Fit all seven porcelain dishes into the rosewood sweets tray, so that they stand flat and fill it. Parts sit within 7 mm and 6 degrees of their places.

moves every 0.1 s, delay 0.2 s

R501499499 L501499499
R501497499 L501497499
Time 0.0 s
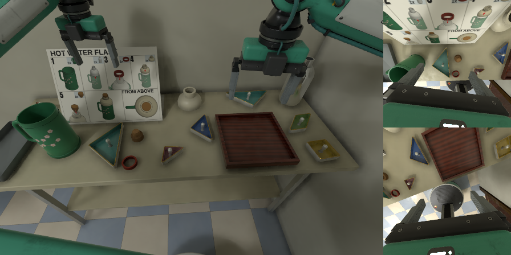C547 R540566333500600500599500486110e623536300 L429567378500600500599500486110e373551315

R500492499e499494501 L501491499e502493502
R500485498e500486501 L501484498e501485501
R501478498e500479501 L501477498e501478501
R501473498e500476500 L500473498e502476502
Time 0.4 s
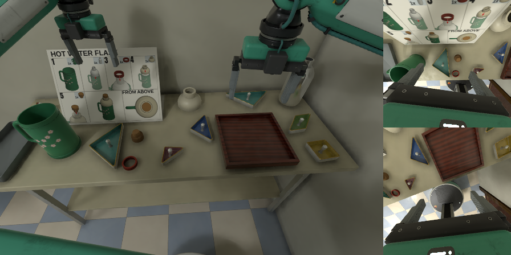C547 R540566333500600500599500486110e623537300 L429567379500600500599500486110e373552315

R501470499e498476500 L501470499e503475503
R501476499e499480501 L501476499e503479503
R501479499e500481501 L501478499e502480502
R501477499e500479501 L500477499e502478502
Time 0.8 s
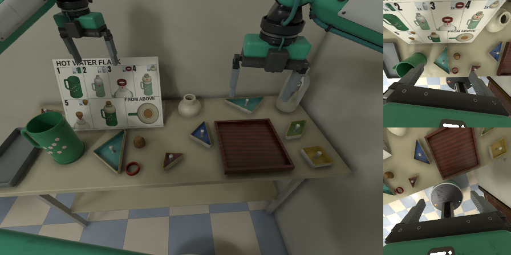C547 R540564333500600500599500486110e623536300 L429565379500600500599500486110e373551315

R500475499e499477501 L501475498e502477502
R500476498e499478501 L501476498e502477502
R501478498e500479501 L501477498e502478501
R501477499e500479500 L500476499e502477502
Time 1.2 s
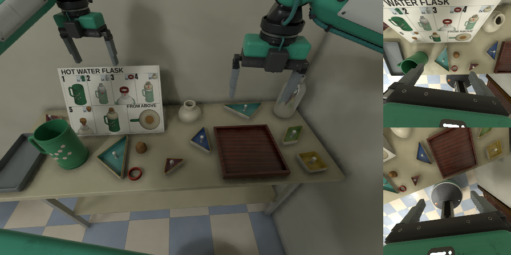C547 R540564333500600500599500486110e623536300 L429565378500600500599500486110e373552315

R501478499e500480500 L501478499e502479502
R501484498e500484501 L501483499e501483501
R501491498e501489501 L501490498e500488501
hold
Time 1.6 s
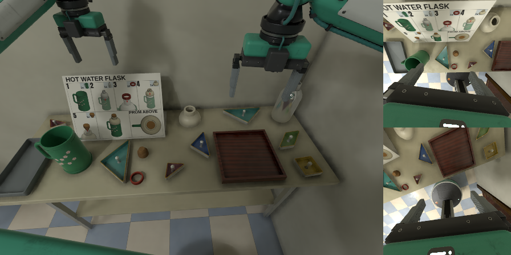C547 R540564333500600500599500486110e623536300 L429565378500600500599500486110e373551315

hold
hold
hold
L501499497500500500460
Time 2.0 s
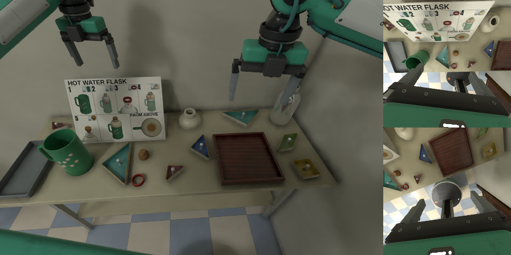C547 R540567333500600500599500486110e623536300 L429568378500600500599500486110e373552315

L501506491500500500460e495499495
L501515484501500500460e488497488
L500527474501500500460e481496480
L500536468500500500466e479504478
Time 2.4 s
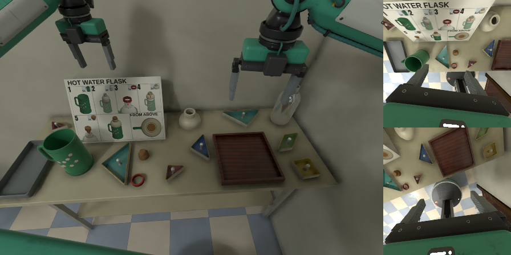C547 R540566333500600500599500486110e623536300 L429569376500600500599500486076e371551314

L500538470e482511481
L501533477
R501500500 L501524486
L502515493
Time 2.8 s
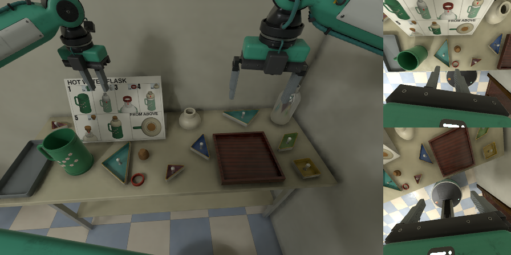C547 R540566333500600500599500486110e623536300 L429583365500600500599500486034e363552305

L501507496
hold
hold
hold
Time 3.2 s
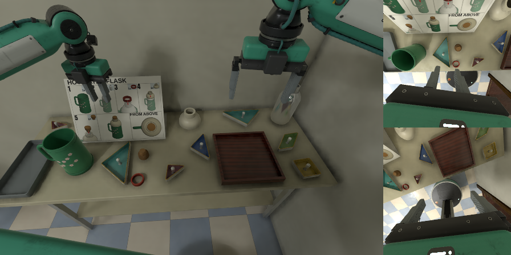C547 R540566333500600500599500486110e623536300 L429589363500600500599500486034e361555302

hold
hold
L502498498
L502497498
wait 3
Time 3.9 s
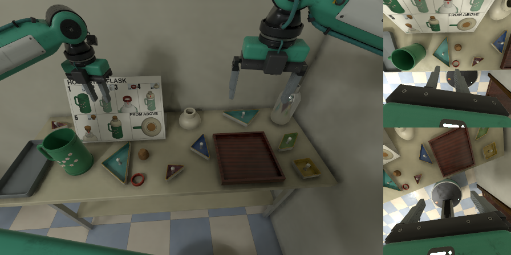C547 R540566333500600500599500486110e623536300 L429589362500600500599500486034e361555302

B502503498
B507511490
B515523480
B523535470
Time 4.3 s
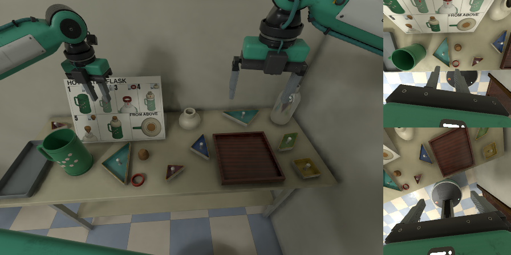C547 R540566333500600500599500486110e623536301 L429589363500600500599500486034e360555302

B530544463
B534550457
B536552455
B535550456
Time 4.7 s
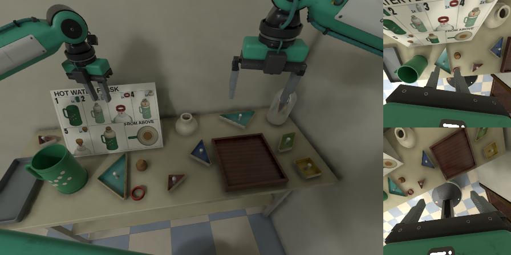C547 R540566334500600500599500486110e624536301 L429589363500600500599500486034e362555299

B531545461
B526538467
B519528475
B510516486
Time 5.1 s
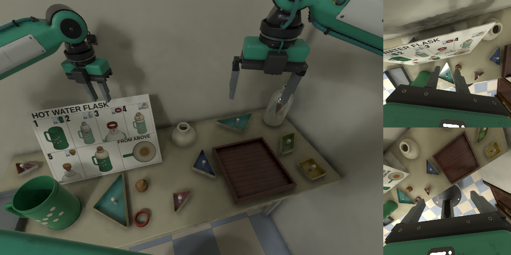C547 R540566333500600500599500486110e625536299 L429589362500600500599500486034e362555299

hold
hold
L502498497
hold
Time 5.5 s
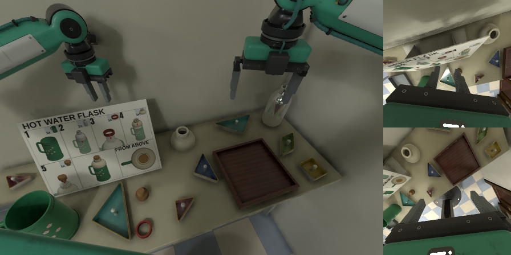C547 R541566332500600500599500486110e624536299 L429589362500600500599500486034e361555302

hold
hold
hold
hold
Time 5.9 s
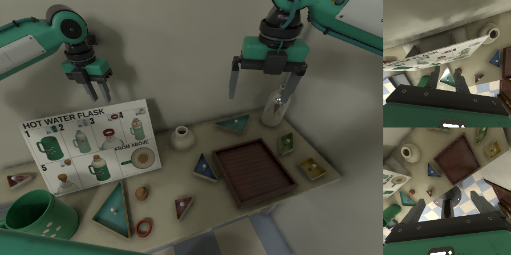C547 R540566333500600500599500486110e623536300 L429589363500600500599500486034e361555302

hold
hold
R496504489500500500460e501490496 L488499496
R490508476500500500460e502487494 L475499491
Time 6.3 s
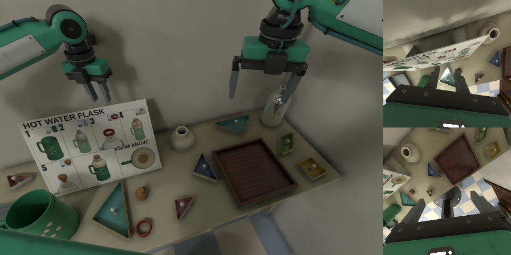C547 R540566333500600500599500486110e623536300 L429589362500600500599500486034e361555303

R484512461501500500460e500492497 L459499485
R480515453500500500460e496499503 L449500482
R478518450500500500470e492500506 L444502482
R477519450e488500509 L444505484
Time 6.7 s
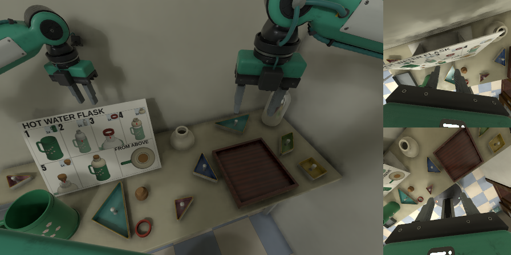C547 R535570322500600501599500486053e623532298 L417589359500600500599500486034e355555295

R478520451e485499511 L445506484
R480521452e482499512 L446506484
R483522456e481500513 L446508483
R486520463e481501513 L446510483
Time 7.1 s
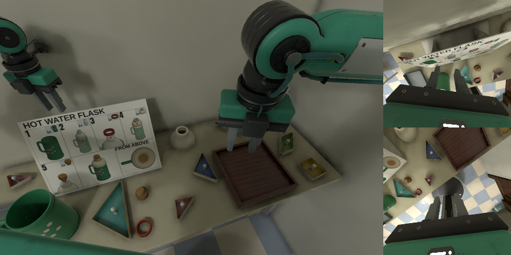C547 R526578302501600501599500486034e619531302 L393591352501600500599499486034e346557277

R490516476e486503510 L446513482
R495512487e492505506 L447515482
R499506495 L448517484
L450520484
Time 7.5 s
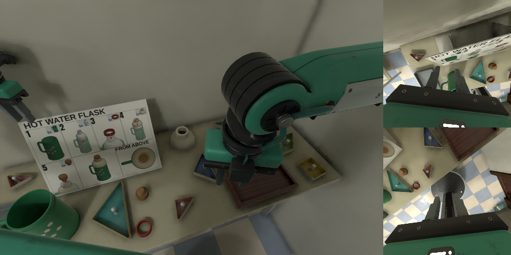C547 R520586290501600501599500486034e612530307 L370597346501600500599499486034e342558261

L452526484
L454529485
L457534486
L460540486
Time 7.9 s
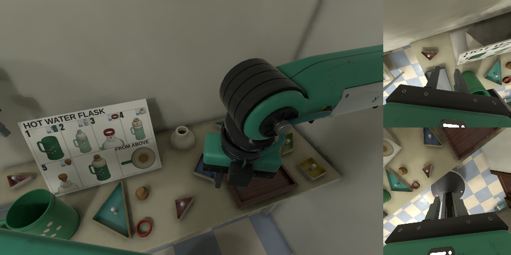C547 R520587289500600500599500486034e611531308 L349607340501600500599499486034e340558248

L466544488
L472547490
L479551492
L485552494
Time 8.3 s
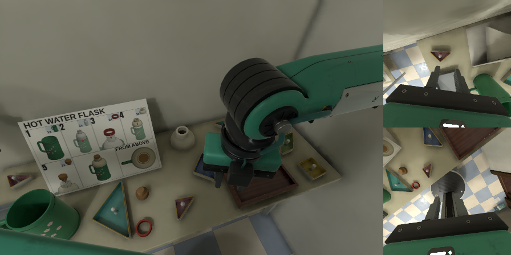C547 R520587289500600500599500486034e611531308 L333624335501600500599499486034e340557243

L491549496
L495543498
L499530499
L501517499
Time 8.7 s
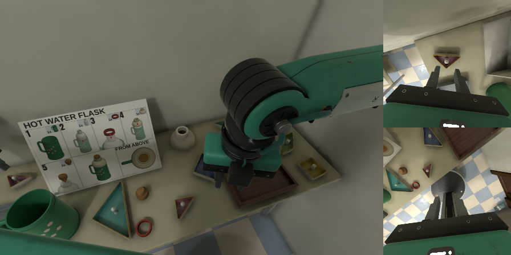C547 R520587289500600500599500486034e611531308 L327646333500600500599499486034e340557246

L501506499
hold
L501499499
hold
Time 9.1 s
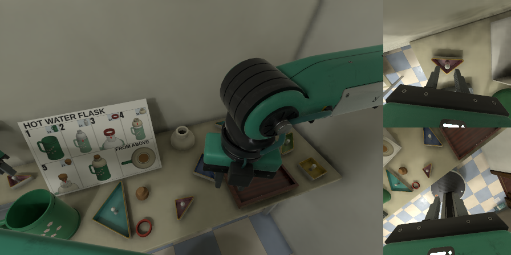C547 R520587289500600500599500486034e611531307 L327653333500600500599500486034e340558249

hold
hold
R501499498
R502499498
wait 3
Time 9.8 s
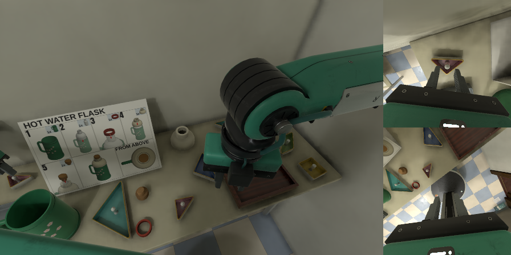C547 R520587289500600500599500486034e611531307 L327653333500600500599500486034e340558250

L500506498
L501514497
L502519497
L502517499500500500466
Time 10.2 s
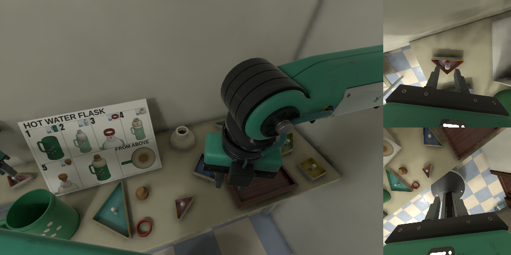C547 R520587289500600500599500486034e611531307 L327655333500600500599500486034e340558250

L501512499
L500507498
L501506498
hold
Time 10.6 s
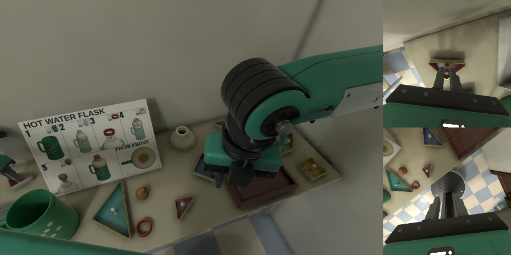C547 R520587289500600500599500486034e611531307 L327661333500600500599500486014e340559253

hold
L500494498
R500499499 L500482498
Re499500500 L500466499e499499485
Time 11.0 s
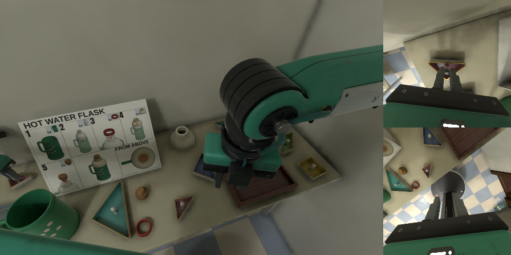C547 R520587289500600500599500486034e610531308 L327661333500600500599500486014e340559254

L501459498
L502470498
hold
hold
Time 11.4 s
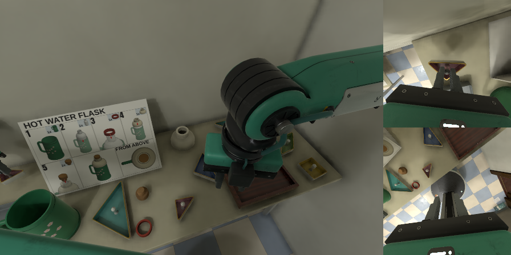C547 R520587289500600500599500486034e611531307 L327648333500600500599500486014e340559247

hold
hold
hold
L502485499
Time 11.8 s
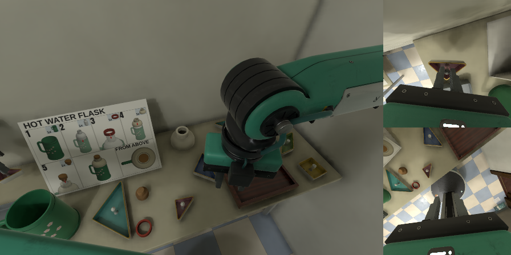C547 R520587289500600500599500486034e611531307 L327648332500600500599500486014e340558246

L502472500
L504457500500499500500
L506448500
L510443500500499500500
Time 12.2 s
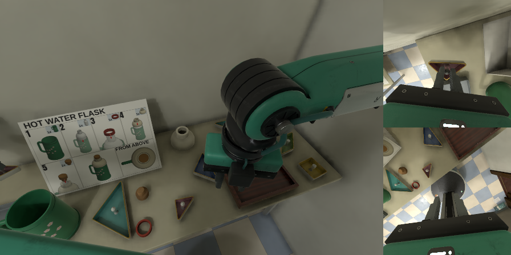C547 R520587289500600500599500486034e611531307 L327641332500600500599500486014e340558245

L513444499500499500500
L518445500500498500500
L523447500e499504502
L530450502500499500500
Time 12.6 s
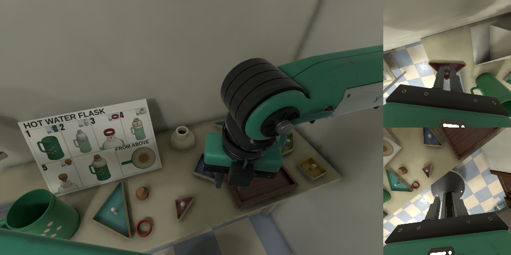C547 R520587289500600500599500486034e611531307 L331618333500600500599500488014e340557240

L536454503500499500500
L543461504499498500500
L548467505
L552474505500498500500
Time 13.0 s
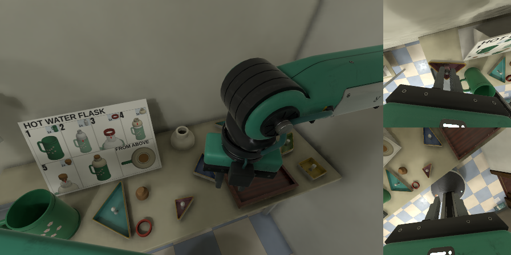C547 R520587289500600500599500486034e611531307 L344598334500600500600500490014e340558241

L555480504
L557488504500498499500
L558493505
L558497505500498499500
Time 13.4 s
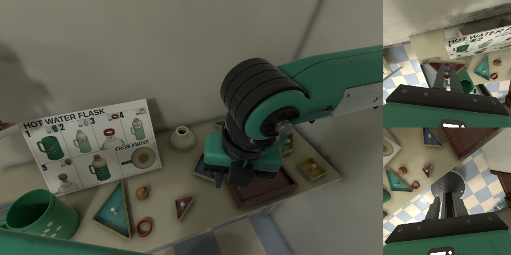C547 R520587289500600500599500486034e611531307 L365588336499600500600501493014e340558249

L558498505
L558499505500498500500
L557499504500498500500
Re500500500 L558499504e512497541
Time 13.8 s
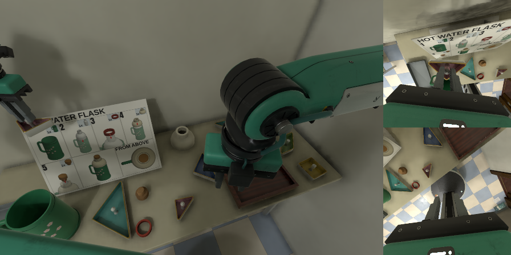C547 R520587289500600500599500486034e611531307 L389587339500600500600500495014e342558260

L558499505500498499500e515495543
L558498505e518495545
L558499504500498500500
L558499504500498500500
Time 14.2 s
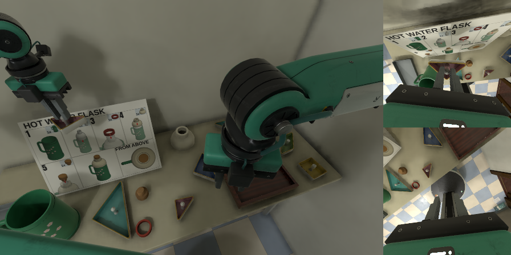C547 R520587289500600500599500486034e611531307 L412588341500600500600500499014e346557277

L558499504500498499500
L558499504500498499500
L557499504
L557499504500498500500e539494544
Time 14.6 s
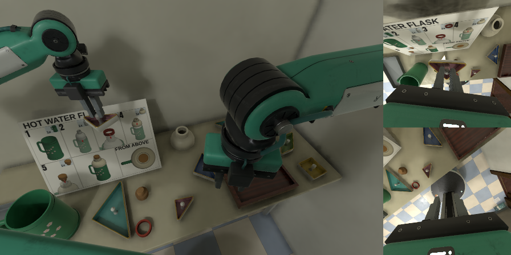C547 R520587289500600500599500486034e611531307 L436588343500600500600500501014e356556297

L557499504501498500500e541493541
L558498504501498500500e543494539
L558498505500498499500e547496537
L558499505500498499500e549496534
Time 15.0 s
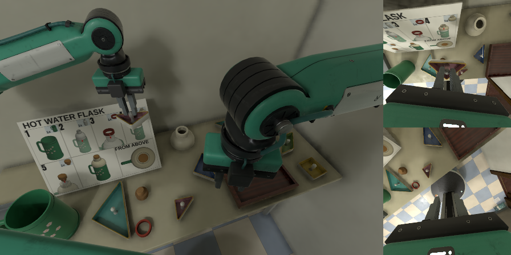C547 R520587289500600500599500486034e610531307 L460587345499600500600501504014e372553315

L558499504500498500500e549496530
L558498504501498500500
L557498504
L557498504501498499500
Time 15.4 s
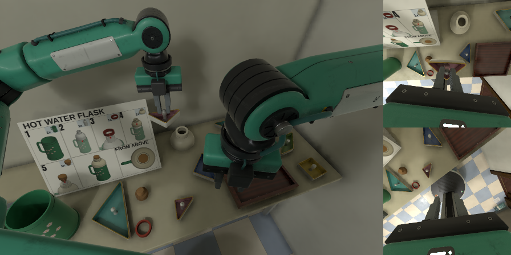C547 R520587289500600500599500486034e610530307 L484587347499600499600501507014e392551329

L556499504500498499500
L556500504500498499500
L557501504e554496510
L556504504501499500500
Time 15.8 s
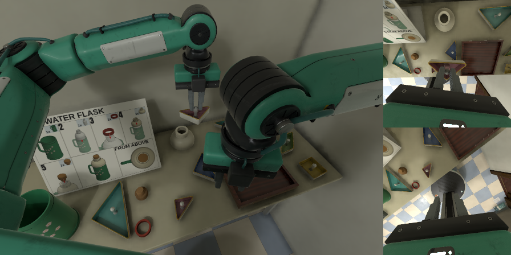C547 R520586289500600500599500486034e610530307 L507587350500600499600500510014e414549337

L556507505501498500500
L554514505
L552520504500498499500
L547528504e546512497
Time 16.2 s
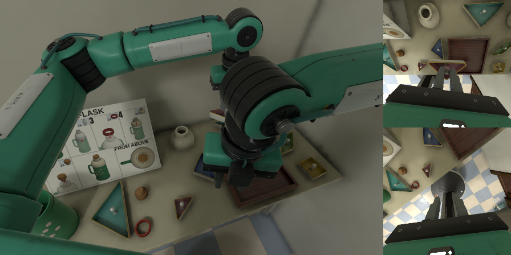C547 R520586289500600500599500486034e610530307 L531589352499600500599501512014e437548340

L543534504501499499500
L537540504501499499500
L531546503501498499500
L524551503
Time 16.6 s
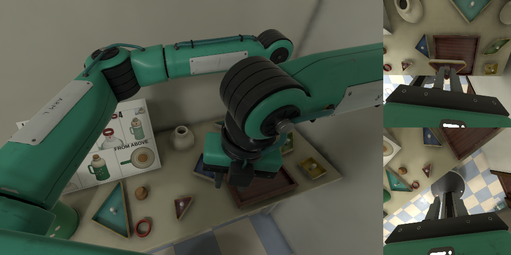C547 R520586289500600500599500486034e610530307 L550602353500600500599501514014e457553339

L518554502500499500500e522528493
L512555501500499500500e516528493
L507554501e511529493
L503549500501499499500e507528494
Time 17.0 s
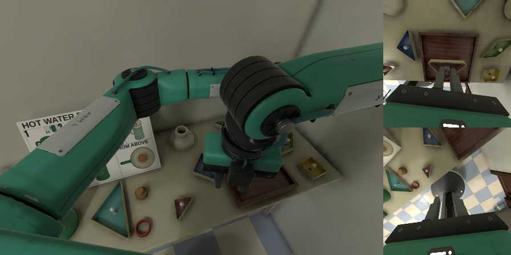C547 R520586289500600500599500486034e610530307 L561623354499600499599501516014e469564336

L499542500e504523495
L498529500
L498517499
L499507499
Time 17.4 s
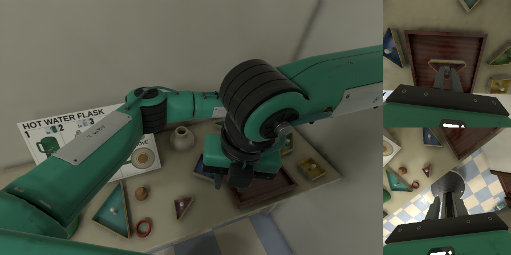C547 R520587289500600500599500486034e609531307 L562644355500600500598500518014e472575334

L498502499
hold
hold
hold
hold
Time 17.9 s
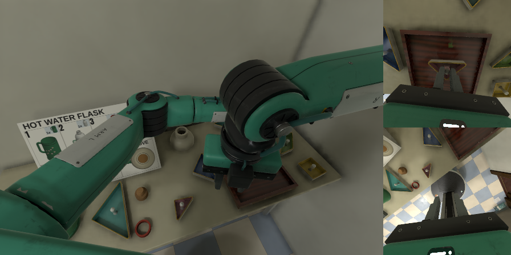C547 R520587289500600500599500486034e610531307 L562647355500600500598500518014e472578333

hold
L497499499
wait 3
L498504499
L496510498
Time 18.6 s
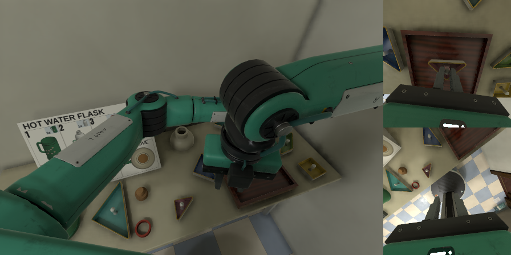C547 R520587289500600500599500486034e610531307 L561647355500600500598500518014e472578334

L496514498
L498515499
L499514499
L499512499
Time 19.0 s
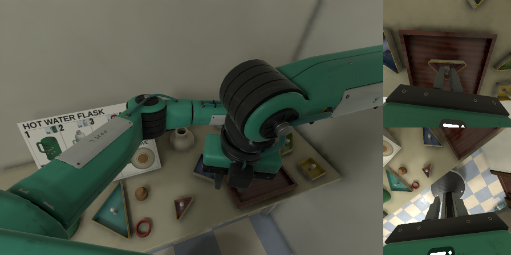C547 R520587289500600500599500486034e610531307 L561652354500600500598500518014e471580333

L499508499
L499505499500499500520
hold
L499500499500500500500
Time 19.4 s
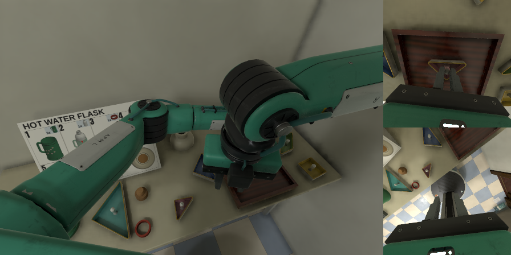C547 R520587289500600500599500486034e609531307 L561657355500600500598500518014e472584332

hold
hold
hold
L499488499
L498476499e498486505
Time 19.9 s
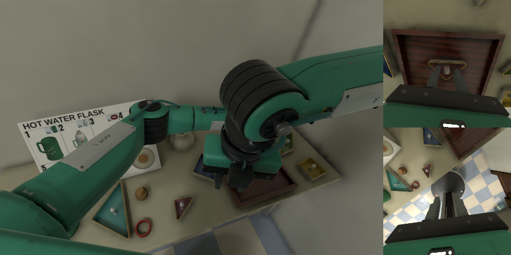C547 R520587289500600500599500486034e610531307 L561657355500600500598500518034e472584332

L497461500
L496453501
L495447503
L492447505e492472506
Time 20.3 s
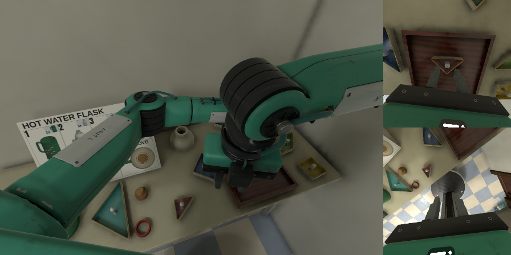C547 R520587289500600500599500486034e610531307 L560646355500600500598500518034e471578334

L488448508e489472506
L482451512e485474506
L475461518e480481506
L468471524e476486506
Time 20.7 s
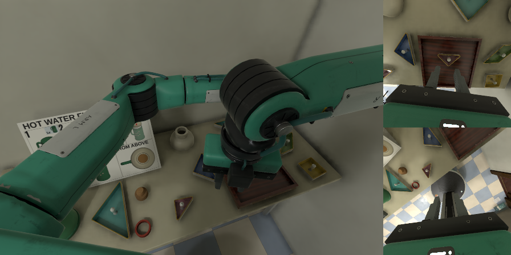C547 R520587289500600500599500486034e610531307 L557625358500600500598500518034e466567337

L463485529e472493506
L460493531
L463500528
L470498523
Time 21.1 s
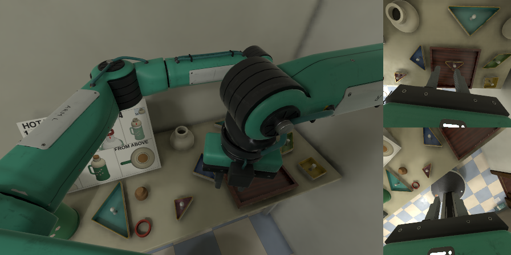C547 R520586289500600500599500486034e610530307 L544614369500600500598500518034e456559340

L479500515
L487499509
L494499503
hold
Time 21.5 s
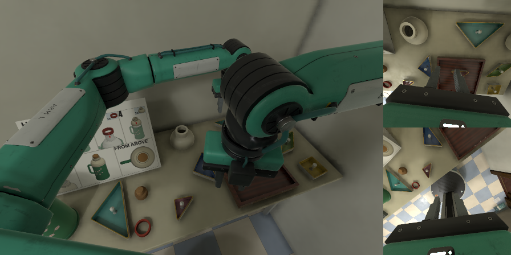C547 R520585289500600500599500486034e610530307 L533613377500600500598500518034e447559341

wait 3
L500499499
hold
L500500498
hold
hold
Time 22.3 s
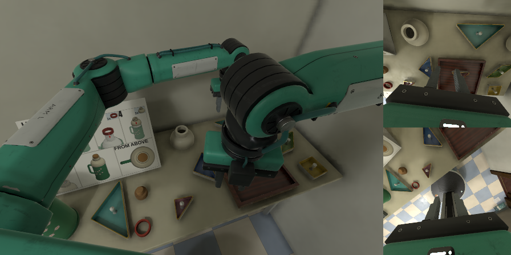C547 R520585289500600500599500486034e610530307 L532613378500600500598500518034e447559341

hold
B500504504
B499517516
B497533532
L492498501 B496545544
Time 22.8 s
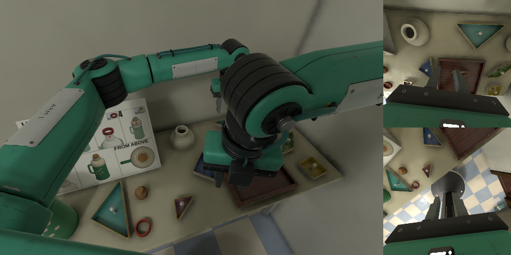C547 R520585289500600500599500486034e609530307 L532613378500600500598500518034e446560341

B495548549
B496544545
L505499496 B497532532
B499515515
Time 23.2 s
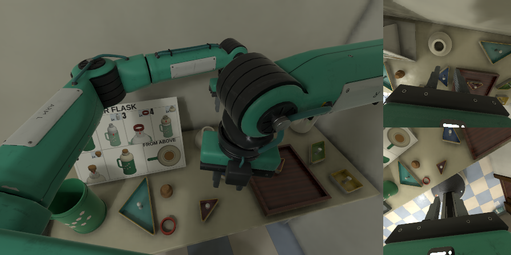C547 R519585288500600500599500486034e609530307 L531613378500600500598500518034e446559340

hold
hold
hold
hold
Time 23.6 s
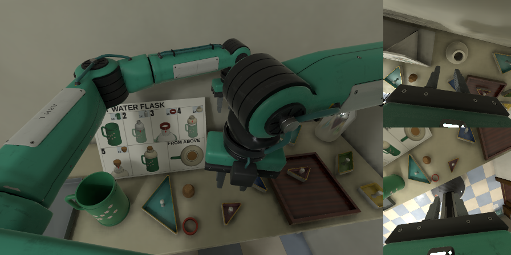C547 R521585288500600500599500486034e612530306 L533613378500600500598500518034e449560341

hold
hold
hold
hold
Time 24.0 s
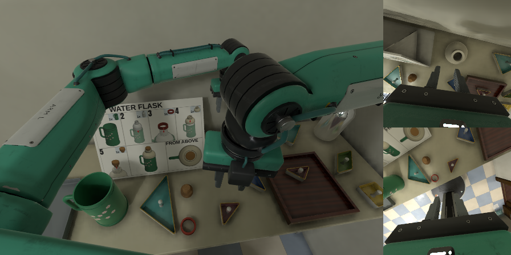C547 R520585289500600500599500486034e610530307 L532613378500600500598500518034e447560341

hold
hold
R490506502e493502507
R482515506e483506514
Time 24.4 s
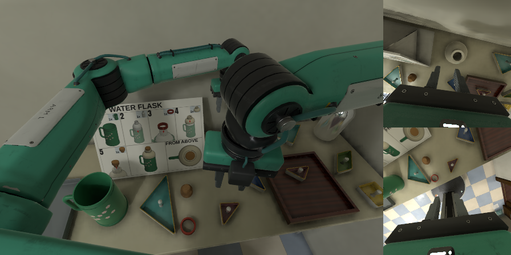C547 R520585289500600500599500486034e610530307 L532613378500600500598500518034e446560341

R471525510e472513519
R464532513e465519520
R461535515e463522520
R462535515500500500500e463522518
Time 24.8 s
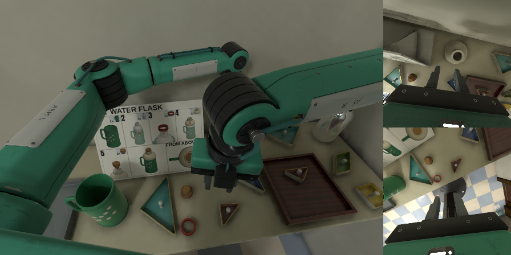C547 R513594291500600500599500486034e603534312 L532616378500600500598500518034e446561341

R463537514e465524515
R464539513e466526512
R465541513e467527510
R467542512
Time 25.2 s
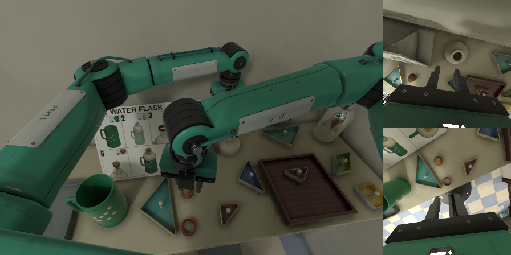C547 R498609298501600499599499486034e586543319 L532616378500600500598500518034e447561341

R469543512
R471544511
R475545510
R479547508
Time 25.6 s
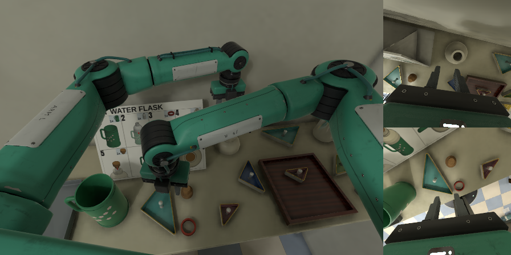C547 R484627303501600499599499486034e572554323 L532616378500600500598500518034e447561341

R484543506
R489537504
R494525502
R498516500
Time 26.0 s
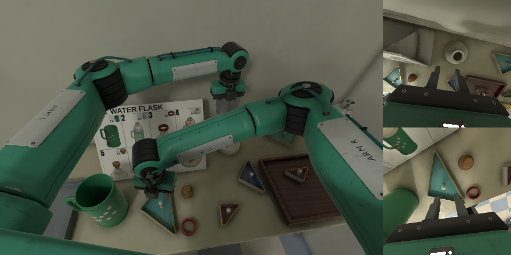C547 R475646307501600499599499486034e562566323 L532616378500600500598500518034e447561340

R500507499
hold
hold
hold
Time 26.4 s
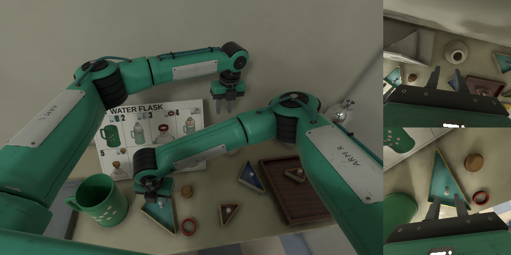C547 R473654307501600500599499486034e560571322 L532616378500600500598500518034e447561341

hold
hold
R500499499
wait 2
R500507499
R501515499
R501520499
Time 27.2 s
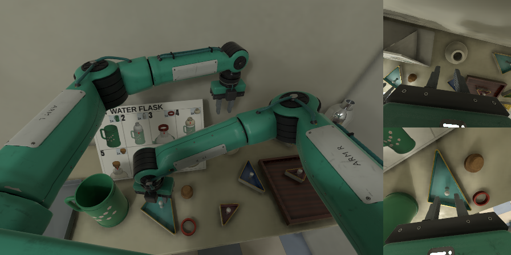C547 R473654308500600500599500486034e560571322 L532616378500600500598500518034e447561341

R501519498500500500466
R500514498
R500509499
R501506499
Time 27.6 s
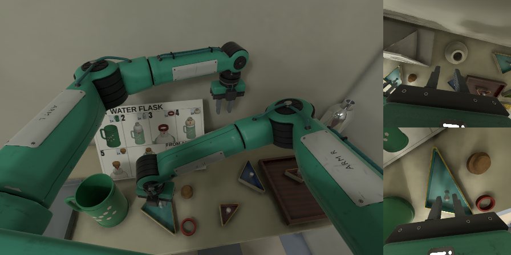C547 R473662308500600500599499486016e559576322 L532616378500600500598500518034e447561340

hold
hold
hold
hold
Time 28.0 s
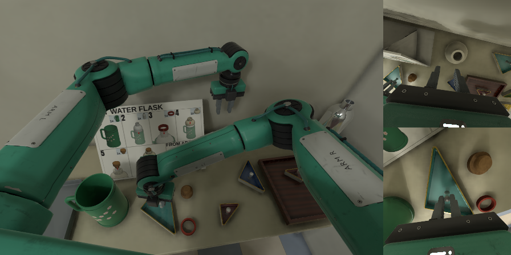C547 R473662308500600500599500486014e559576322 L532616378500600500598500518034e447561341

R501495499
R501482499
R500467499
R499460499
R500471498
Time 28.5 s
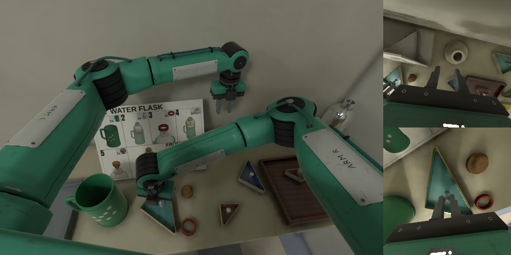C547 R474658308501600500599499486014e560574322 L532616378500600500598500518034e447561340

R500488499
hold
hold
hold
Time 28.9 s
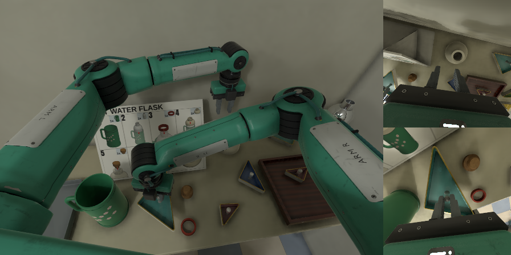C547 R473649308500600500599499486014e561568323 L532615378500600500598500518034e447561341

hold
R508491499500502500500
R518485499500505500500
R534485500500509500500
R547491499500512500500
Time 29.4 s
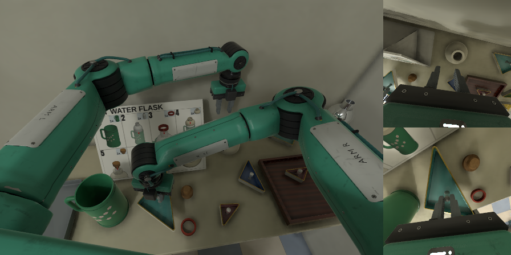C547 R474648307501600500599499485014e562568323 L532616378500600500598500518034e447561340

R555495499500515500500
R556498499500517500500
R556499499500518500500
R557499499500519500500e558494482
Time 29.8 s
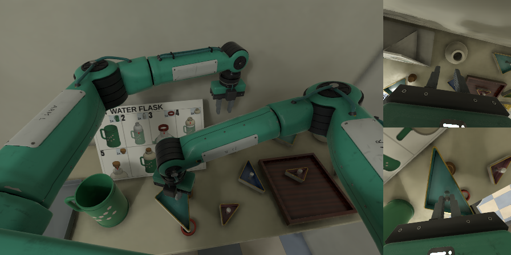C547 R492644308500600500595500469014e580564322 L532616378500600500598500518034e447561340

R557498499500520499500
R556499499500521499500
R556499499500521499500
R555498499500521500500
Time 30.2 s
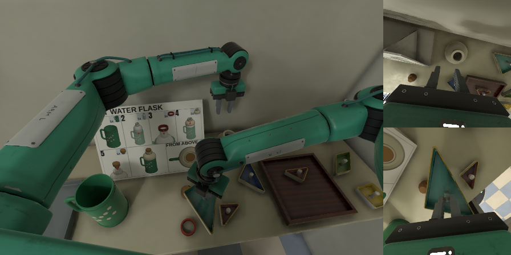C547 R515644308500600500583500444014e603562314 L532616378500600500598500518034e446561340

R555498500500522500500
R554498501500522499500e548495460
R554498500500522499500e545494457
R555498499500522499500e543495452
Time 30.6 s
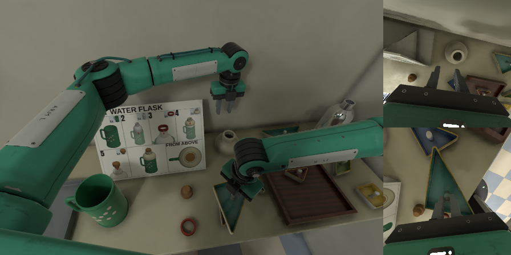C547 R538644308499600500562500421014e627562300 L532616378500600500598500518034e446561341

R556499498500522500500e541497448
R556498499500521500500
R555499499500521499500
R554499500500520499500
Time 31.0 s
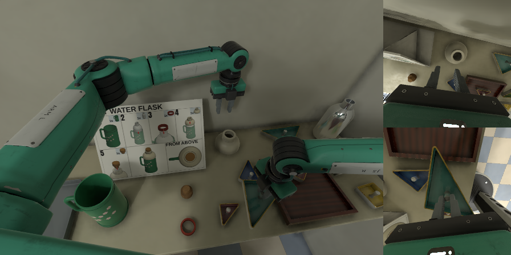C547 R562643308500600500534500406014e645559280 L532615378500600500598500518034e446561341

R553499500500519499500
R553499500500518500500
R554498500500516500500
R553498500500515499500e510498460
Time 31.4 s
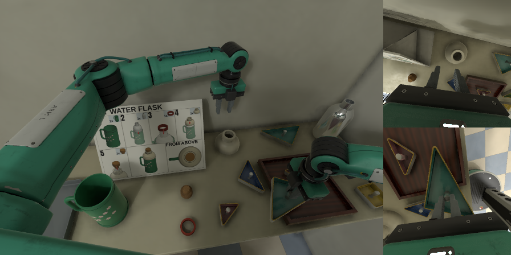C547 R585644308500600500505500400014e657559257 L532616378500600500598500518034e446561341

R546501499500512499500e507498469
R536505499500509499500
R521509499500506499500
R508509500
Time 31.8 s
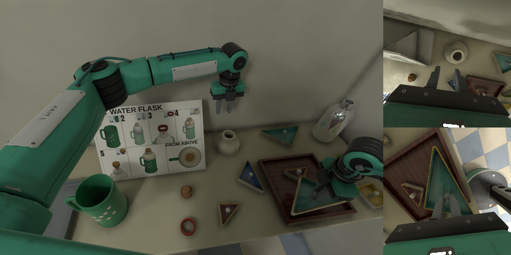C547 R606644308500600500484500401014e661560239 L532616378500600500598500518034e446561341

R500505500
hold
R499498499
hold
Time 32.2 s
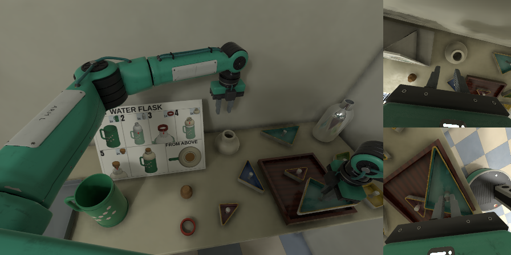C547 R612648308500600499478500402014e661560237 L532616378500600500598500518034e446561341

hold
hold
R498498499
R497498499
hold
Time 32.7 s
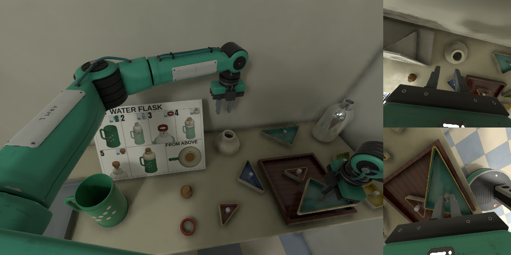C547 R612648308500600500478500402014e662560237 L532616378500600500598500518034e446561341

hold
hold
R499504500
R498510500
R498514499
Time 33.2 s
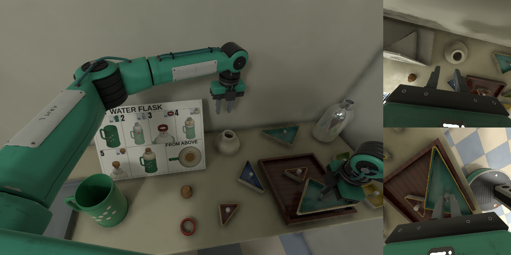C547 R612648308500600500478500402014e662560237 L532616378500600500598500518034e446561341

R499514499
R499514499
R499512499
R499508499
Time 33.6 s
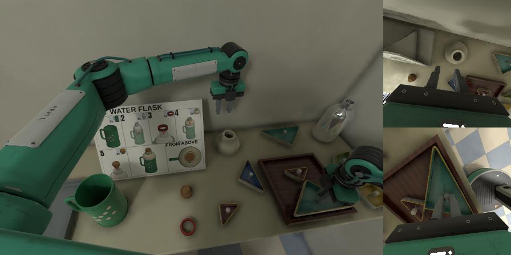C547 R612654308500600500478500402014e661562239 L532616378500600500598500518034e446561341

R499504499500500500520
R499501499
hold
hold
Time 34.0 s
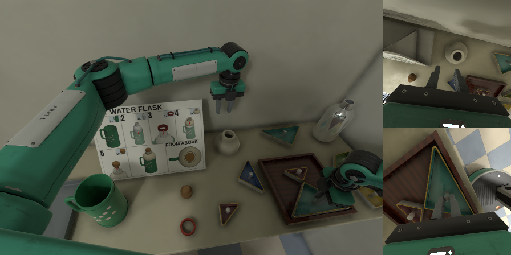C547 R612658308500600499478500402015e661563241 L532616378500600500598500518034e446561341

hold
hold
R499488499501500501500
R499477500501500502500
R499474508501500502500
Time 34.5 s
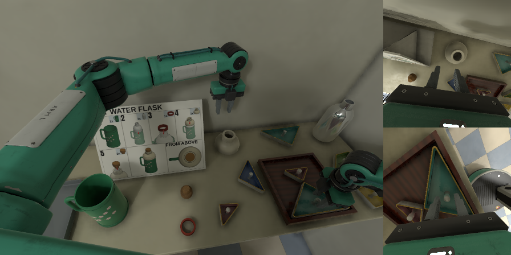C547 R612658308500600499478499402034e661563241 L532616378500600500598500518034e446561341

R499479519500500502500e499493512
R500488535500499502500e495494529
R501494548500499502500e491496540
R501498555500499502500e488499545
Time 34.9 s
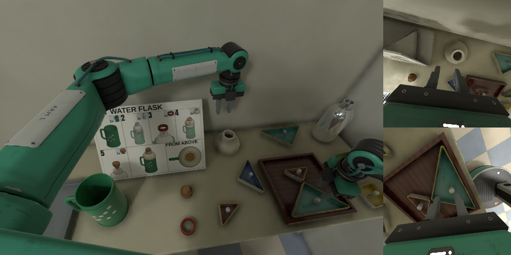C547 R612649314497600500478500402034e661561240 L532616378500600500598500518034e446561341

R501498555501499502500e486500545
R501498555501498502500e484501545
R501498555501498502500e481502544
R501498557501498502500
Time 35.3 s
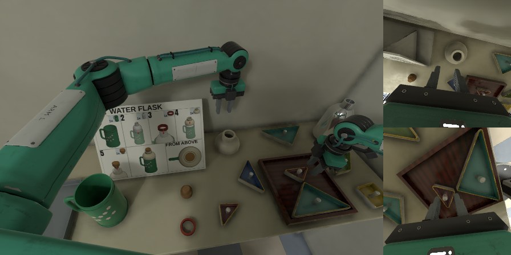C547 R613648336493600500480499402034e657559256 L532615378500600500598500518034e446561341

R501499556501498502500
R502499556501498502500
R502498556502499502500
R502499556502499502500
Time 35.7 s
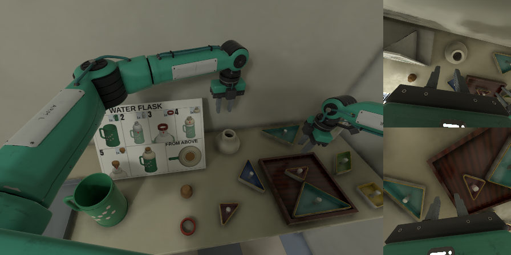C547 R614647360490599500483499401034e649560274 L532615378500600500598500518034e446560341

R502500555501499501500
R501504548501499501500
R501508539
R501511523501499500500
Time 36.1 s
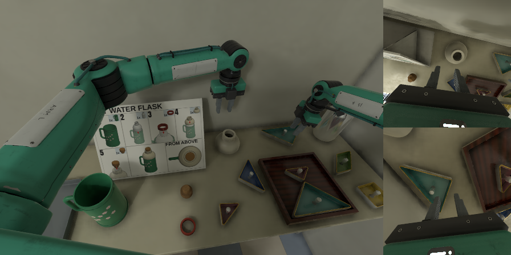C547 R615647384487599501485499401034e635565291 L532615378500600500598500518034e446560341

R500510510
R500506501
hold
hold
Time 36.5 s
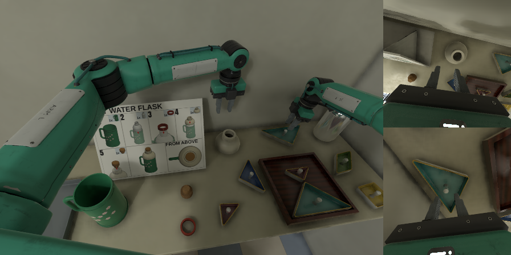C547 R616652393486599501486499401034e624571301 L532615377500600500598500518034e446560340

hold
R499507500
R499515501
R498520500
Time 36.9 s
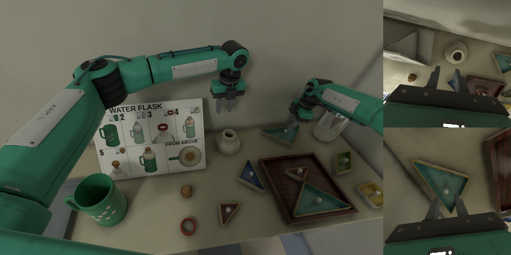C547 R616652393486599502486500401034e624571301 L532615378500600500598500518034e446560340

R499518499500500500466
R498514499
R499508499
R499505498
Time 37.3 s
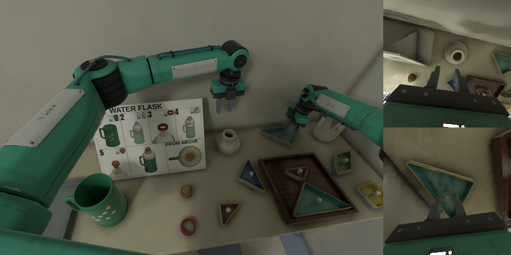C547 R616661393486599501486499401017e620576303 L532615378500600500598500518034e446560340

hold
hold
hold
hold
hold
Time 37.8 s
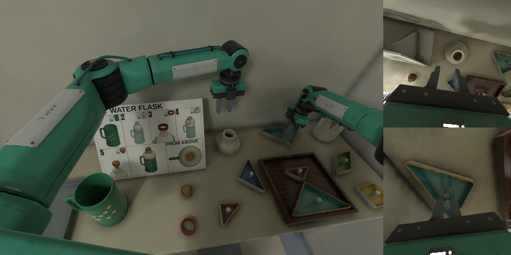C547 R616661394486599502486500401014e619577304 L532615378500600500598500518034e447560341

R499493498e498494502
R499480498e503486500
R499464499
R498457497
R498469498
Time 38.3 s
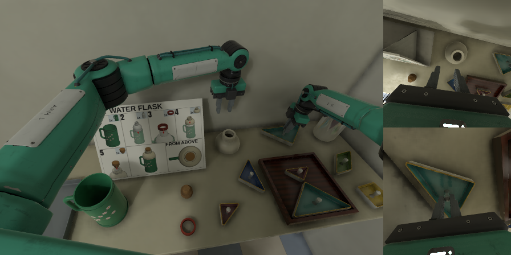C547 R615659393486599502486500401014e620574303 L532615378500600500598500518034e446560340

R499487498
hold
hold
R495491490500495500500
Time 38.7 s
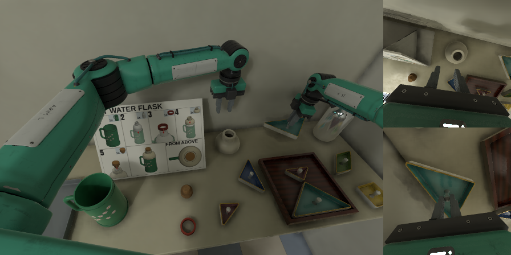C547 R616647393486599502486500401014e624568302 L532614378500600500598500518034e446560341

R491484478500489500500
R486483462500480500500
R481489450500472500500
R478494444500465501500
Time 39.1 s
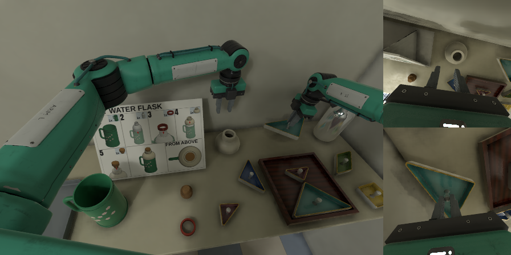C547 R614645389486599500493500400014e628565298 L532615377500600500598500518034e446560340

R478497443499462501500
R479498444499461500500
R480498445499461500500e516495479
R480498445499461500500e514495480
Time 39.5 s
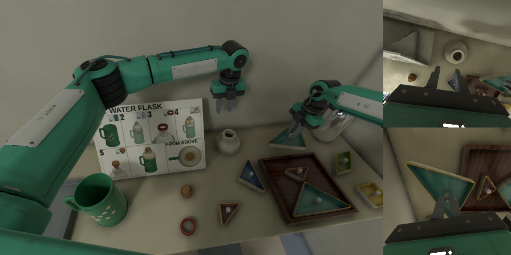C547 R606643369487599495539500408014e640561286 L532615378500600500598500518034e446560341

R480499445499461500500e512496483
R479500443499462500500e512498481
R480500445499466501500e511499482
R483500452500473501500
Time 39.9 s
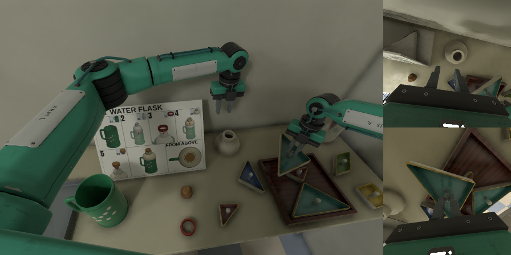C547 R598644346492599488582500443014e647560276 L532615378500600500598500518034e446561341

R486504461500480500500
R491508476499489500500
R496510490499495500500
R498507498
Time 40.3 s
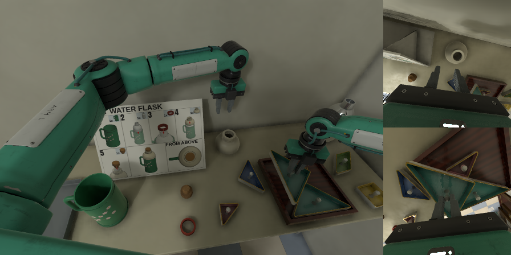C547 R591644327497599486598500479014e652560269 L532615378500600500598500518034e446560341

hold
hold
hold
hold
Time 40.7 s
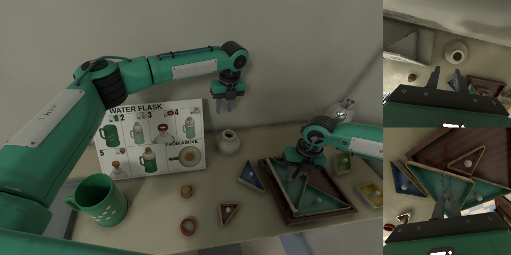C547 R590648324498599485599500484014e651561269 L532615378500600500598500518034e446560340

R500504500
R500510500500501500500
R499514500
R499514500
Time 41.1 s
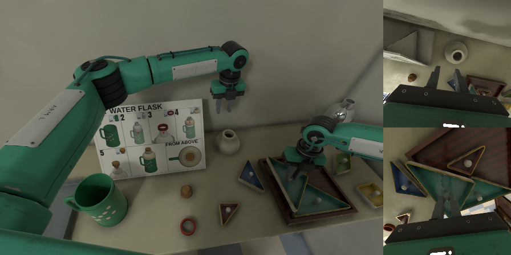C547 R590648324498599485599500484014e652561269 L532615378500600500598500518034e446560341

R499514499
R499512499
R499508499
R499505499500500500520
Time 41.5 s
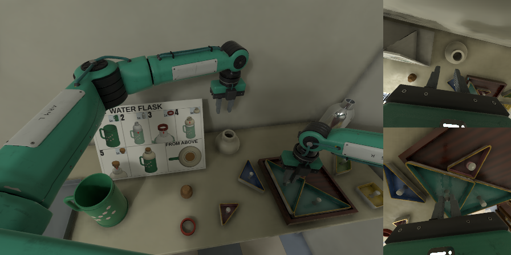C547 R590655325497599485599500483014e651564270 L532615378500600500598500518034e446560341

R500502499
hold
hold
hold
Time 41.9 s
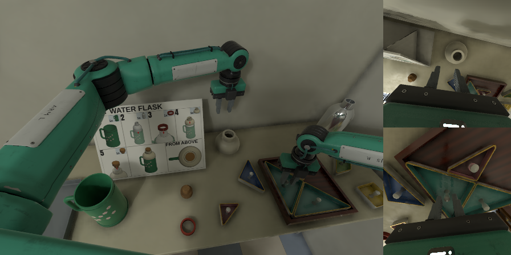C547 R590658325497599485599500483034e650565271 L532615378500600500598500518034e446560341

hold
R498488499
R497478500501499499500e500489501
R489474504502493499500
R479479507504485500500
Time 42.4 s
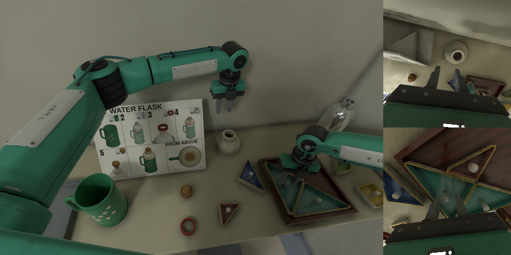C547 R590657324497599485599500483034e651565270 L532615378500600500598500518034e446560341

R465486512505475500500
R456492516505468500500
R451497517505465501500
R453501515505467502500e472500536
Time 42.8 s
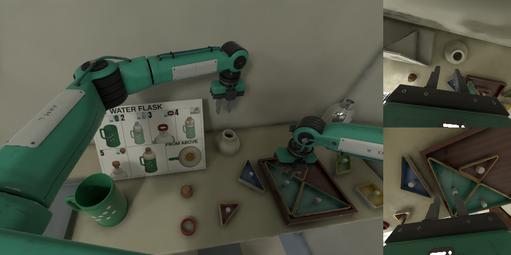C547 R583649328500600490600500503034e648561276 L532615378500600500598500518034e446561341

R462505512505475502500e476502528
R472507509504484502500
R485510504503492502500
R495512500
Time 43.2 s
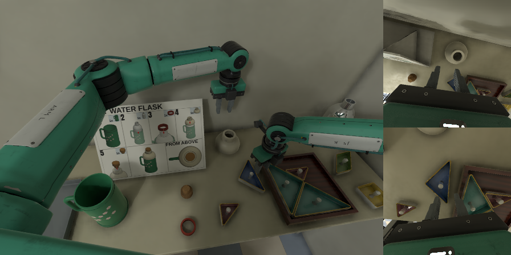C547 R565649334501600497588500547034e638562289 L532616378500600500598500518034e446561340

R499507499
R499502498500500500500
hold
hold
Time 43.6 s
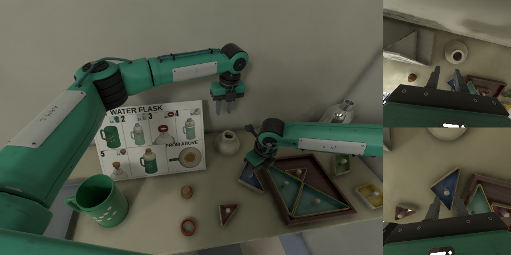C547 R561655336500600500585500553034e635566292 L532617378500600500598500518034e446561341

R499506500
R499513500
R499518500
R500517500500500500466
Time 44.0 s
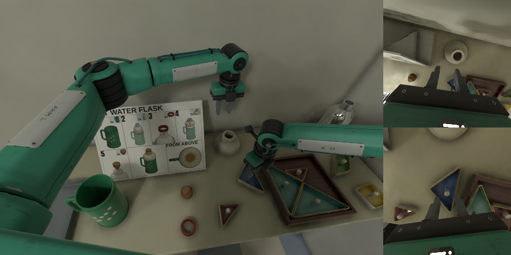C547 R561657336500600500585500553034e635566292 L532617378500600500598500518034e446561341

R500513499
R499507499
R499505499
hold
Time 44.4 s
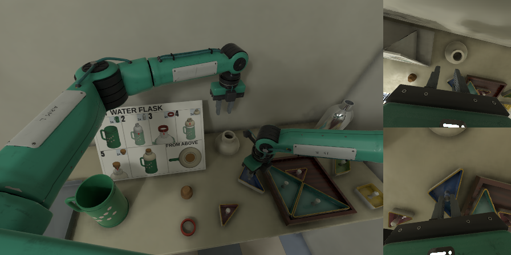C547 R561662336500600499585501553014e634570293 L532617378500600500598500518034e446561341

hold
hold
R499494499
R499481499
R499466499
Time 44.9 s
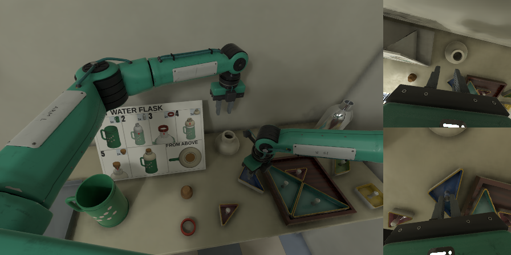C547 R561662336500600500585500553014e634570293 L532617378500600500598500518034e447561341

R499460498
R498472498
R498488499
R499498500
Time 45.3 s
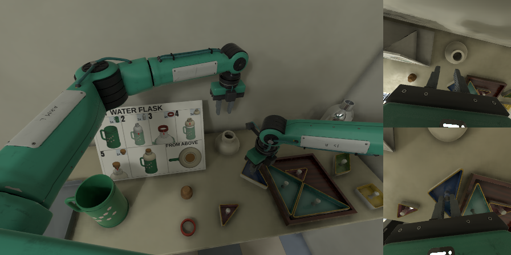C547 R561650336500600500585500553014e636565291 L532617378500600500598500518034e446561341

hold
hold
hold
hold
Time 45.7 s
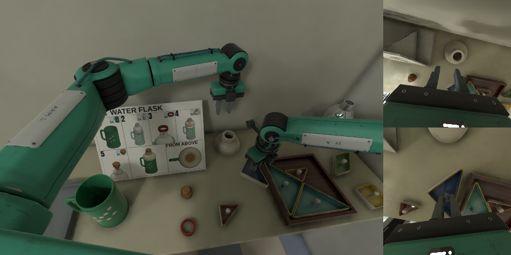C547 R561649336500600499585501553014e636563291 L532617378500600500598500518034e446561340

R499499498
hold
hold
hold
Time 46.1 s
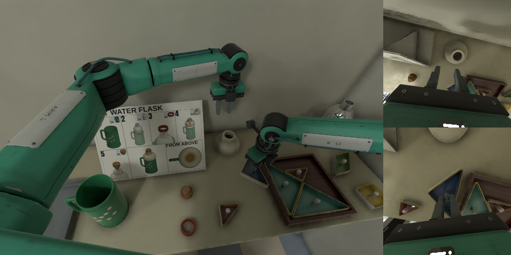C547 R561649336500600499585501553014e636564291 L532617378500600500598500518034e446561341

R507492501500508499500
R515486503500516499500
R526486505501526500500e513492485
R533491505501532500500
R536495506500536500500
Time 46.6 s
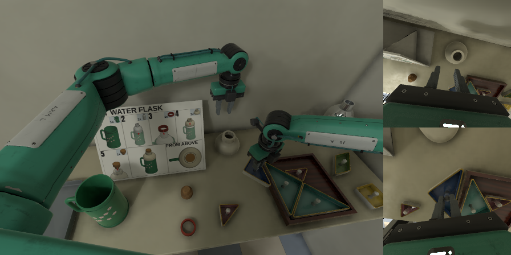C547 R564647336500600499590500544014e638562289 L532617378500600500598500518034e446561340

R534497506500537500500
R532498507500537500500
R530498506500536499500
R529498505500537499500e508499488
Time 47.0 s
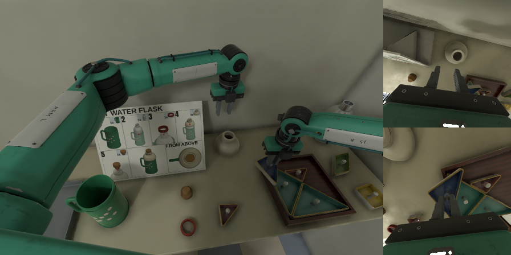C547 R578645339500600500600500495014e645562280 L532617378500600500598500518034e446562341

R529498505500537499500e507498489
R530498506500537500500e507499489
R529498506501537500500
R529499505501536500500
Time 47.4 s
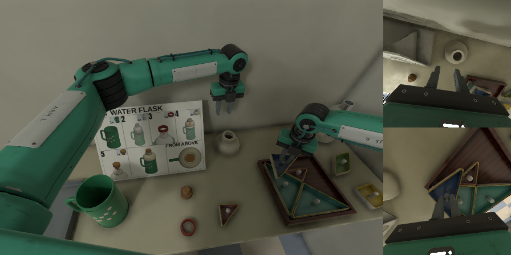C547 R591645342500600499584499445014e649561274 L532617378500600500598500518034e446561341

R530498505500536499500
R531499505500537499500
R532498506500537500500
R534499507500536500500e503499494
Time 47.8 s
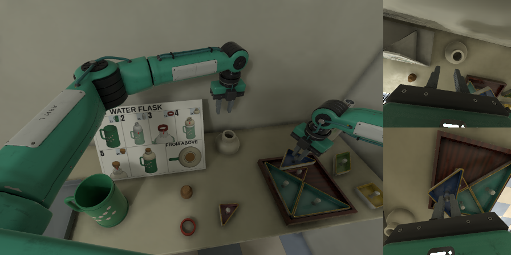C547 R604643344500600500544500410014e651561269 L532616378500600500598500518034e446561341

R536500507501535500500e502499496
R533501507501530499500
R528504505500524499500
R517507503500514499500
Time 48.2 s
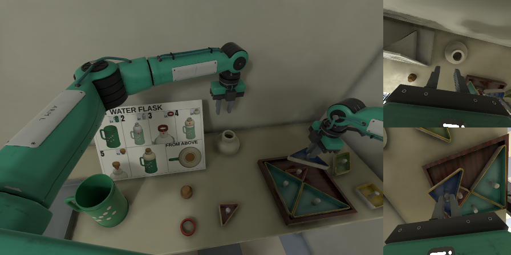C547 R618644347500600500493500400014e653561265 L532616378500600500598500518034e446561341

R507509500
R500506499501501500500
hold
R498498499500500500500
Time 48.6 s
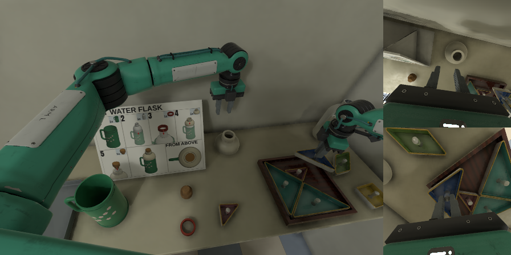C547 R626647349500600500471500404014e653562265 L532616378500600500598500518034e446561341

hold
R499499499
R499504499
R498510499
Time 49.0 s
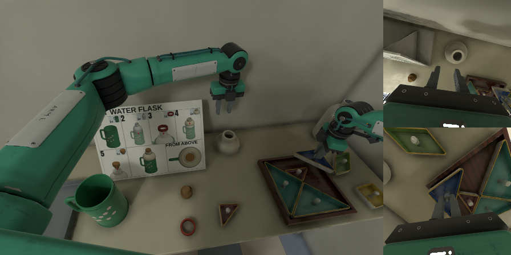C547 R626648349500600500470500405014e653563265 L532616378500600500598500518034e446561341

R498514499
R499515498
R499513498
R498511499
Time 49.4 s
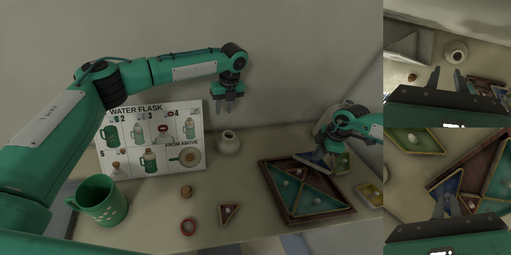C547 R626652349500600500470500405014e653564266 L532616378500600500598500518034e446561341

R498508499
R499505499500500500520
hold
hold
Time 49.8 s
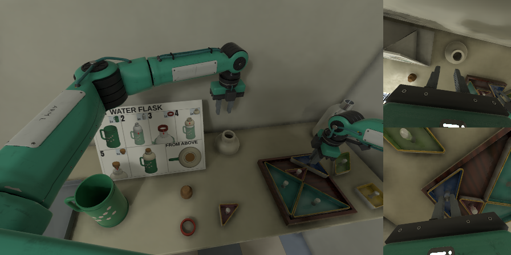C547 R626658349500600500470500404014e652566266 L532616378500600500598500518034e446561341

R499499499
R499499499
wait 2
R499489499
R501480499500499500500
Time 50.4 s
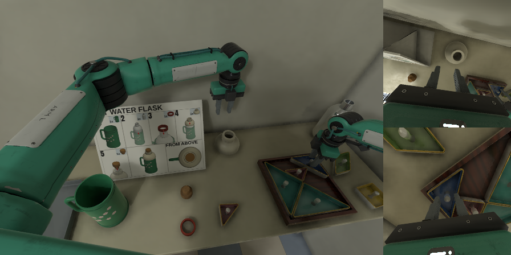C547 R626658349500600500470500405034e652567267 L532616378500600500598500518034e446561341

R511482500500492500500
R522491501500483500500
R531497502500474500500e501498498
R536498502500467500500e500498500
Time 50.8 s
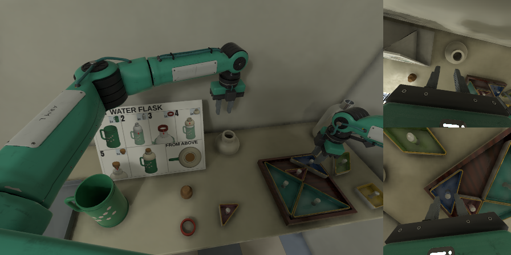C547 R628653349500600500475500403034e653565265 L532616378500600500598500518034e446561341

R536498502500463500500
R534498501500462500500
R535500501500461499500
R536499502500462499500
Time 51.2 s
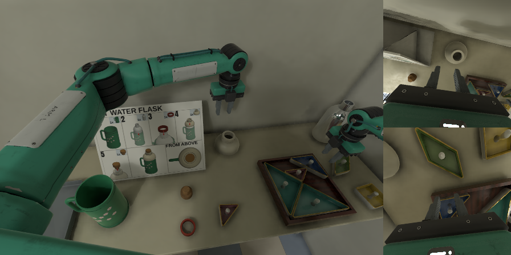C547 R642654350499600500518500402034e654565263 L532617378500600500598500518034e446562341

R534499502500466500500
R531499502500472500500
R523501501501481500500
R513503500501489499500
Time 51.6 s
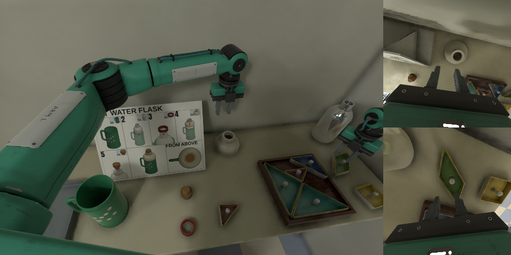C547 R657654351500600499565500424034e654567263 L532617378500600500598500518034e446562341

R506502499500495499500
hold
hold
hold
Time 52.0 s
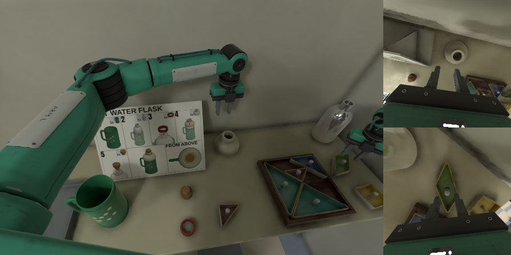C547 R664655352500600500579500438034e653568264 L532617378500600500598500518034e446562341

R498506499e498509503
R497514498
R497519498
R498516499500500500466
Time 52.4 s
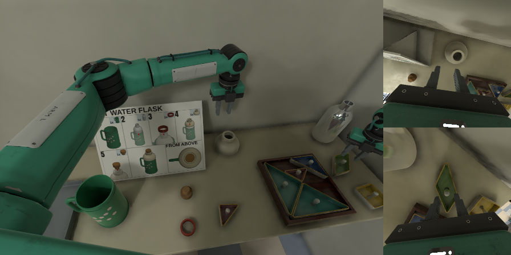C547 R664656352500600500579500439034e653568264 L532617378500600500598500518034e446561341

R498513499
R499507499
R499503499
hold
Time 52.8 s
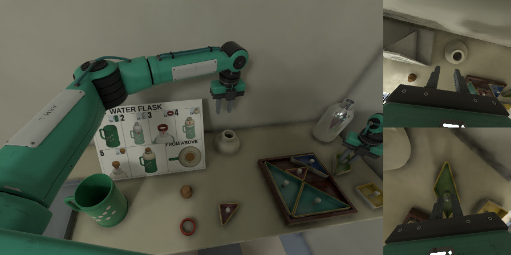C547 R664662351500600499579500439014e652571265 L532615378500600500598500518034e446561341

hold
hold
hold
R499492499
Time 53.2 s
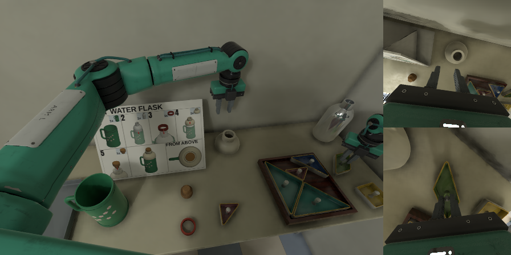C547 R664662352500600499579500439014e653571266 L532615378500600500598500518034e446561341

R499479499
R499463499
R498458498
R498469498
hold
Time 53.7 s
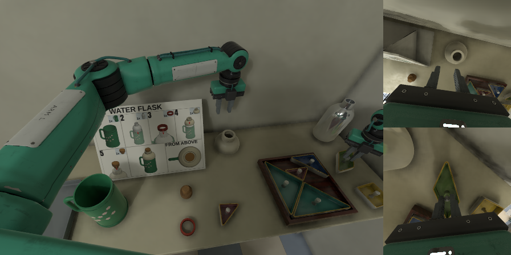C547 R664655351500600499579500439014e653568263 L532616378500600500598500518034e445561340

hold
R499499500
hold
hold
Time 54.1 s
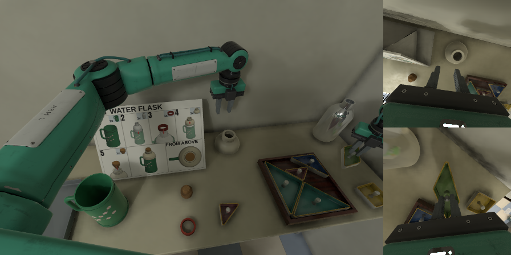C547 R664648351500600499579500439014e654566262 L532615378500600500598500518034e446561341

hold
R499497499
hold
hold
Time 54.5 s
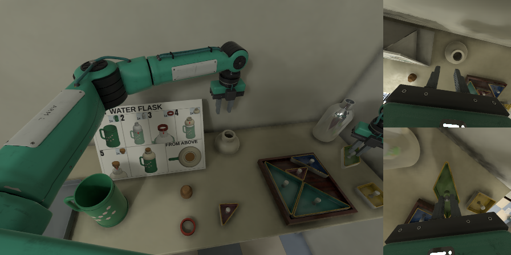C547 R664648351500600499579500439014e654566262 L532615378500600500598500518034e446561341

hold
R490491499501503500500
R480486498501507500500
R466486497500512500500
R454491496500516500500e499494504
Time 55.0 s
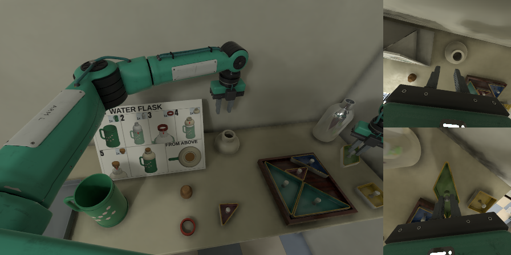C547 R661646351500600500577500436014e654565261 L532615378500600500598500518034e445561341

R446495496500520500500
R445497496500522500500
R445499496500524500500
R446498496500525500500
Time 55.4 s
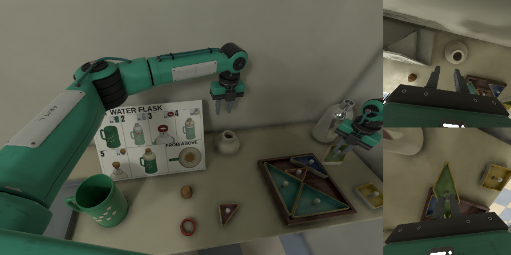C547 R643644350500600500559500419014e655564260 L532616378500600500598500518034e446561341

R446499496500525501500
R446499496500524501500e492500518
R447499497500521500500e490499521
R450499497500519500500e489502521
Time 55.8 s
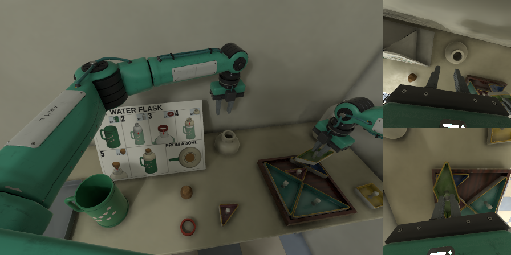C547 R621644349500600500527500404014e654564264 L532616378500600500598500518034e446561341

R457502497500515500500e489503520
R467506497500511500500
R481509498
R493509499
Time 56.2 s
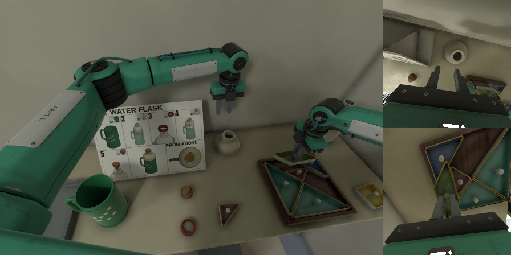C547 R602645348501600500503500400014e650564271 L532616378500600500598500518034e446561341

hold
R499500499
hold
hold
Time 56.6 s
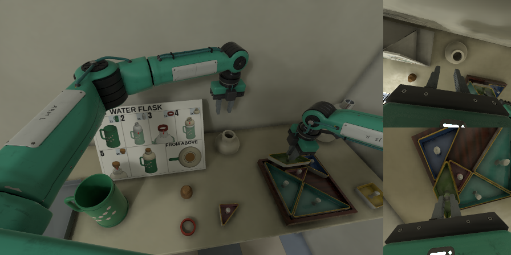C547 R599648348500600500500500400014e648565274 L532616378500600500598500518034e446561341

hold
hold
R500499499
R500500499
hold
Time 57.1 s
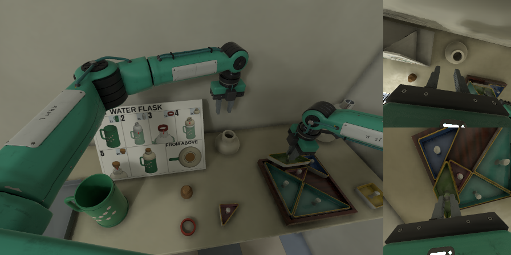C547 R599648348500600500500500400014e649565274 L532616378500600500598500518034e446561341

hold
hold
R499504499500501500500
R499509499
R499514499
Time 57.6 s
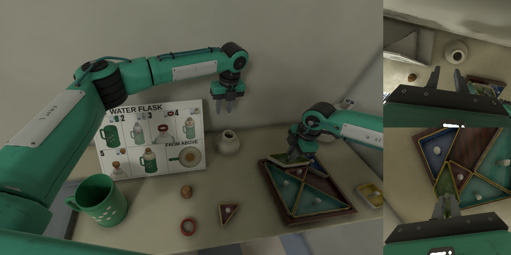C547 R599649348500600500500500400014e649565274 L532616378500600500598500518034e446561341

R499514500
R499513499
R499511499
R499508499
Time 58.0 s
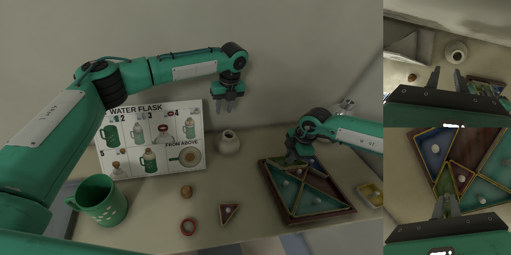C547 R599655348500600500499500400014e648568275 L532616378500600500598500518034e446561341

R499505499500500500520
hold
hold
R499499499
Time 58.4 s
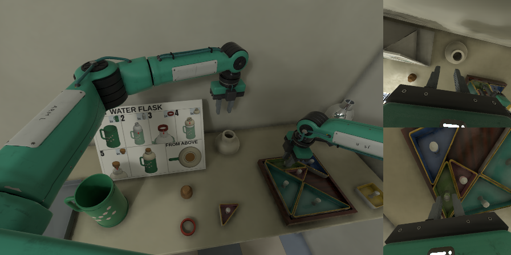C547 R599658348500600499499499400033e647570275 L532616378500600500598500518034e446561341

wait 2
R499487499
R501476498
R513474493
R528481486
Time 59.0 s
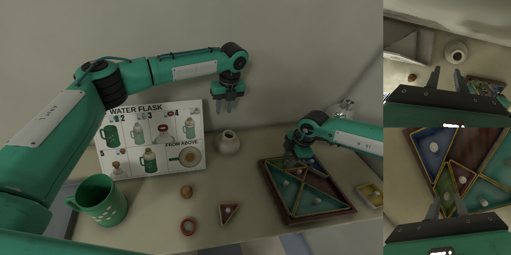C547 R599655348500600499499499400034e647569275 L532616378500600500598500518034e446561340

R542489480500499500500e517490469
R549494477
R552497477
R554498477500499500500
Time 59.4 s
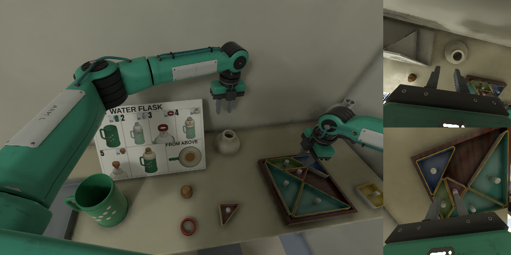C547 R612648342500600500500500400034e653564266 L532615378500600500598500518034e446560341

R555499476
R553499475
R554498475500499499500
R553498476
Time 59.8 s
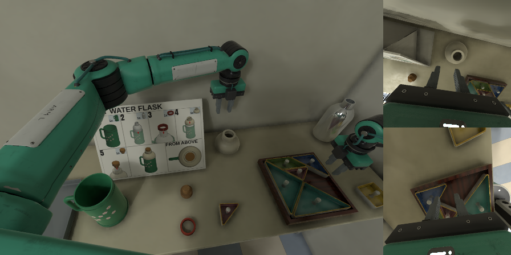C547 R635648332500600500501500400034e659563249 L532615378500600500598500518034e446560341

R553499476500499500500e504496476
R551501477500499500500
R547504479
R539508482
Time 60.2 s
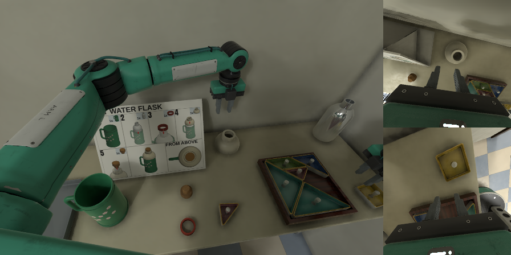C547 R657649322500600500503500400034e662563235 L532615378500600500598500518034e446561341

R525509488
R511509494
R502506498500499499500
hold
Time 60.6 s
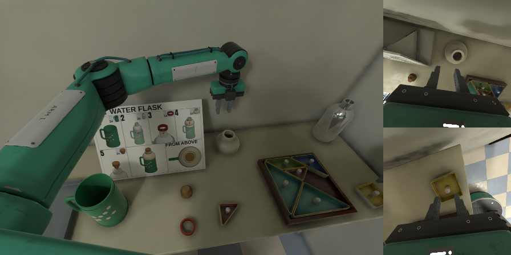C547 R671652316500600500503500400034e662563230 L532616378500600500598500518034e446561341

hold
hold
R499507499
R499515499
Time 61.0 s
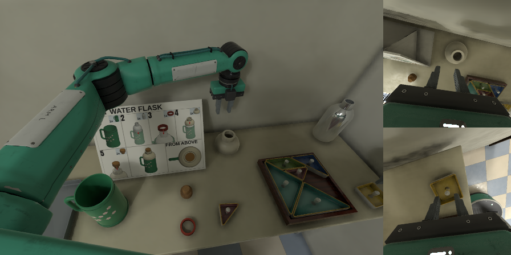C547 R672654316500600500504500400034e662563230 L532616378500600500598500518034e446561341

R499519499
R500518499500500500466
R499513500
R499507499
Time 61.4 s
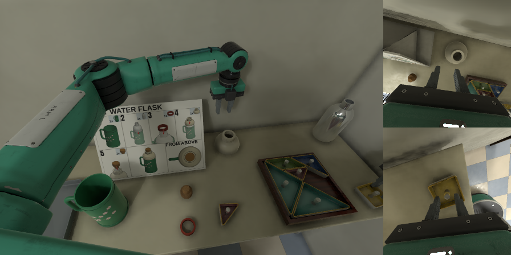C547 R672660316500600500504500400034e662564232 L532616378500600500598500518034e446561341

R498503499
hold
hold
hold
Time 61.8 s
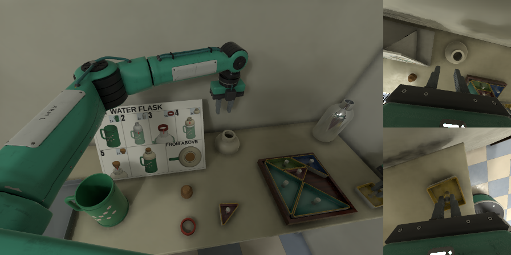C547 R673662317500600500504500400014e662565234 L532616378500600500598500518034e446561341

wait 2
R499492500
R499479500
R499464500
R498459498
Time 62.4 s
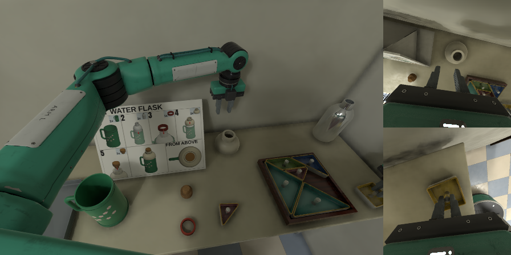C547 R672661316500600500504500400014e662565233 L532616378500600500598500518034e446561341

R499471498
R499488499
hold
hold
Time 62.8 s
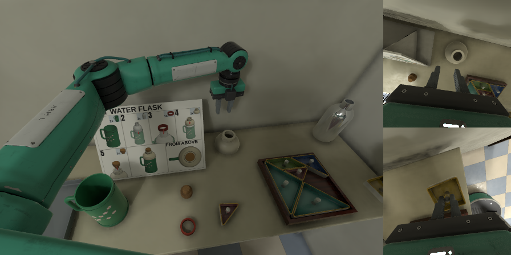C547 R672648316500600500504500400014e662563228 L532615378500600500598500518034e446561341

R488499502500497500500
R474498505500493500500
R460498510500486500500e500498514
R452498512500480500500
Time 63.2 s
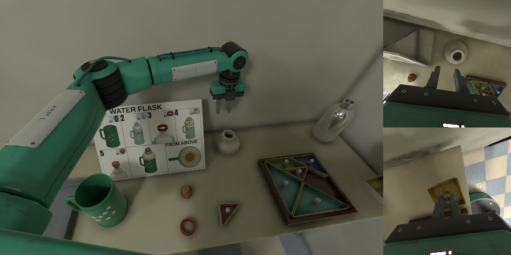C547 R669648317500600500507500400014e662563228 L532616378500600500598500518034e445561341

R448498514500476500500
R447499513500475500500
R446499514500475500500
R448499513500476500500
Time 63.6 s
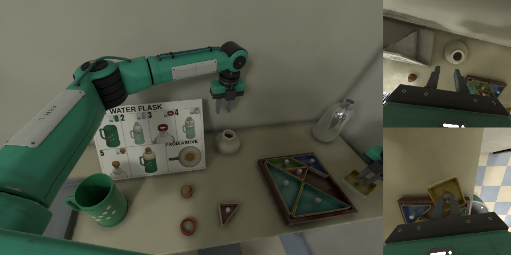C547 R650648322500600500535500406014e662562234 L532615378500600500598500518034e446561341

R454498511500480501500
R461498508500486501500e495500523
R473498505500493500500
R483498503
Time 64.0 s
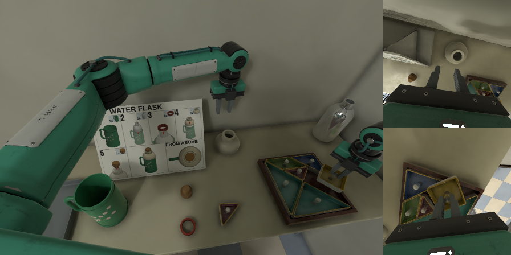C547 R630648328500600500562500422014e660563243 L532615378500600500598500518034e446561341

R492498501
hold
hold
hold
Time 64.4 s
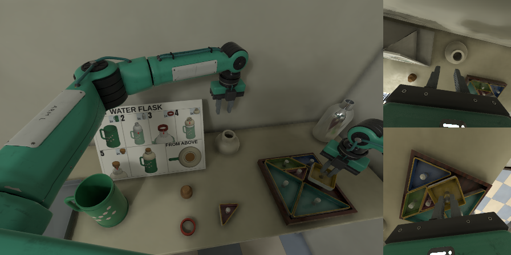C547 R624648329500600500565500424014e659563248 L532616378500600500598500518034e446561341

R498503499500499500500
R497508500
R497513500
R498514500
R499513499
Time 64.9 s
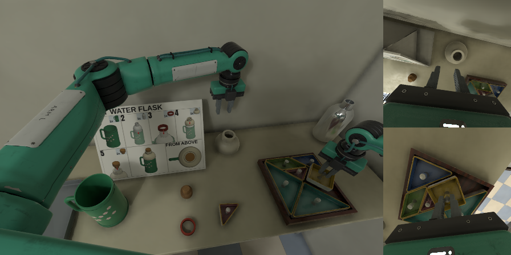C547 R624651330500600500566500425014e659564249 L532616378500600500598500518034e446561341

R499511499
R499508499
R499505499500500500520
hold
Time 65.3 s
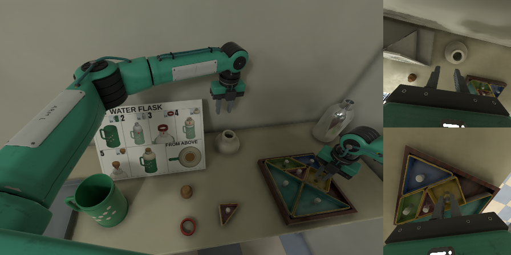C547 R624657330500600500566500425014e658566251 L532616378500600500598500518034e446561341

hold
hold
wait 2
R498489499
R496481499
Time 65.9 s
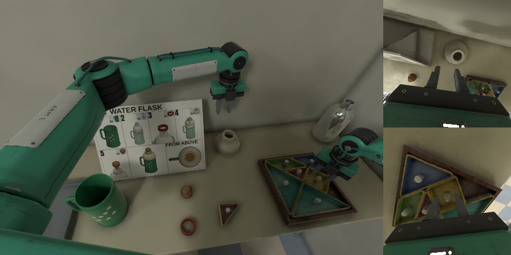C547 R624658330500600499566500425034e658567251 L532616378500600500598500518034e446561341

R486483496501501500500
R473491491500502500500
R460497486500503500500e497498511
R451499484500504500500e495500516
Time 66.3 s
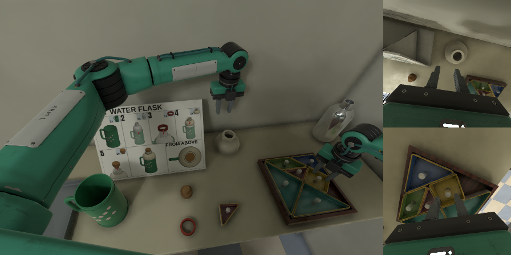C547 R621653329500600500566500425034e659565250 L532616378500600500598500518034e446561341

R448499484500505500500
R448499483500506500500
R448499483500506500500
R448499483500506500500
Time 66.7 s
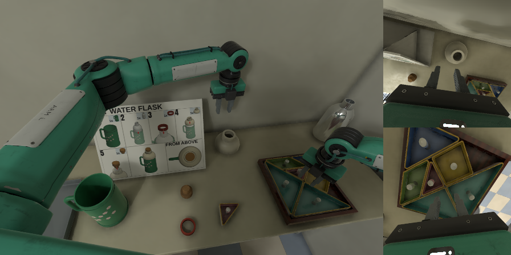C547 R603652323500600500561500421034e657565254 L532615378500600500598500518034e446561341

R448499483500506500500
R448500483500507500500e484506533
R447499483500507500500
R446498483500506500500
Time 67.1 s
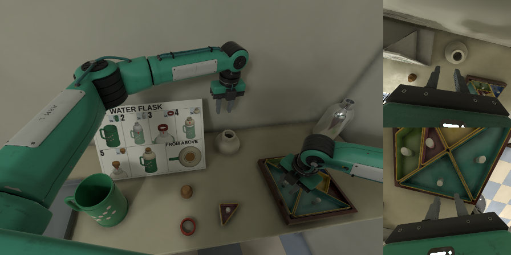C547 R582652317500600500554500416034e653568265 L532615378500600500598500518034e446561341

R446498483500506501500
R448499482500506501500
R448499483500506500500
R449499483500505500500
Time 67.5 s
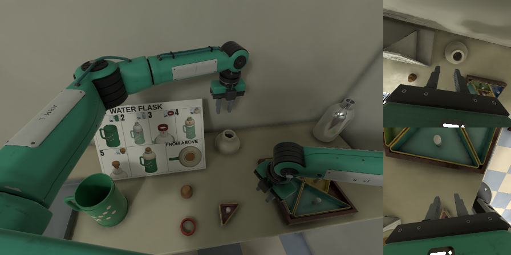C547 R560652310500600500546500411034e644572280 L532615378500600500598500518034e446561341

R454500485500504500500e465512533
R462501488500503500500
R475502493
R486504495
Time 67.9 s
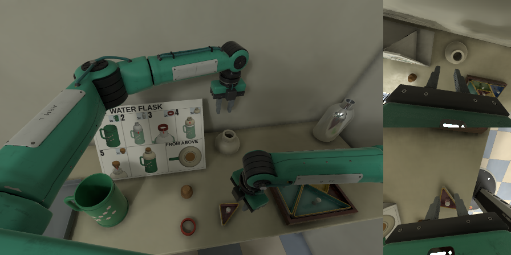C547 R540652303500600500539500408034e630579295 L532615378500600500598500518034e446561341

hold
R498501498
hold
hold
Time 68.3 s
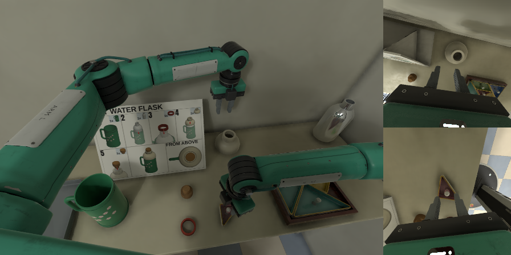C547 R533653302501600500538500407034e623582300 L532615378500600500598500518034e447561341

R499507500
R499515500
R499519499
R500518499500501500466
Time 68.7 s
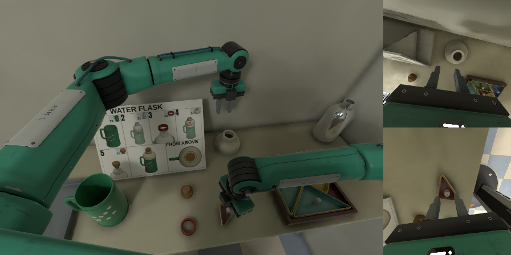C547 R533656302500600500538500407034e623582300 L532615378500600500598500518034e447561341

R499514499
R499508499
R499504499
hold
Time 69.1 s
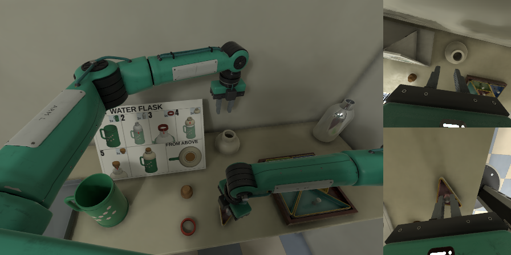C547 R533662302500600500537500407014e623587299 L532615378500600500598500518034e446561341

hold
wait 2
R499492499
R499480499
R499465499
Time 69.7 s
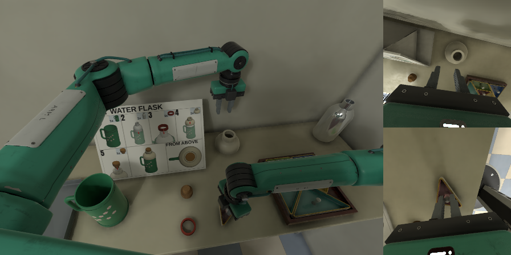C547 R533662302500600500537500407014e623587299 L532615378500600500598500518034e447561341

R500460499
R500472499
hold
hold
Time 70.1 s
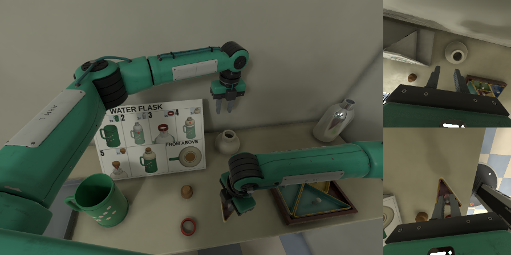C547 R533649302500600500537500407014e624581300 L532615378500600500598500518034e446561341

hold
R499499499
hold
R503495500500499500500e504493498
R511489501500497500500e512487493
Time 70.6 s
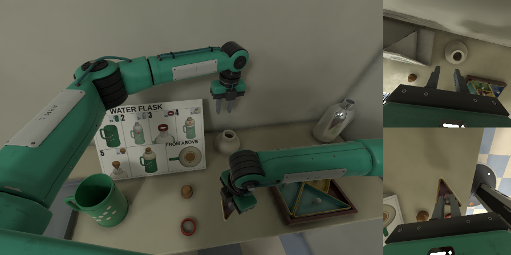C547 R533648302500600500537500407014e624579300 L532615378500600500598500518034e446561341

R525487503500494500500e524484483
R540490505500492500500e536483470
R550493506500489500500
R554496507500488500500
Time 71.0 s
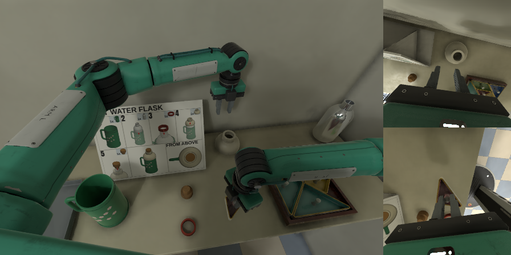C547 R538645302500600500541500409014e629576296 L532616378500600500598500518034e447561341

R555498507500486500500
R555499507500486500500
R554499507500485499500
R553499507500484499500
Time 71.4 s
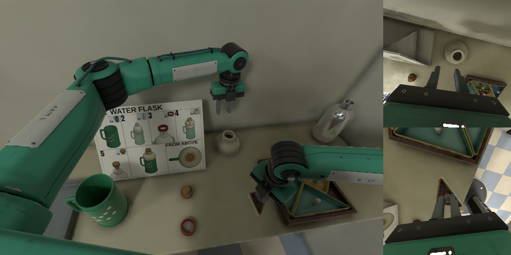C547 R560644306499600500556500417014e646569278 L532616378500600500598500518034e446561341

R553499507500484499500
R554499508500484499500
R554499508500484500500
R554499508500484500500
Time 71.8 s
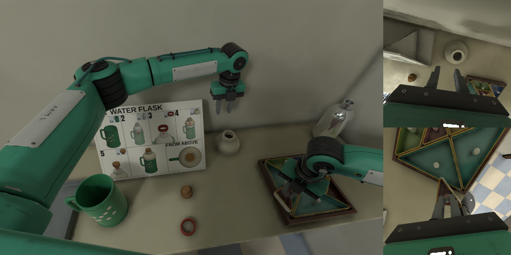C547 R583644309500600499573500432014e656565258 L532616378500600500598500518034e446561341

R554499508501485499500
R554498508501485499500
R553498507500486499500
R553499507500487500500
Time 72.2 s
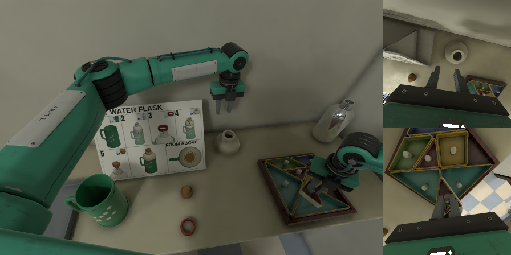C547 R605644313500600500587500450014e661563242 L532616378500600500598500518034e446561341

R549501506500489500500e502496488
R541504505500492499500
R527507503500495499500
R512510501
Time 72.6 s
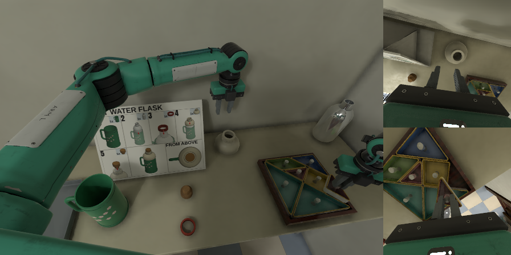C547 R628645316499600500594501467014e662562233 L532616378500600500598500518034e446561341

R503508500
R499504499
hold
hold
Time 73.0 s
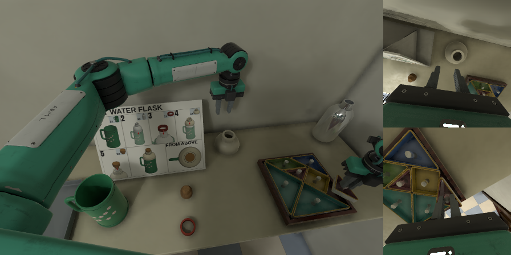C547 R635649317500600499596500471014e662562233 L532616378500600500598500518034e446561341

hold
R499503499
R499509500500499500500
R499513500
R499514500
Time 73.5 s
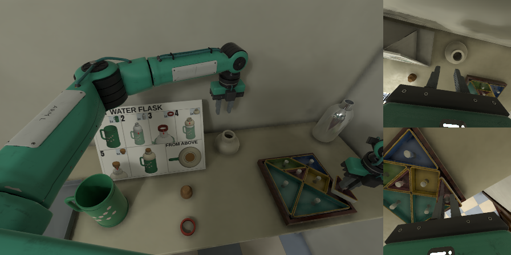C547 R635650317500600500596500471014e662563233 L532616378500600500598500518034e446561341

R499514499
R499512498
R499508498
R499505499501500500520
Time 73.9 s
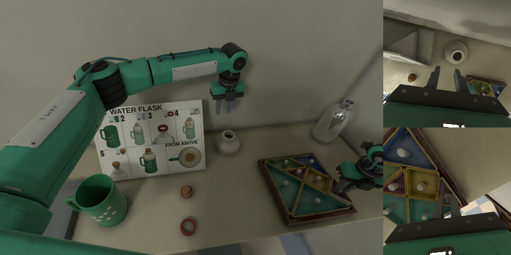C547 R635656317500600499596500472014e662564235 L532616378500600500598500518034e446561341

hold
hold
hold
hold
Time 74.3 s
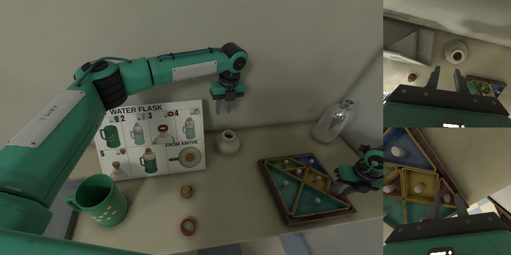C547 R635659317500600500596500472034e661565236 L532616378500600500598500518034e446561341

hold
R499489499
R499478499
R498464499
R497456500
R496452502
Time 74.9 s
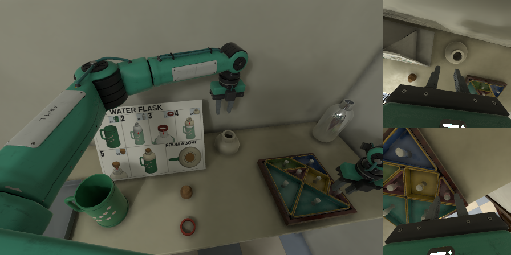C547 R635655317500600500596500472034e662564234 L532616378500600500598500518034e446561341

R493453504
R489461508e499492509 Le503501501
R484471512
R480484515
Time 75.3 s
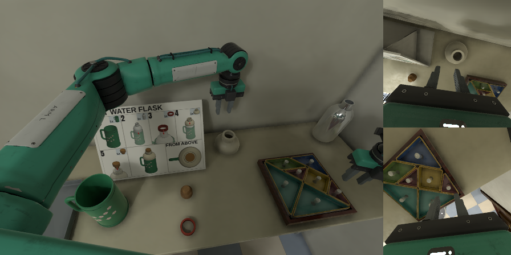C547 R634636318500600501596500472034e662561231 L532616378500600500598500518034e446561341

R477493516
R482498513
R488498509
R494499503
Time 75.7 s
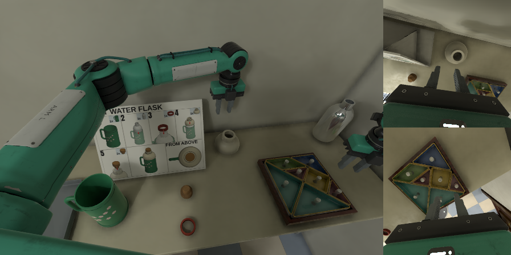C547 R627628324500600500596500472034e661559238 L532616378500600500598500518034e446561341

hold
R499499499
hold
hold
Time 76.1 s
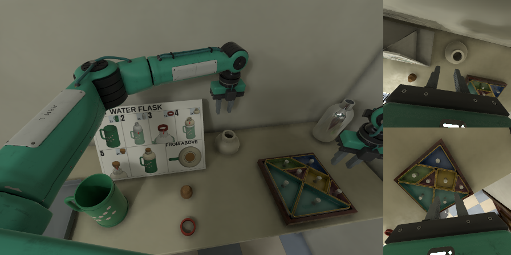C547 R624628326500600500596500472034e661559241 L532616378500600500598500518034e446561341

hold
hold
hold
hold
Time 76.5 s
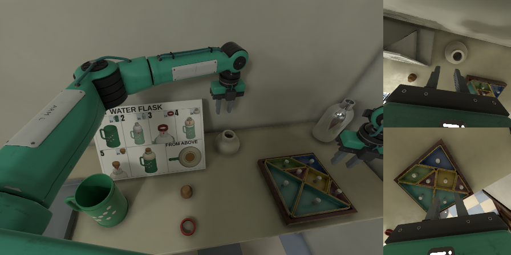C547 R624628326500600500596500472034e661559242 L532616378500600500598500518034e446561341

hold
hold
hold
hold
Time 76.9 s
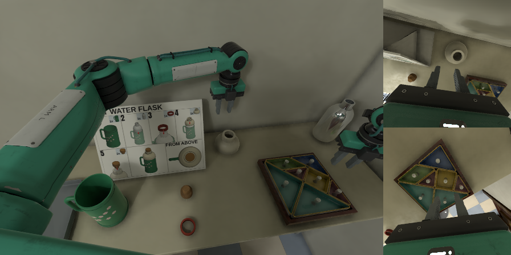C547 R624628326500600500596500472034e661559242 L532616378500600500598500518034e446561341

done
